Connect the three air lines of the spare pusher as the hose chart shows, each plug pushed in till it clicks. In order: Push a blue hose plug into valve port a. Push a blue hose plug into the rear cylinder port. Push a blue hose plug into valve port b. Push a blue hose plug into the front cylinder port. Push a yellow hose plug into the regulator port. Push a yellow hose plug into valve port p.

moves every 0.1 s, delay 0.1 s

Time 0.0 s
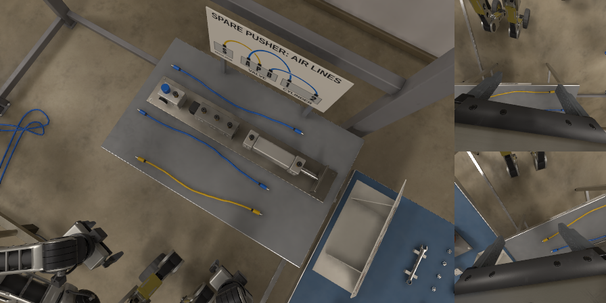C579 R502711195500600500427500569110e525688134 L411702223500600500428500569110e345672209

hold
R500498500 L500498500
R500491500e500491500 L500491500e500491500
R500483500e500482500 L500483500e500482500
R500476500e500477500 L500477500e500477500
R500473500e498476501 L500473500e501476499
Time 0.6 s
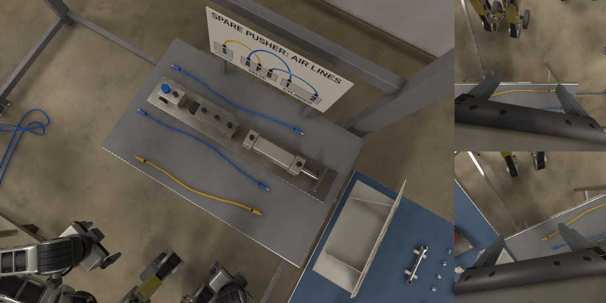C579 R502706195500600500427500569110e524684134 L411697223500600500428500569110e345668209

R500475500e498477501 L500474500e501477499
R500478500e500479500 L500478500e500479500
R500480500e501479500 L500480500e500479500
R500480500e501479499 L500481500e499479500
R500484500e502481499 L500484500e498481501
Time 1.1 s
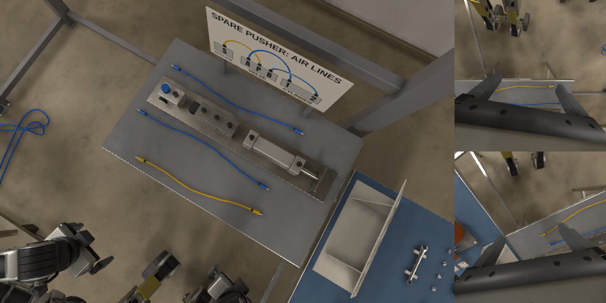C579 R502693195500600500427500569110e524672135 L411684223500600500428500569110e345656209

R500491500e502488499 L500491500e498488502
hold
hold
R500500500
hold
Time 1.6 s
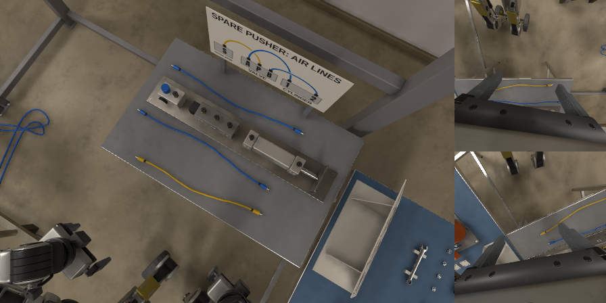C579 R502690195500600500427500569110e525667134 L411681223500600500428500569110e345651210

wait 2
L498501501500498500500
L496501503500496499500
L494502506499494498500
L492503508499491497500e491508498
L490505509499488497500e489509496
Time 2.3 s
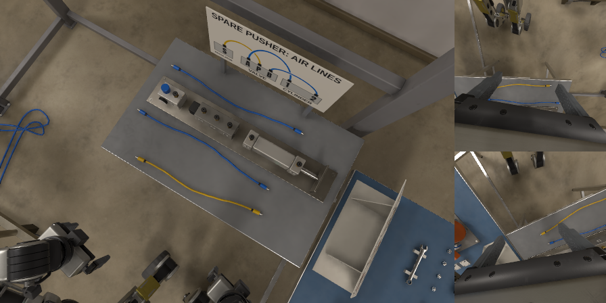C579 R502690195500600500427500569110e525667134 L410682224502600500424501565110e343653210

L489506510499487497500e488512497
L488508511498485496500e487516499
L487511512497484495500e486518499
L487513513496483496500e486521501
L488516513495482496500e488523503
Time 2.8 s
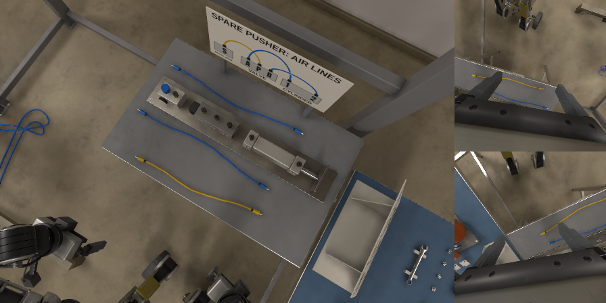C579 R502690195500600500427500569110e524667134 L404686230509600497410510543110e336660209

L489518513494481496500e489524503
L492520512494481496500e490527505
L495523512493481496500e493528507
L499525511492482497500e496529509
L503525509492483498500e500528511
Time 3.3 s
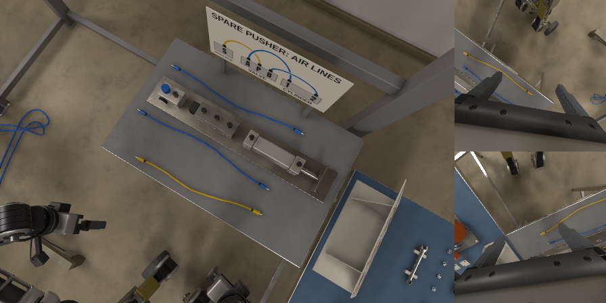C579 R502690195500600500427500569110e525667134 L399696236520598491402520509110e331674211

L507526507492485499500e503528513
L512526506492486500500e507527516
L516525505493487502500e511523518
L519523504494488503500e514520520
L522522502494489504500
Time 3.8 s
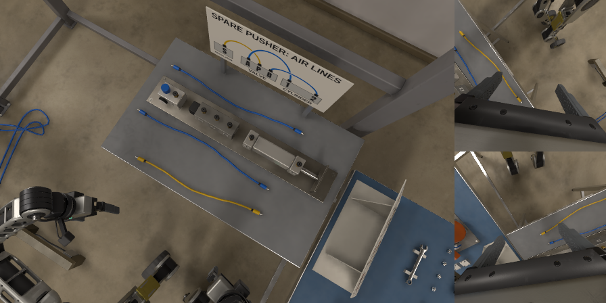C579 R502690195500600500427500569110e525667134 L403710240524595483405520478110e333688218

L524519501496490505500
Re500500500 L525517500498491506500e521509519
L524514499500492507500e522503517
Re500499500 L525513498501491508500e523498517
L524512498502492508500e524496515
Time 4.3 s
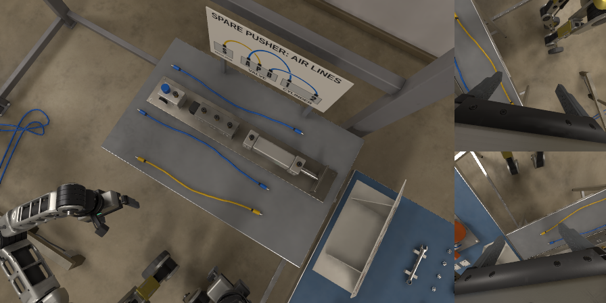C579 R501690195500600500427500569110e525667135 L415719241518596481409509460110e344695229

Re500499499 L520508500504493508500e522492514
L518506500506493508500e521488511
L515504501507493508500e520489510
L513503501507493507500e518488508
L510502503507493507500e516486506
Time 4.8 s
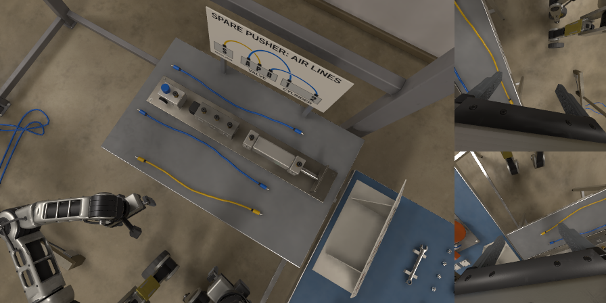C579 R502690195500600500427500569110e525667134 L426723241505599490415499448110e356691236

L508500504508494506500e514484504
L506499504508494505500e512487503
L505499503507495504500e510488502
L503499503506495504500e508488501
L502499503505496503500
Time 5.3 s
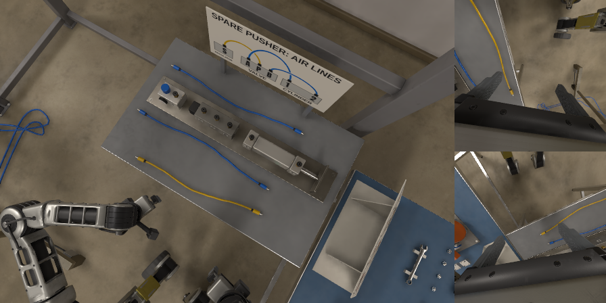C579 R502690195500600500427500569110e524667134 L431724242495600504422498438110e363684238

L502499503504497502500
L501499502503498501500
hold
hold
hold
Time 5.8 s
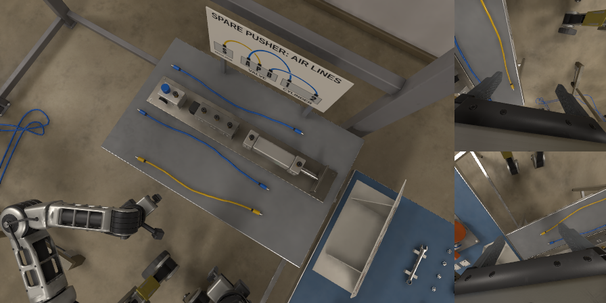C579 R502690195500600500427500569110e524667134 L431723244491599510425500434110e365681239

B501500504
B503500513
B506500525
B510500536
R499500501 L499501501 B512501546
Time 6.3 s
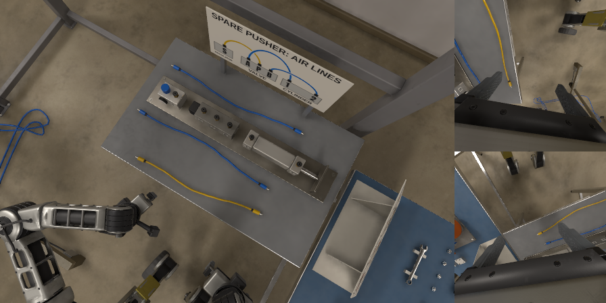C579 R499690200500600500424500565110e525667139 L426723245491599510428500430110e362681238

B514501554
R499500501 B516501562
B518501569
L500500500 B519501574
B520501578
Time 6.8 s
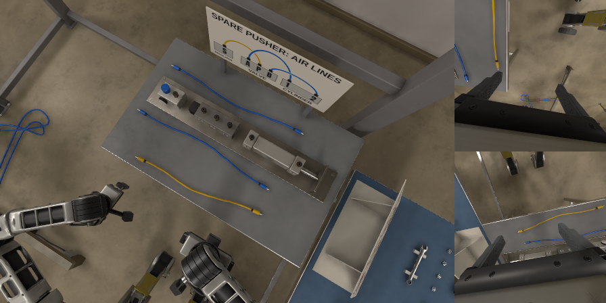C579 R485690223500600500411500546110e524667167 L404723250489599507446500416110e343681229

R499500500 B521501580
B521502580
B520502578
B519502575
B518501571
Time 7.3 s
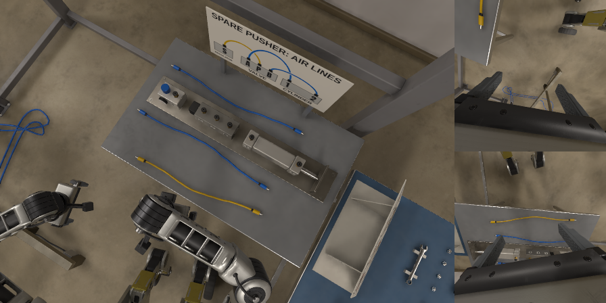C579 R459690246500600500402500519110e512667204 L373723249487599504473500404110e322681211

B516501565
B515501557
B513501548
B510500539
R501500500 B507500529
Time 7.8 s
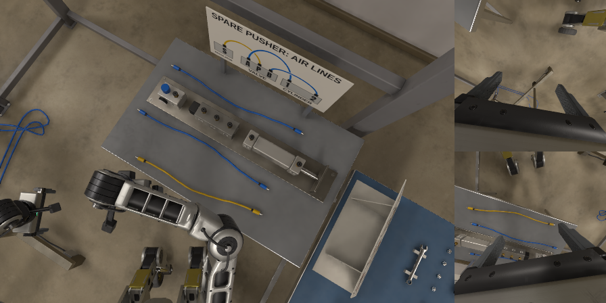C579 R436690258500600500400500497110e496667230 L352723242487599501494500400110e309681193

L501499500 B504500518
R502500500 L501499501 B503500506
L501500501 B507500492
R501500500 B517499478
B529499465
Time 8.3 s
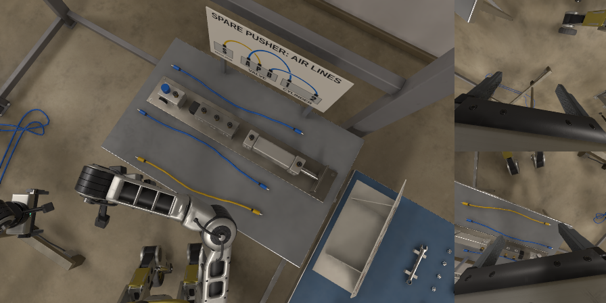C579 R433690261500600500400500494110e492667236 L349723243487599501497500400110e307681190

R501501502 L501501503 B541498453
B550498442
B556497433
L501500501 B561496428
R501500501 B563495425
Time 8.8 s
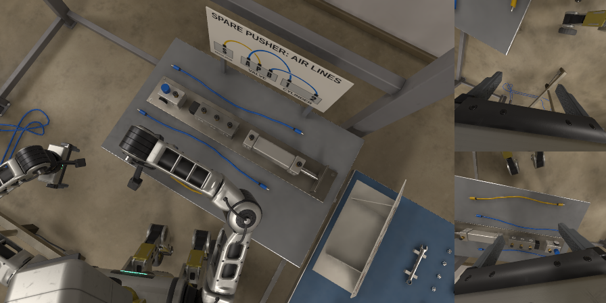C579 R456690283500600500401500515110e508667245 L371723283487599503477500403110e317681234

B563496425
B560496428
R500500498 B555496435
B547497443
B538498453
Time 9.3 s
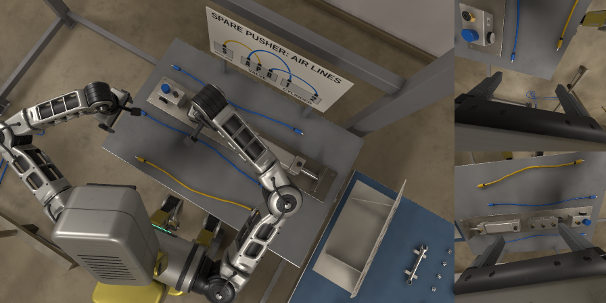C579 R492690304500600500408500540110e532667254 L410723326488599506452500412110e346681294

R499499499 B528499465
B517500479
R498499500 L498500499
hold
hold
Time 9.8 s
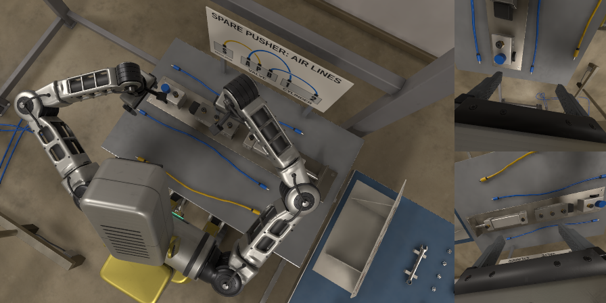C579 R505690308500600500412500548110e543667255 L425723337489599507444500417110e363681316

hold
L501500500
hold
hold
hold
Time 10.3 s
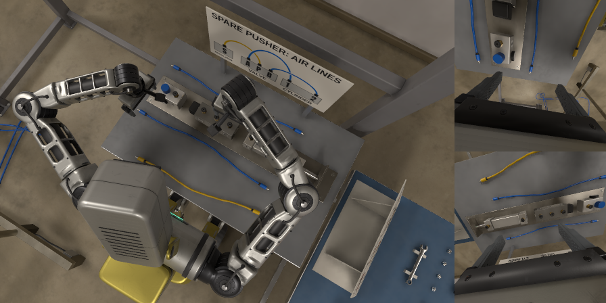C579 R505690308500600500412500548110e542667255 L425723337489599508444500417110e362681315

R508505501500503500500e505498495 L502501506
R517511502501506500500e511496489 L504503513
R529519504502511500500e517495482 L508505522501499499500
R538526505502516499500e519496479 L512507530
R543530505502518499500e520503481 L514508535501499499500
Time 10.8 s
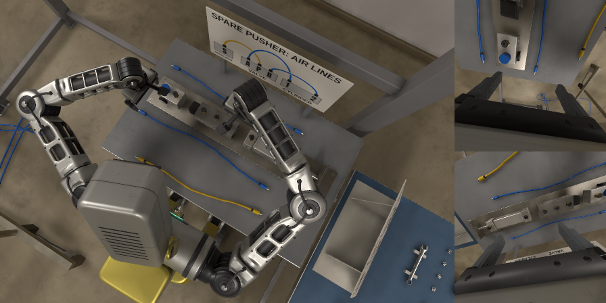C579 R514696309501600502419500558110e547665251 L427725344490599508445501416110e364681317

R543531505502518500500e520511484 L514509535502499499500
R542532506502519499500 L512509533
R541531506502519499500 L511510531502500498500
R539531506502519499500 L510512531502499498500
R537531505503519499500 L509513530
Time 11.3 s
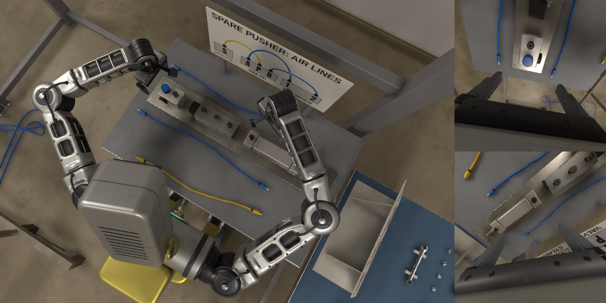C579 R536713312503600504444498583110e556671243 L433730362492599510446504416110e374682322

R534531505503519499500 L509515529502499499500
R532530505502519499460 L509516527502499498460
R530530505502519499460 L509517525502499498460
R529529506502518499460 L509518523502499499460
R527530506502518499460 L509519521502499499462
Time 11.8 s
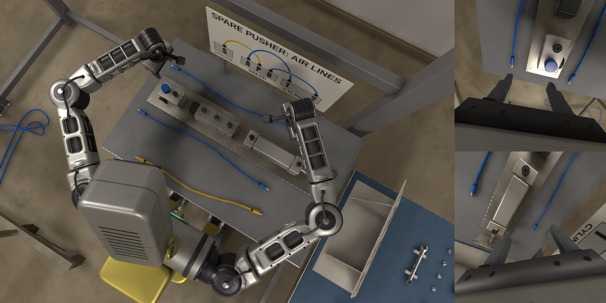C579 R554729315506600507476495597070e561679240 L438738376493599512448507415057e383685326

R524531507502519499462 L508519521
R523531507503519498500 L506519520501500498500
R522531507503519498500 L506521518502499498500
R519531507503519499500 L506522516
R517531507502519499500 L507524515502499499500
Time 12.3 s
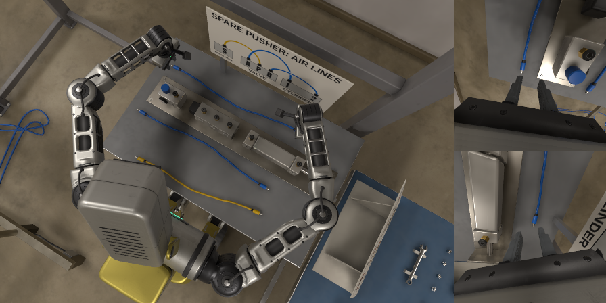C579 R567746319511599508511491599032e562687242 L442749387496599514450510414032e392690328

R515530507502518499500 L507525514
R513529507502518499500 L505526513501499499500
R511530506503518499500 L505526512502499498500
R508531506502516499500 L504527510
R505527505501510499500 L504524508
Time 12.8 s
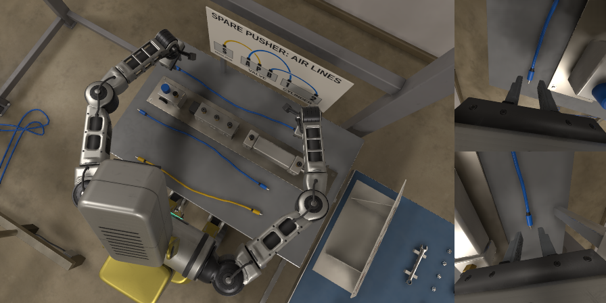C579 R574762322515599507543487589032e559695247 L445763394498599517451513414032e401698329

R504521505 L503520506
R503512503 L502512503
R501504501
hold
hold
R497501500 L497500499
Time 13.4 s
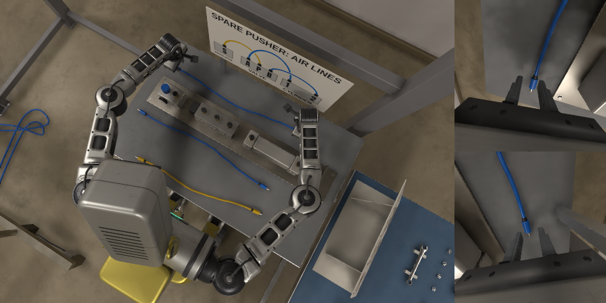C579 R575770324516598507548486587032e556701250 L446770396498599517451514414032e406703329

R495503500500499500500 L493502498500499500500
R494508500 L492508499
R495514500501499500500 L493515500
R498516500 L496516501
R501513500500499500500 L498513502
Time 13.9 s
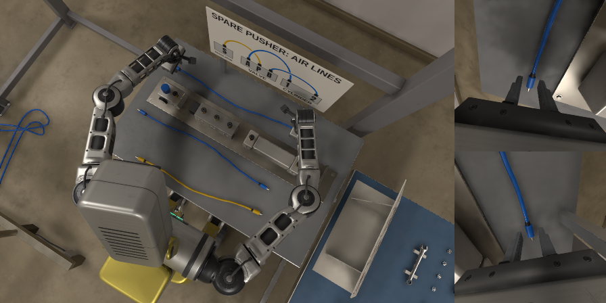C579 R573773324516598507547486587032e556702250 L443773395498599517452514413032e404704329

R501508501 L500509501
R500505501 L500505501
R500504501
hold
hold
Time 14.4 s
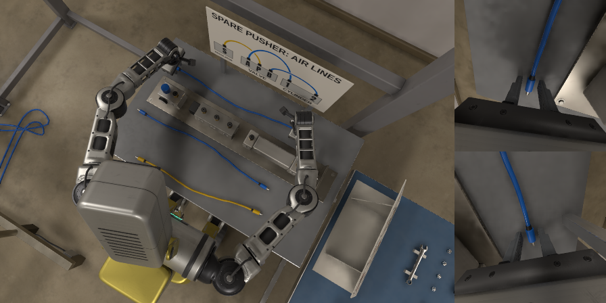C579 R573777324516598508546486588032e555704251 L443777396498599517452514413032e405706328

R500504500500500500468 L500504501500500500468
hold
hold
R501503501
R501499501502501501500 L500499501501500498500
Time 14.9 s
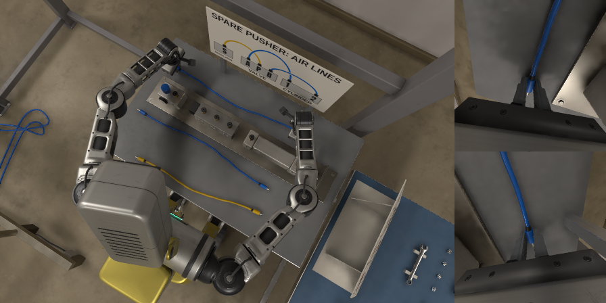C579 R573777324516598507546486588014e555704251 L442777396498599517452514413015e405706328

R500492499504501502500 L500492500501499496500
R499480497507501504500 L499480497500498492500
R497468494511502507500e523480471 L498468494500498487500
R497462493514503509500e525482464 L497463493500497483500
R498462494515504510500e522487463 L498462494499497482500e460486493
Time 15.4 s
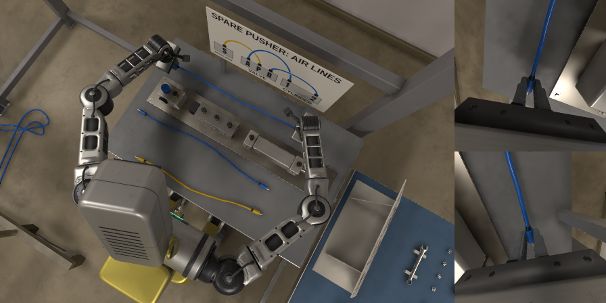C579 R572767322509598520550478584014e562699243 L442768394512598518457521412015e394702329

R499465496515504510500 L500464495499496482500
R500466498515504510500 L503466497499496483500
R499470499514505510500 L504471498499496483500
R499472500514505510500 L506473499500495482500
R499475502515505510500 L508476499500494482500
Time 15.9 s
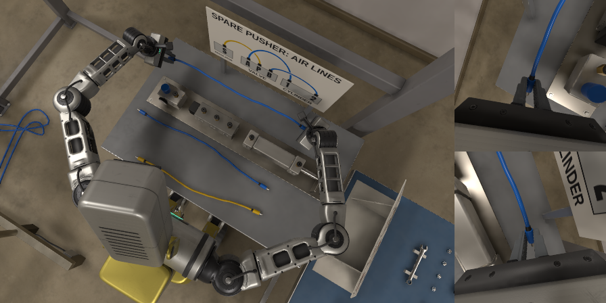C579 R572749321494589545561467572014e570695225 L443750392541589519473532409015e378698325

R499478503515506510500 L510478498499495483500
R499481504514506510500 L512481498499495483500
R498484506513506510500 L515484498499494483500
R497487507512506509500 L515487499499494485500
R496490506511505508500 L514492498499495487500
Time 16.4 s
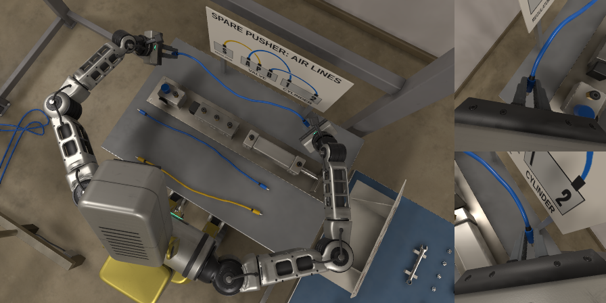C579 R571739323486572568575463555014e573697214 L449739391564573524494536407015e370699322

R497494504508503505500 L510495498499497491500
L505498499
R500500501 L502499500500500499500
hold
hold
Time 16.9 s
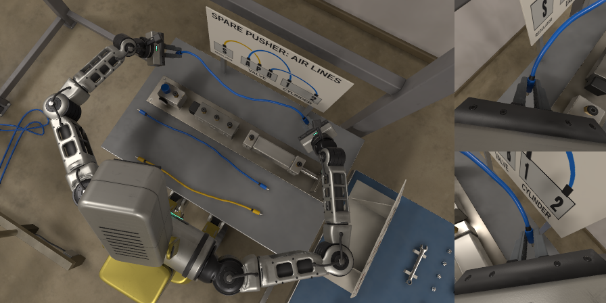C579 R570737324484565574579463549014e574699211 L453737391571566526501536407015e368701321

hold
hold
hold
hold
hold
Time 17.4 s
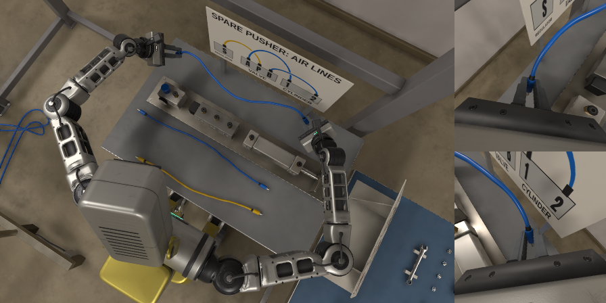C579 R570737324484565574579463549014e574699212 L453737391571566526501536407015e368701321

hold
B495500500
B484500500
B469500500
B455500500
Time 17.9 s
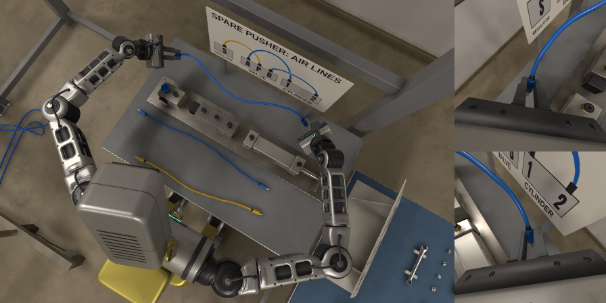C579 R568737321484565574579463549014e572699209 L451738388571566526501536407015e367701319

R499498498 B445500500
B441500500
B443500500
B450500500
B460500500
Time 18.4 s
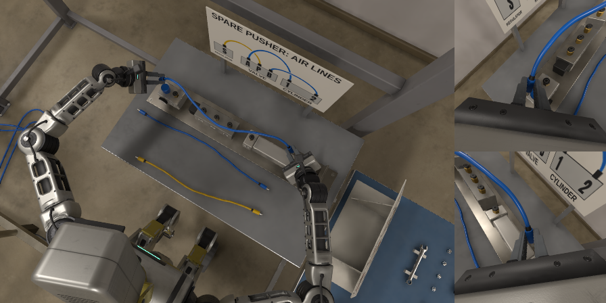C579 R554736295485565574579463549014e559699185 L437737362571566526501536407015e354701294

B474500500
B489500500
hold
R501502502499500501500
R500500500
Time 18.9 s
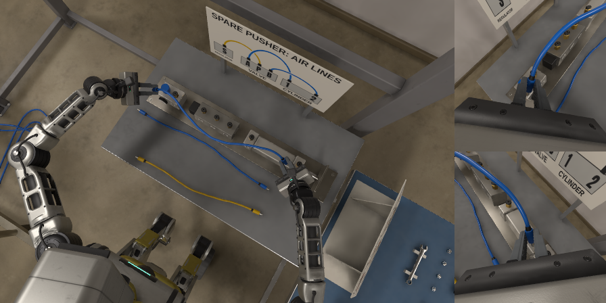C579 R549737287484565574579463549014e553699174 L432737354571566526501536407015e348701283

hold
hold
hold
R498498503503502503500 L505498499499498496500
R495496506507504505500 L511496497499496491500
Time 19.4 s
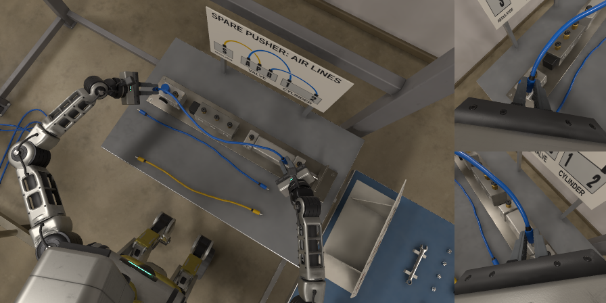C579 R549736287484565574579464549014e553699174 L433737354571565526501536407015e348701284

R491495510510506508500 L519495496499495487500
R488495512512508510500 L524495495498493485500
R486497515513509510500 L528496493497492484500
R484499515513510510500 L530498491497492483500
R482500515512509510500 L529500490498493485500
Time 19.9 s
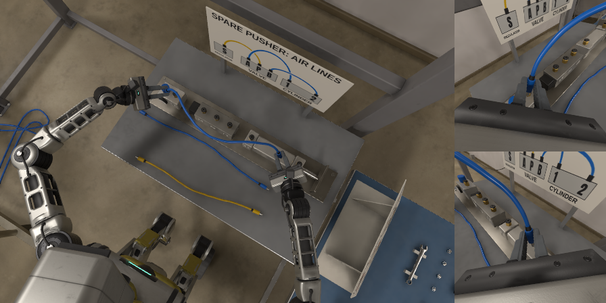C579 R544734293486546588590469530014e553701173 L445735351582547533521529407015e347705283

R481501514511507509500 L526501490498494487500
R482503513509506509500 L523501491498494488500
R485503512508506508500 L521503491497494490500
R488503512507506507500 L521502491497495491500
R488503511507506506500 L521502490498496491500
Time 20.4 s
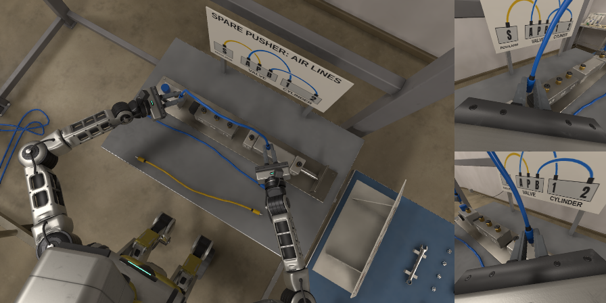C579 R534735300492529595597481514014e551713177 L458736346586530541537519409015e350707284

R485505514509507508500 L524504489497495488500
R481507517510509511500e462566514 L527506489496492486500
R480511519509509511500e451568517 L528512491496491488500
R481516519508508508500e446557518 L527516493497493490500
R487517516505505505500e456538515 L520519495498496493500
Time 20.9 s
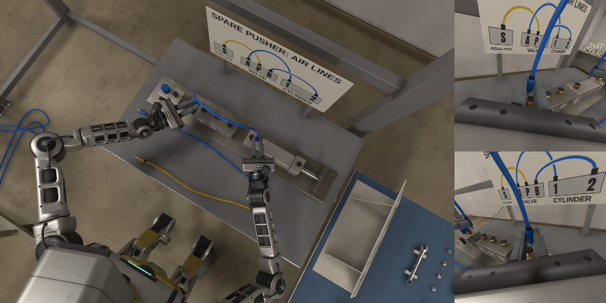C579 R525739309501513599600497499014e536741183 L472739341585514550550504414015e362700289

R494517510e473521509 L511517499
R499511505e488509504 L504512501
Re496503501
hold
hold
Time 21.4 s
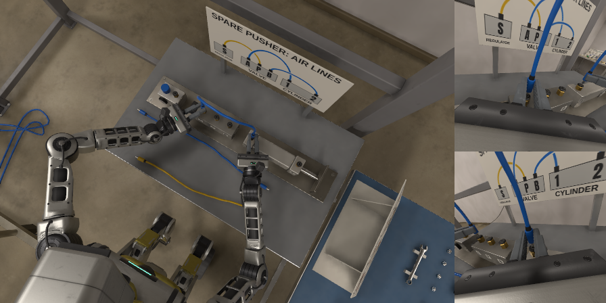C579 R523745313504510599600500496014e522752187 L476746340585510552552500415015e369706290

hold
hold
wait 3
R500501502
R500502503 L500499501
R499502502e495503502 L500500502
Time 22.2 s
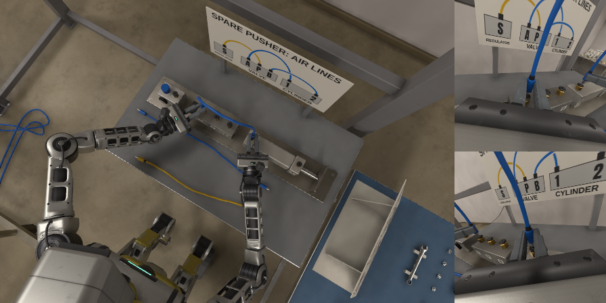C579 R523746313504511599600500496014e522752187 L476746340585510552552500415015e369706290

R500502500e493504500 L500501501
R500504499e494504499 L501504499
R500506500e495504499 L501505499
R500508500e495504500 L500508500
R500509500e495504499 L500510500
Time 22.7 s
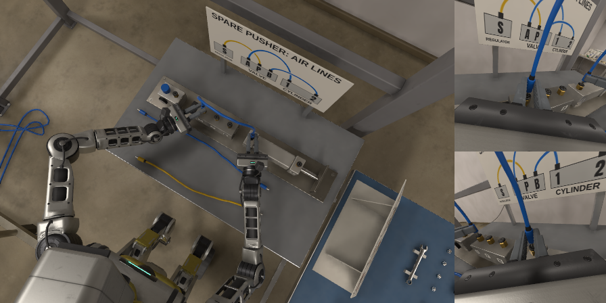C579 R522747313504510599600500496014e520754188 L476747340585510552552500415015e370707290

R501515500e493505499 L501514500
R501519501e492506499 L501519501
R501521501e493505499 L501520501
R502524501e495504498 L501522500
L501519500
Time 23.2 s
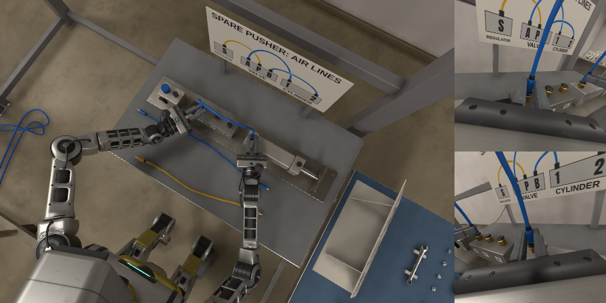C579 R522750313504507600600500496014e516756188 L476750340585508552553501415015e371710290

R502519501 L501518500
R502514501 L501513500
R501508501e494504501 L502507500
R501504501e492505502 L501503500
R501501501e494503502 L501499500
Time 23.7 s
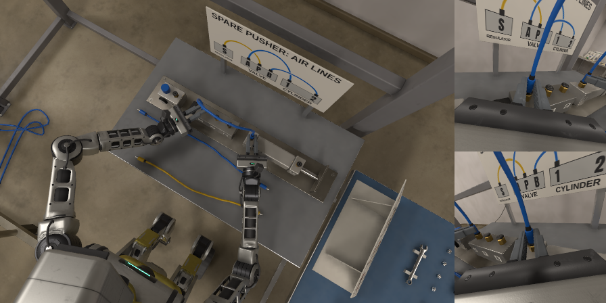C579 R522750313504508600600500496014e515757188 L476750341585508553553501415015e371710290

R501500500
hold
hold
hold
hold
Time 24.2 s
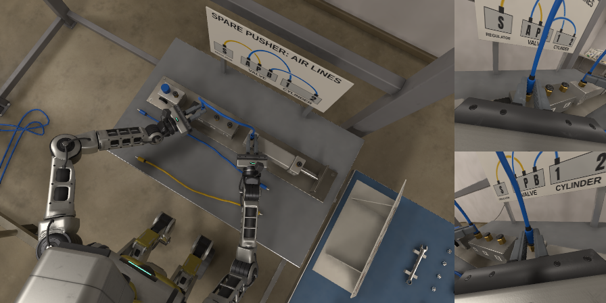C579 R522750313504510599600500496014e514758188 L476750341585510552552500415015e370709290

hold
hold
hold
R501500500500500500518 L501499500500500500518
hold
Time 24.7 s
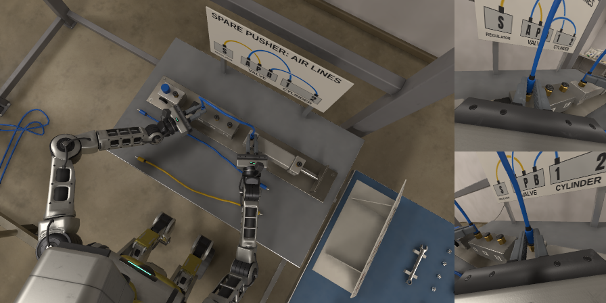C579 R522750313504510599600500496020e514758188 L476750341585510552552500415017e370709290

hold
L499501500
R499499497499500499500 L496500499500501502500
R499498491496498498500 L492499496500502504500
R500497484492496496500 L485498493500504508500
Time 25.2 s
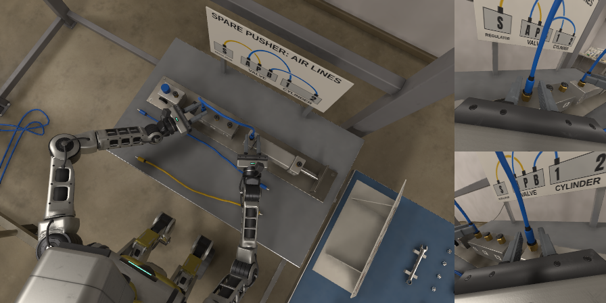C579 R523750313504511599600499497032e514758188 L475749340585512551551501414033e370708290

R501496477489494494500 L478496490500507513500
R500496472487493493500 L473495489500509516500
R500496472486492492500 L472496490500511516500
R501498474485492492500 L472498492500511516500
R501500476485492492500 L471500495501511516500
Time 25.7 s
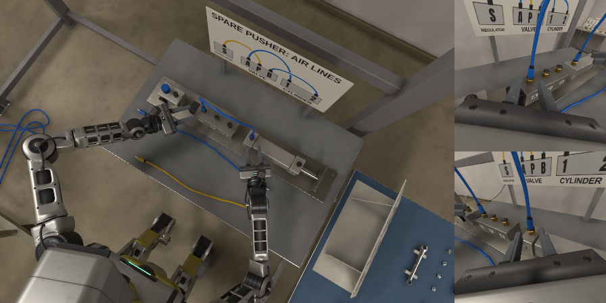C579 R523748299495533594599487510032e526752179 L463747335586533538536512408033e358698288

R502500477486493493500 L472501496501512516500
R503501478486493493500 L472502498501512516500
R504501479486493493500 L473502499501511516500
R504502480486492493500 L473503499501511516500
R505503481485492492500 L472503501502511516500
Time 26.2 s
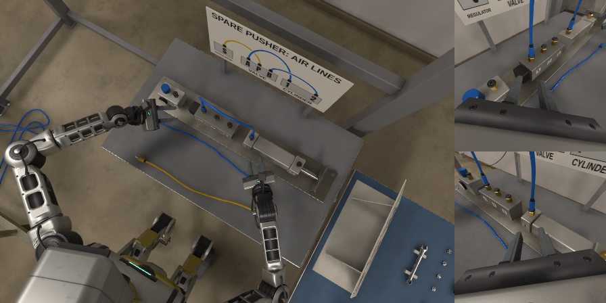C579 R524748287490557581594479527032e537742175 L448748334579557522511522403033e347699283

R506504482485492492500 L472505502502511517500
R506505482485492492500 L472506504502510517500
R506506483485492492500 L472508505502509517500
R506507484485492492500 L473508506502508517500e505490502
R506508485484493492500 L474508507502507518500e508489504
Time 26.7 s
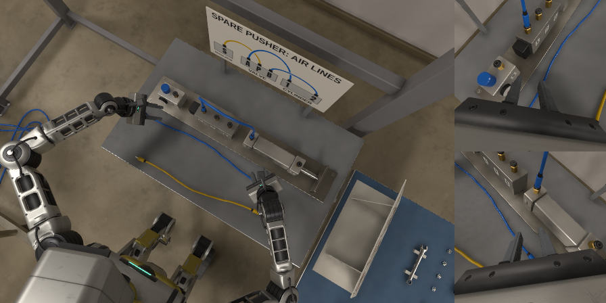C579 R527751278489579561585475547032e543733177 L432751335561579512486525404033e345695282

R507509486484493492500 L475508508503507518500e508492504
R506510488484492492500 L476511507503506518500e509492504
R506511489484491492500 L477512507502505518500e511493505
R505512490484492492500 L478513508502504518500
R505512492485492492500 L480513507501504518500
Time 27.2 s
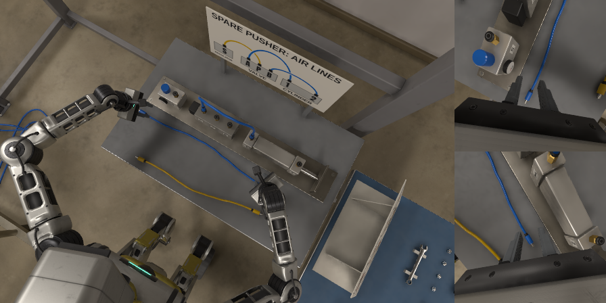C579 R531756271495594534573480565032e544727183 L419756339533594510467521408033e350691284

R505513493485492491500 L482513507501504518500
R505515494484492491500 L485513506501504518500
R504516495484492492500 L488514505501504517500
R503515496485492492500 L490515504501505517500
R502515496485492492500 L492516504501506518500
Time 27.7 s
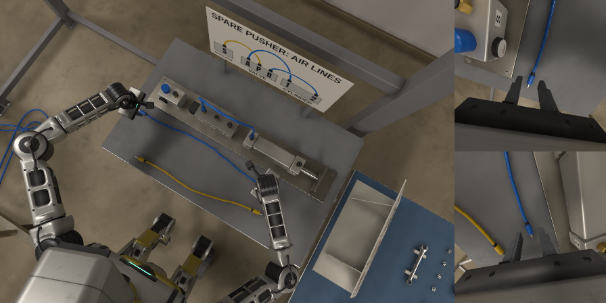C579 R533764267507600506560491580032e542724193 L411764342502599510455510411033e359690288

R502514497487493493500 L495514503500506515500
R501511499490495494500 L497511501500504511500
R500507499494497496500 L498507500501502507500
Re500496503
R501500500
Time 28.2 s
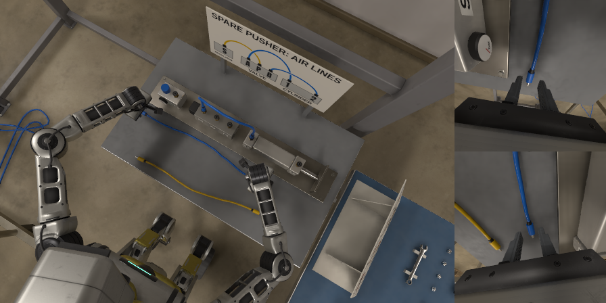C579 R534770266518598489551500586032e538723202 L409769343482598511447500415033e369691291

hold
hold
R500503500 L500503500499500500500
R501507500 L500507500
R503512499 L499512501
R504515499 L498515502
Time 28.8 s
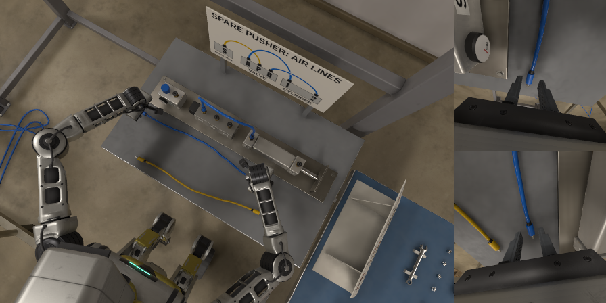C579 R534771266518598489551500586032e538722202 L409771343482598511448499415033e370692291

R503514499 L498514501
R502511499 L498511501
R501508499 L499507501
R501505499 L499505501
hold
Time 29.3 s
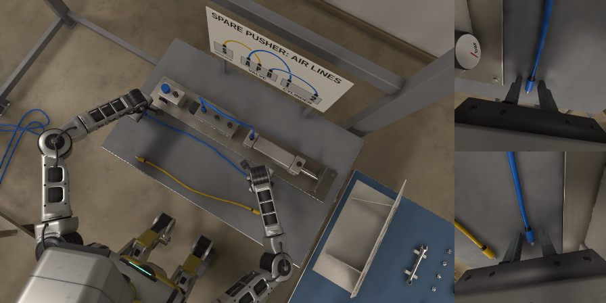C579 R536777266518598489551500586032e538725201 L408777344482598511447499415033e371695291

L500501500500499500500
R500502500500501500468 L500501500500499500468
hold
R501502500500500500500
hold
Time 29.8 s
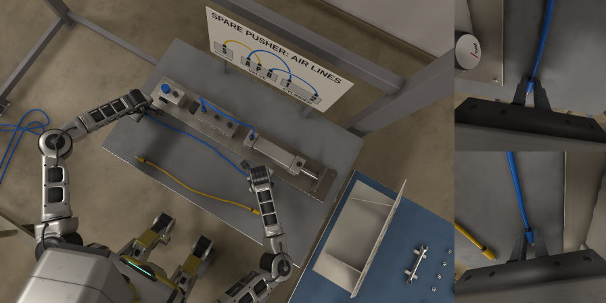C579 R536777266518598489552500585015e538725200 L408777344482598511448500415015e371695291

R501501500500500500500 L499500500
R501494499503501501500 L500493499500500497500
R502484499507501503500 L502483499500499493500
R504471500511502506500 L505471499500497487500
R507464501515504508500 L508464499500496483500
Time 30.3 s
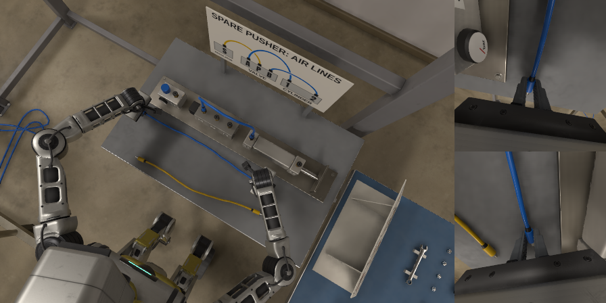C579 R536773265514599496553496585015e540724198 L408773344489599511449504414015e367694290

R510462501517505508500 L512462500500496481500e475486492
R513463500517505508500 L516464499500496481500
R517467499517505509500 L519468497500495481500
R520471498517505509500 L522470495500495481500
R519477499514505507500 L521475495500495484500
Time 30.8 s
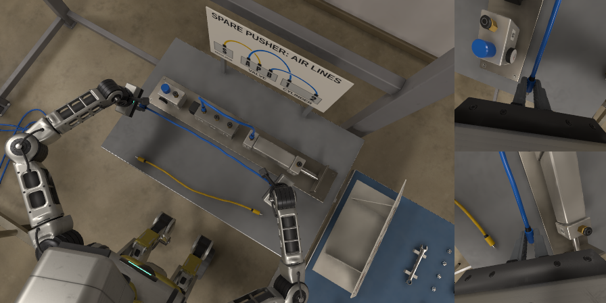C579 R543754265500597526562480576015e547720184 L416754343522597512461520410015e355688286

R515482500511504506500 L519482496500496487500
R509490500506502503500 L511491498500497492500
R503497500503501501500
hold
R500500500500500500500 L500500500
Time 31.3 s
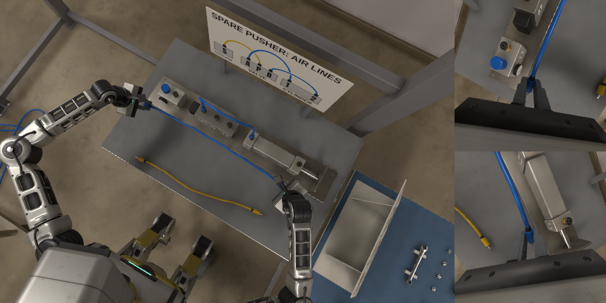C579 R548747265495592539567474569015e550718175 L423747341537592514469526408015e350688284

R500500500
hold
R500501500
R500501500
hold
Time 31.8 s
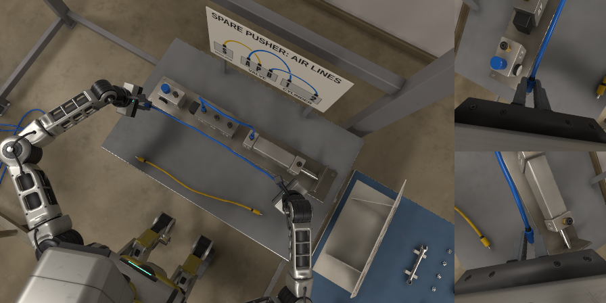C579 R548748265495592539567474570015e550718175 L423747341537592514469526408015e350688284

hold
R505495500504502502500 L507495498499499496500
R511490499508503504500 L515490496499497491500
R517485498512505507500 L524486493500495487500
R521484499514507508500 L530484490500494484500
R522484499515507509500 L534484487499493482500
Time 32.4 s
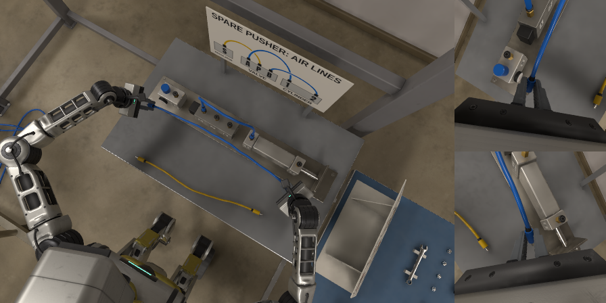C579 R553744265492587549572471564015e550718170 L429744340546587515476528407015e349689284

R520485498515508509500 L536487485498492481500
R518488499515508509500 L538488484498492482500
R516491500515508509500 L540489484499492483500e504499502
R514493501515509510500e496508483 L542492483498492483500e508497504
R512495502514509510500 L542494483498491483500
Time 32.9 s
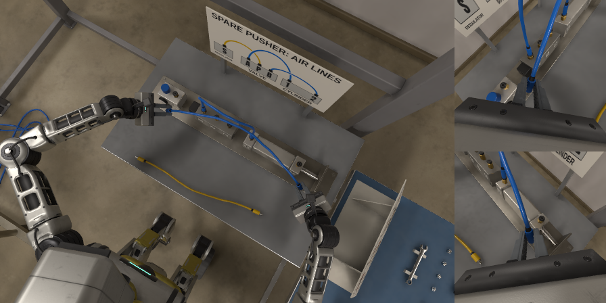C579 R563737265487568572584469544015e550719159 L448737332569569522499530405015e349690284

R508497504513509509500 L540496485498491484500
R506498505512508508500 L538498485498492485500e514512507
R503499505511508508500e498504495 L537500484497493486500e515531507
R501501507511508509500e495510494 L537502486496492486500e517546505
R499503509511509509500 L538503488497491485500e520554502
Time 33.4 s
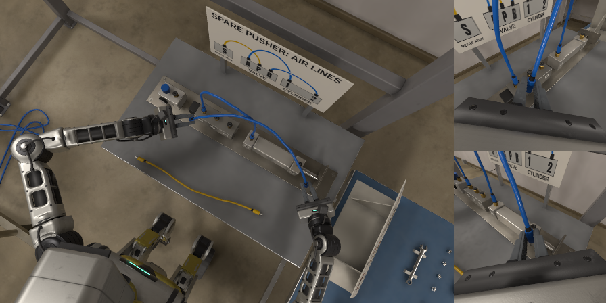C579 R567735267490548587595477523015e548723152 L470735323582549530521524405015e356695287

R498505512512509510500 L538504489497490484500e525560497
R498505514512509511500 L536504491496490484500e528559492
R497507515510509510500 L529506496496491486500e527555487
R497507514508508508500 L524506498497492488500e526555480
R497509517507506507500 L522509501497493491500e530559471
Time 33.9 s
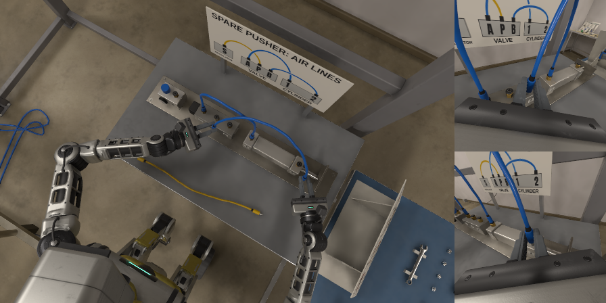C579 R566738273499528596600492504015e544731152 L489737318587528541541508409015e370724285

R500515526505504505500 L525515510498495494500e535547473
R504518531503503503500 L526519519499497496500e535526482
R506515526 L520515519e526511491
R507509515 L510509513e516504495
R504504506 L504504506
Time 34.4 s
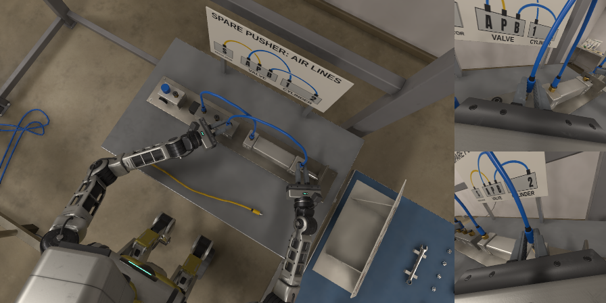C579 R567745286504520598600501496015e540739164 L501745324586521547548500412015e386743275

hold
L500499500
hold
hold
L500500500
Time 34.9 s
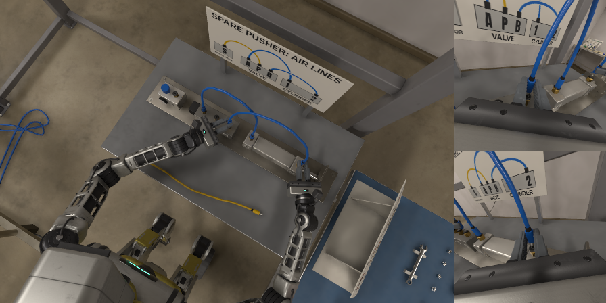C579 R568746287504520598600500496015e539740167 L502746326586520547548501412015e388743274

hold
hold
R501500499
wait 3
R500501500 L500501500
R499503500500500499500 L500502500499500500500e502504497
R499505500 L500504500e503506495
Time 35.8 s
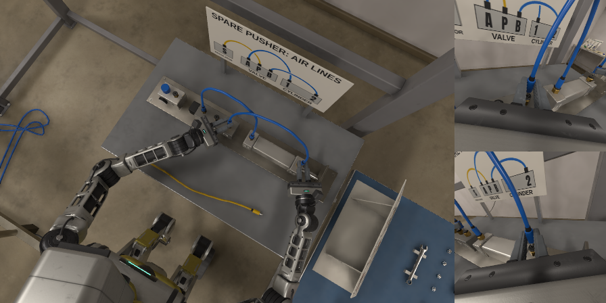C579 R568746287504520598600500496015e539740167 L502746326586520547548501412015e388743274

R499506499 L500506500e502506495
R499507499 L500507500e502506495
R500510500499500500500 L500510500e503507494
R500515499 L500515500e503508492
R501519499 L500519500e504509490
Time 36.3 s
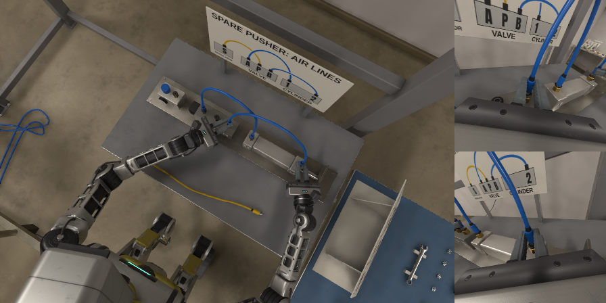C579 R568749287504520598600499496015e538742167 L502748326586520547548500412015e389747272

R501520499 L501521500e504509491
R501523499 L501524501e503507493
R501522500 L501521501
R501518500
R501513500 L501514501
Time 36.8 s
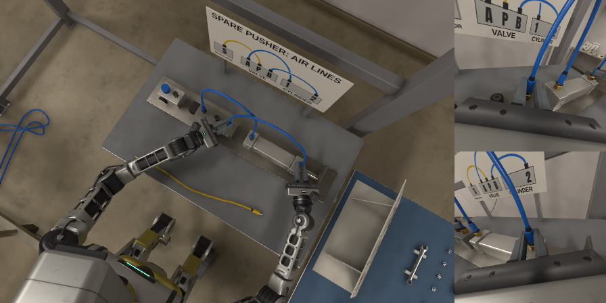C579 R568751287504517598600499496015e536744168 L502750325587517547548500412015e391749268

R501507500 L501508501e502504497
R501503499 L501504501e503503497
R501500499 L501500501
R501499499 L501499501
hold
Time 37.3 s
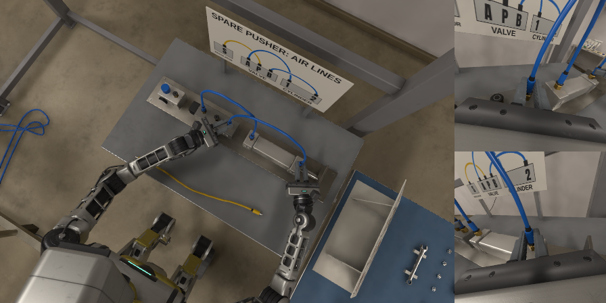C579 R568751287504520598600500496015e538743167 L502750326586520547548500412015e391751267

hold
hold
hold
hold
hold
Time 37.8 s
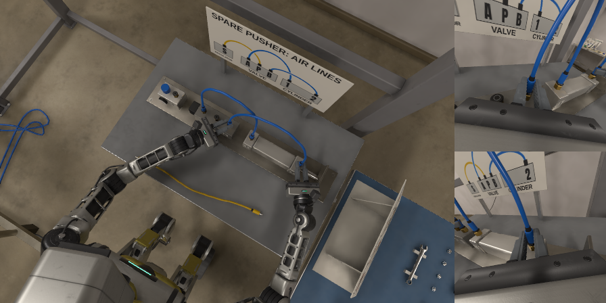C579 R568751287504521598600500496015e538742167 L502750326586521547548500412015e391750268

hold
R501499498500500500517 L500499501501500500517
hold
hold
hold
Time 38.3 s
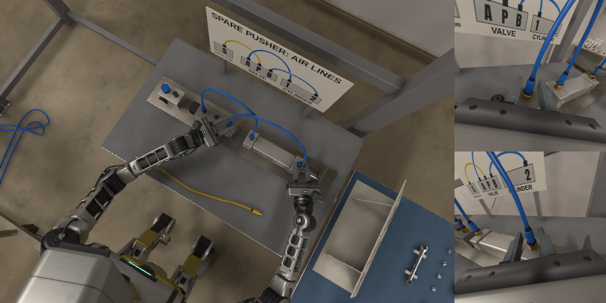C579 R568750287504521598600500496032e538742167 L502750326586521547548500412032e391750268

R499499497498499499500 L497499498500500502500
R499498492496498498500 L492497495499502505500
R497496484493495495500 L483495492499504508500
R494494475489492493500 L474494488500506512500
R492493470486491492500 L467495484500507516500
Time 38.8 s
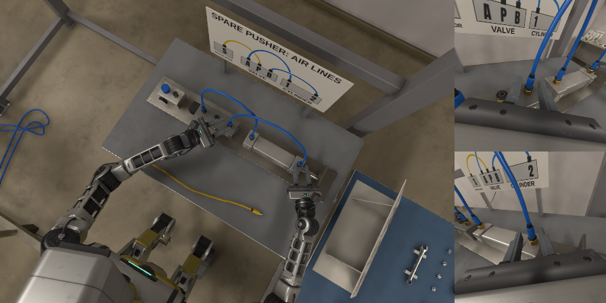C579 R567749282500528596600494502032e540739163 L497748323585528543544504410032e387748270

R489494470485490491500 L463495481499508517500
R487496473485490491500 L461496481499508517500
R485497474485490491500 L459498481499508518500
R483499475485490491500 L458499481499508518500
R481501476485490491500 L457501481499508518500
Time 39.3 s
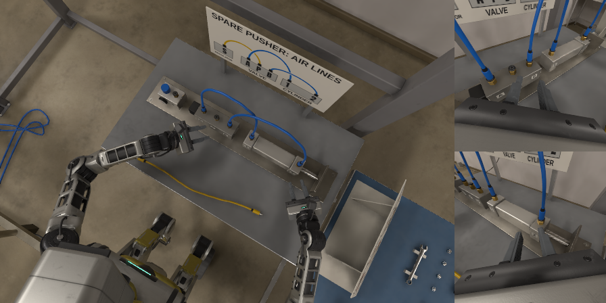C579 R560747266491554584596481522032e547725152 L477746313577555532529514405032e369738277

R480503478485490491500 L456502483499508517500
R479505478485490491500 L455504485499508517500
R479507480486490491500 L455506487499508517500
R478508482485490492500 L456508486499508518500
R478508483485490492500 L456509486499508518500
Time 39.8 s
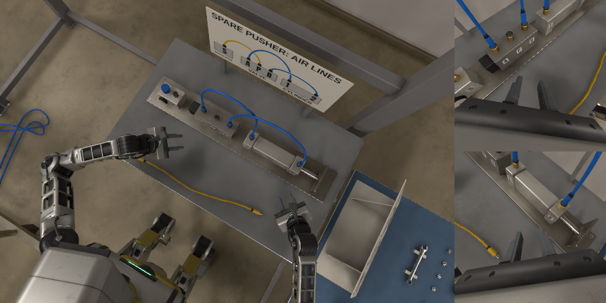C579 R550749255489576564586475545032e549717148 L453748305561577521510519402032e353728279

R478508484485490491500 L456509487499507518500
R479510485485490491500 L458510487499507517500
R479511487485490491500 L461512487499508517500
R479512488485491491500 L463513489499508518500
R480513489485491491500 L466513491499507518500
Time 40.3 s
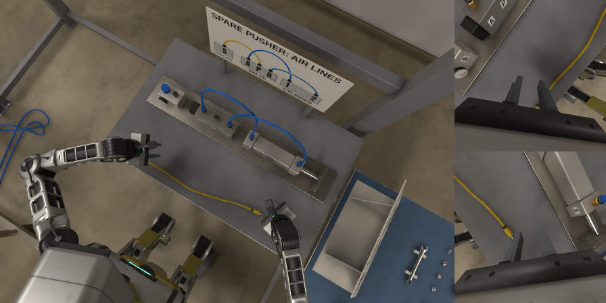C579 R538754247493592539571477566032e550718154 L431754298536592514490518402032e343720276

R482515490485490491500 L469514491499507517500
R483515492485490491500 L472516492499508517500
R485515493485490491500 L475517493499508517500
R488516494485490491500 L479516494499507517500
R490517495485491491500 L483517496499507517500
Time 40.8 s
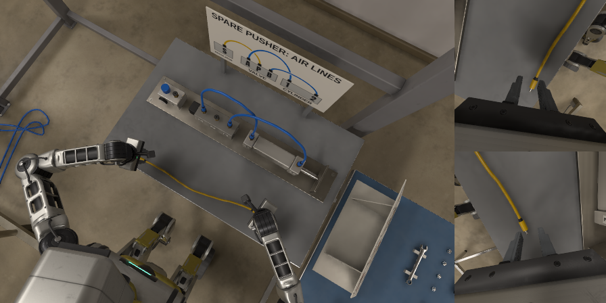C579 R529762242505599512554487583032e549722167 L415762293507599509472510405032e341718276

R492517497486491491500e496502526 L488518498499507517500
R495515498488492493500e498496522 L493516499500506515500
R499511498491494495500e499495516 L497511499500505511500e515502507
R500506499494496497500e499497510 L499506499500503507500e509498506
R500502500e500498504
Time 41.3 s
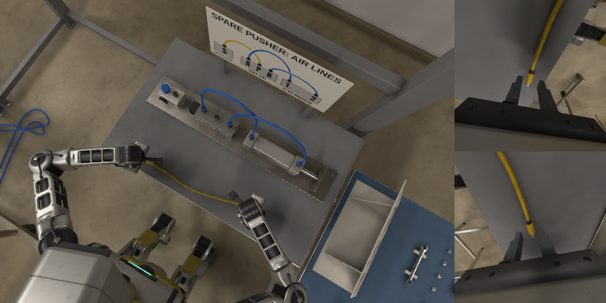C579 R526769240518598492541499591032e547723179 L411769292482598508460501408032e349721279

hold
L500500500
hold
hold
R500503500 L499503500500501500500
R501507500500499500500e501497499 L498506500
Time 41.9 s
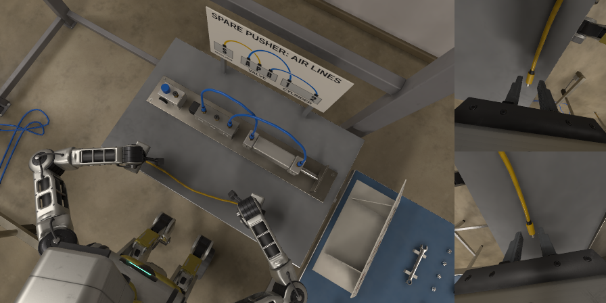C579 R526770240519598491540500592032e547723180 L411770292481598509460500409032e350720280

R502512499e502496498 L497511501499501500500
R503515498e502497496 L497515502
R503514498 L497514501
R503510499 L498510501
R502507500 L498507500
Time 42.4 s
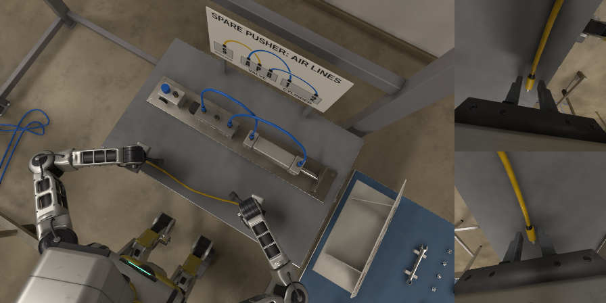C579 R528776240519598491539500592032e548722179 L409776293481598508458499409032e348721279

R501504500 L500505500
R500502500
hold
R500502500500500500468 L501501500500500500469
hold
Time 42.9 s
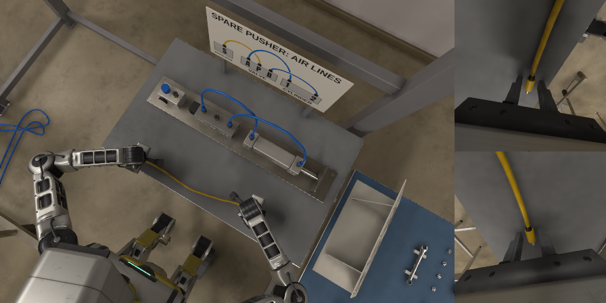C579 R528777240519598492540500592032e547722179 L409777293481598508459500409031e348722278

hold
hold
R500501500 L500500500500500499500
R500494501503500502500 L500493500500499496500
R500484503506501504500 L500484502501499493500
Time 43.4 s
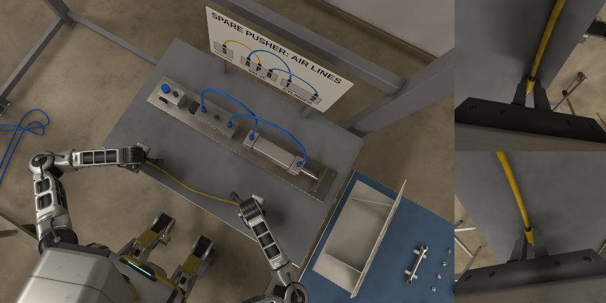C579 R528777240519598492540500592015e547722179 L409777293482598508459500409015e348722278

R500471506510502507500 L502471508502498488500
R500463511513503510500 L504463514502496484500
R500462517515504511500 L505461522503495481500
R500464522515505511500 L506464528503495481500
R498467526515505511500 L506467532503495481500
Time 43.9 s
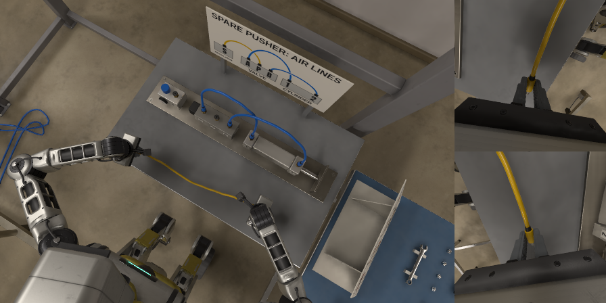C579 R528761246503599513545487588015e550717172 L411760300508599513466515407015e338714275

R497470529515505511500 L506469533503495481500
R497476527513504510500 L504475531502495484500
R498483523510504508500 L503482526502496487500
R499491514506502504500 L502490515501498492500
L501497505
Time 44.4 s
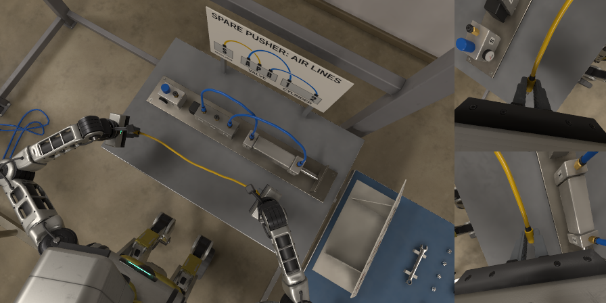C579 R527748259489593535555477580015e551715172 L413747316534592518480526405015e332708271

R500500500500500500500
hold
hold
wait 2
L501501500
hold
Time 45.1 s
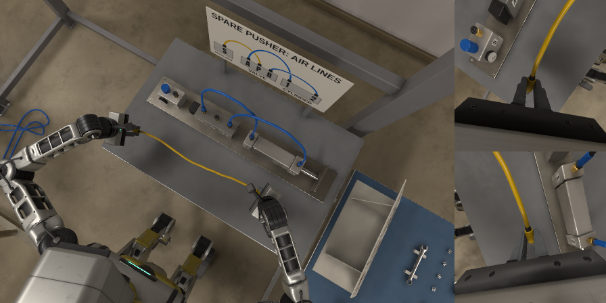C579 R527747259488593536555476580015e551715173 L413747316535592518480526405015e332708271

hold
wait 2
R498495509504502503500 L501495508501498496500
R495489518507503506500 L502489518501496491500
R492486527510505508500 L504485527501494487500
R489485533513506510500 L506483532502493484500
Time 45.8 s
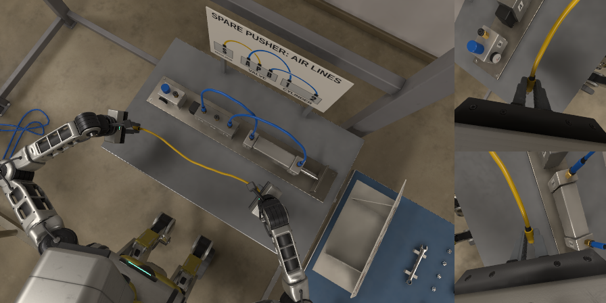C579 R526745263485590540558475577015e551716174 L414745320540589520485528405015e332708271

R486486537514507511500 L507485534502493482500
R483486538514507511500 L507487533501492482500
R480488537513507512500 L508490530501491482500
R479491535513508512500 L509491526501491482500
R476493535513509512500 L510493522501491482500
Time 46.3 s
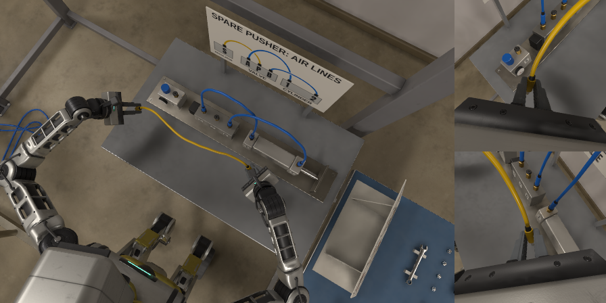C579 R518738282475574562572472563015e547721182 L418738337562573529508531405015e332710271

R473494535513508512500 L511495519501491483500
R471497535513508512500 L512497516500491483500
R471499533512509512500 L514498513499490483500
R470500533511509512500 L516500509499490483500
R470500533511509512500 L519502507499490483500
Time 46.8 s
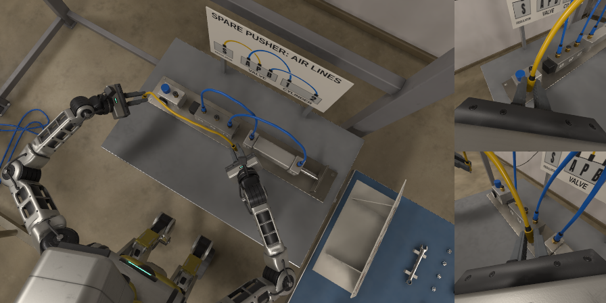C579 R503736301472552581587478544015e539731191 L424735347576550541533525409015e334715271

R471502532511510512500 L520504506498490484500
R473504531511510513500 L521506505498489484500
R477507531511510513500 L522508504497489484500
R482510531510509512500 L524509505497491484500
R490515533506507509500 L527514511498493489500
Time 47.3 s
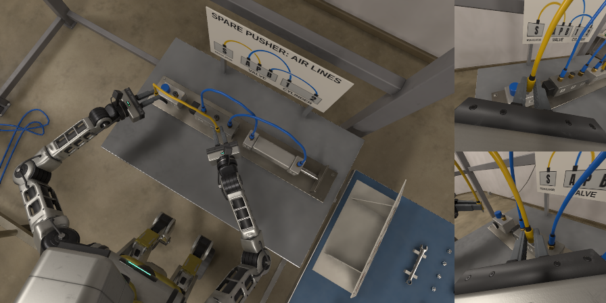C579 R488737318478528593597493525015e521745201 L435738350579528555555508417015e338723271

R498519535503504505500 L529519517499496495500e533523509
R505516529 L522516518e526508512
R507511518 L511510515e515499510
R505504508 L503504508e506497505
Le502498502
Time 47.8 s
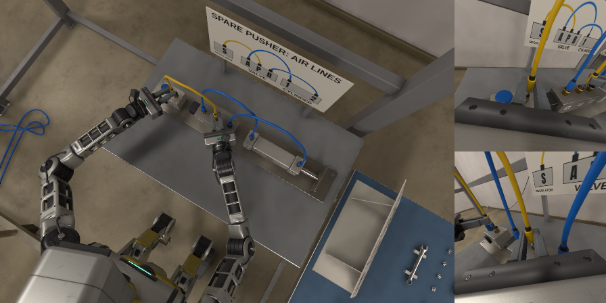C579 R487745333482520596598500519015e511745210 L446745357578521560561500421015e351731275

R501500500 L500500500
hold
hold
hold
hold
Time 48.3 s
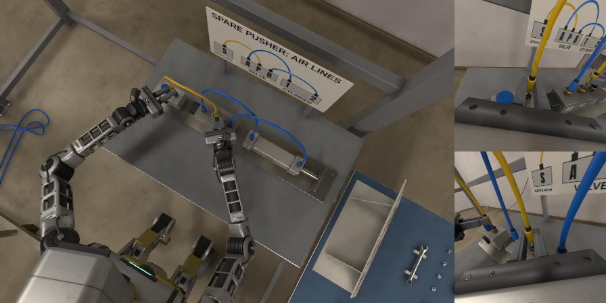C579 R488745334482521596598500519015e511745211 L447745358577521560561501421015e351730276

hold
hold
hold
R500502500 L501501500500500499500
R500505501 L502502500
R499505501 L502503500
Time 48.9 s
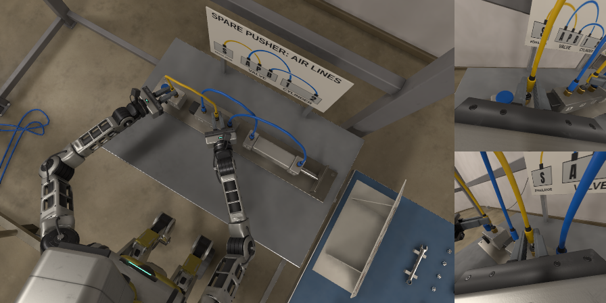C579 R488746334482521596598500518015e511745211 L447746358578521560561500421015e351730276

R499504500 L501503500
R500504499 L500504500
R501505500 L500505500
R501508500 L500507500
R500511500 L500510500
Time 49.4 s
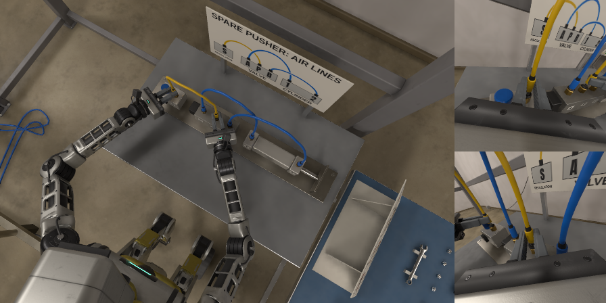C579 R487748334482520596598500519015e510745210 L447748358578520560561500421015e352731276

R500516499 L501515500
R501520499 L500519500
R501522499 L501520500
R501524499 L501523500
R501523499 L501522500
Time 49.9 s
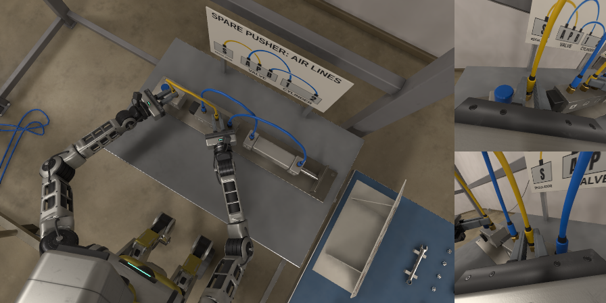C579 R487751334482517597598499519015e510746210 L447750358578517561561501421015e352730276

R501520499 L501518500
R501514500 L501513500e502505498
R500509500 L502508500e501504498
R500504500 L502503501e501503499
R500501500 L501500501e501501500
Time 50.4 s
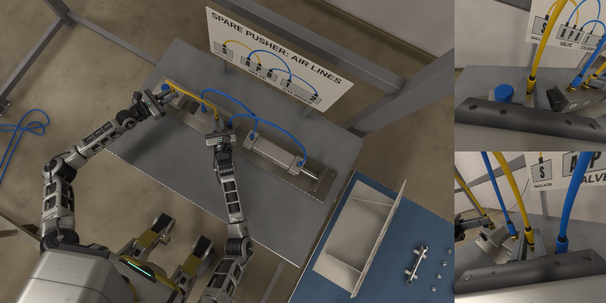C579 R487751334482519597598499518015e510746210 L447750358578519560561500421015e353732275

R500500500 L501499501e501500500
Le501499500
hold
hold
hold
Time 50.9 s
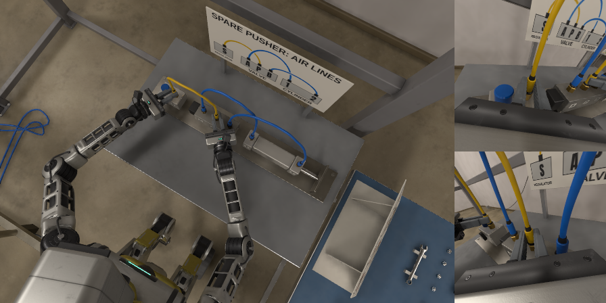C579 R487751334482521596598500518015e510746210 L447750358578521559561500421015e353732275

hold
hold
R500500499500500500515 L501499500500500500514
R500500499500500500513
hold
R501500500
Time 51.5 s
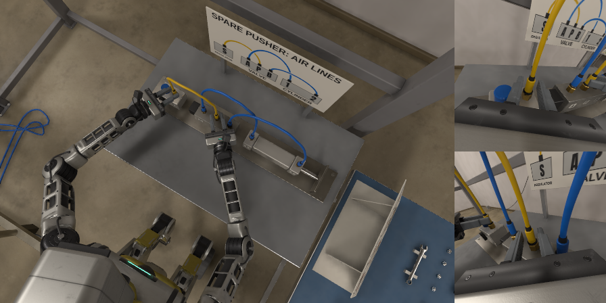C579 R487751334482520596598500519028e510746210 L447750358578521559561500421029e353732275

R500500499 L499500500
R500499495 L496499496
R501497488 L490497491
R504492477 L481493484
R506486467e516511474 L473489479
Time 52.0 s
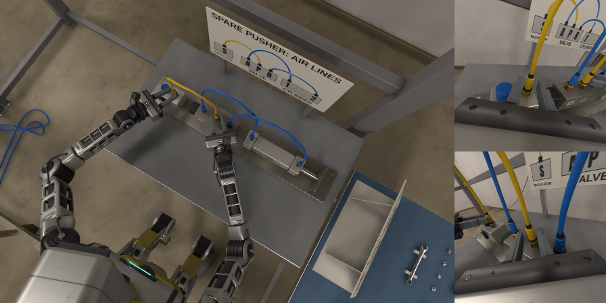C579 R488750330482521596598500518028e510747208 L444749356578521559561500421029e350733274

R508481461 L469483475
R508478460 L468479475
R507477463 L470475477
R506477469 L474475480
R504482478 L482481486
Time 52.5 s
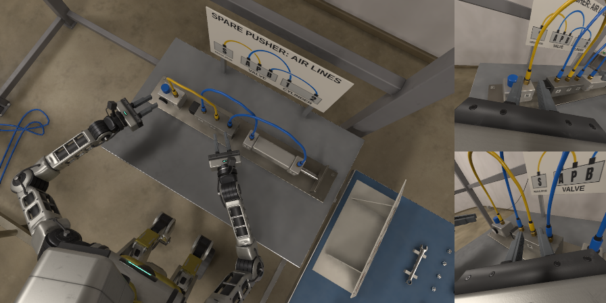C579 R492739310482521596598500518028e519752193 L428739343578521560561500421029e332726264

R502487487 L490488492
R501494494 L496494496
hold
hold
hold
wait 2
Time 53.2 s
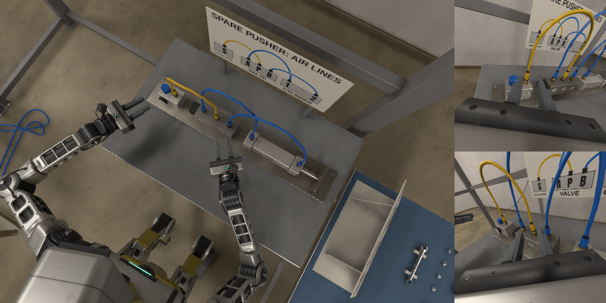C579 R493734305482521596598500518028e522752189 L424734340578521559561500421029e326720261

L499500501
hold
hold
hold
hold
hold
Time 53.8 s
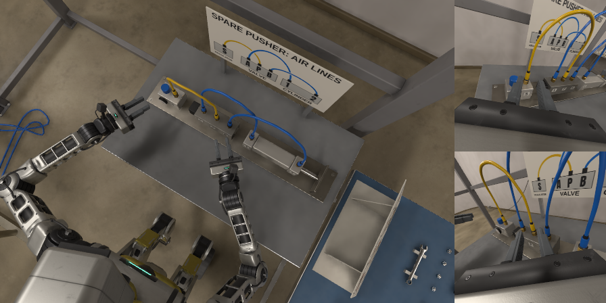C579 R493734305482521596598500518028e522752189 L424734340578521559561500421029e326719261

hold
hold
hold
hold
hold
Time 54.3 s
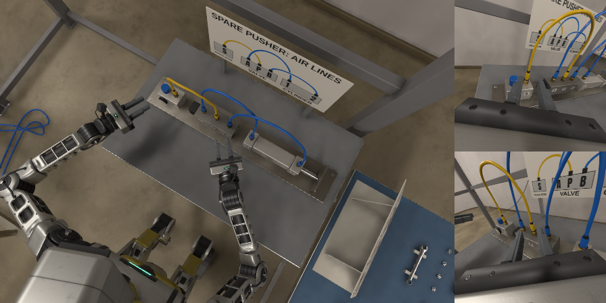C579 R493734305482521596598500518028e522752189 L424734340578521559561500421029e326719261

done
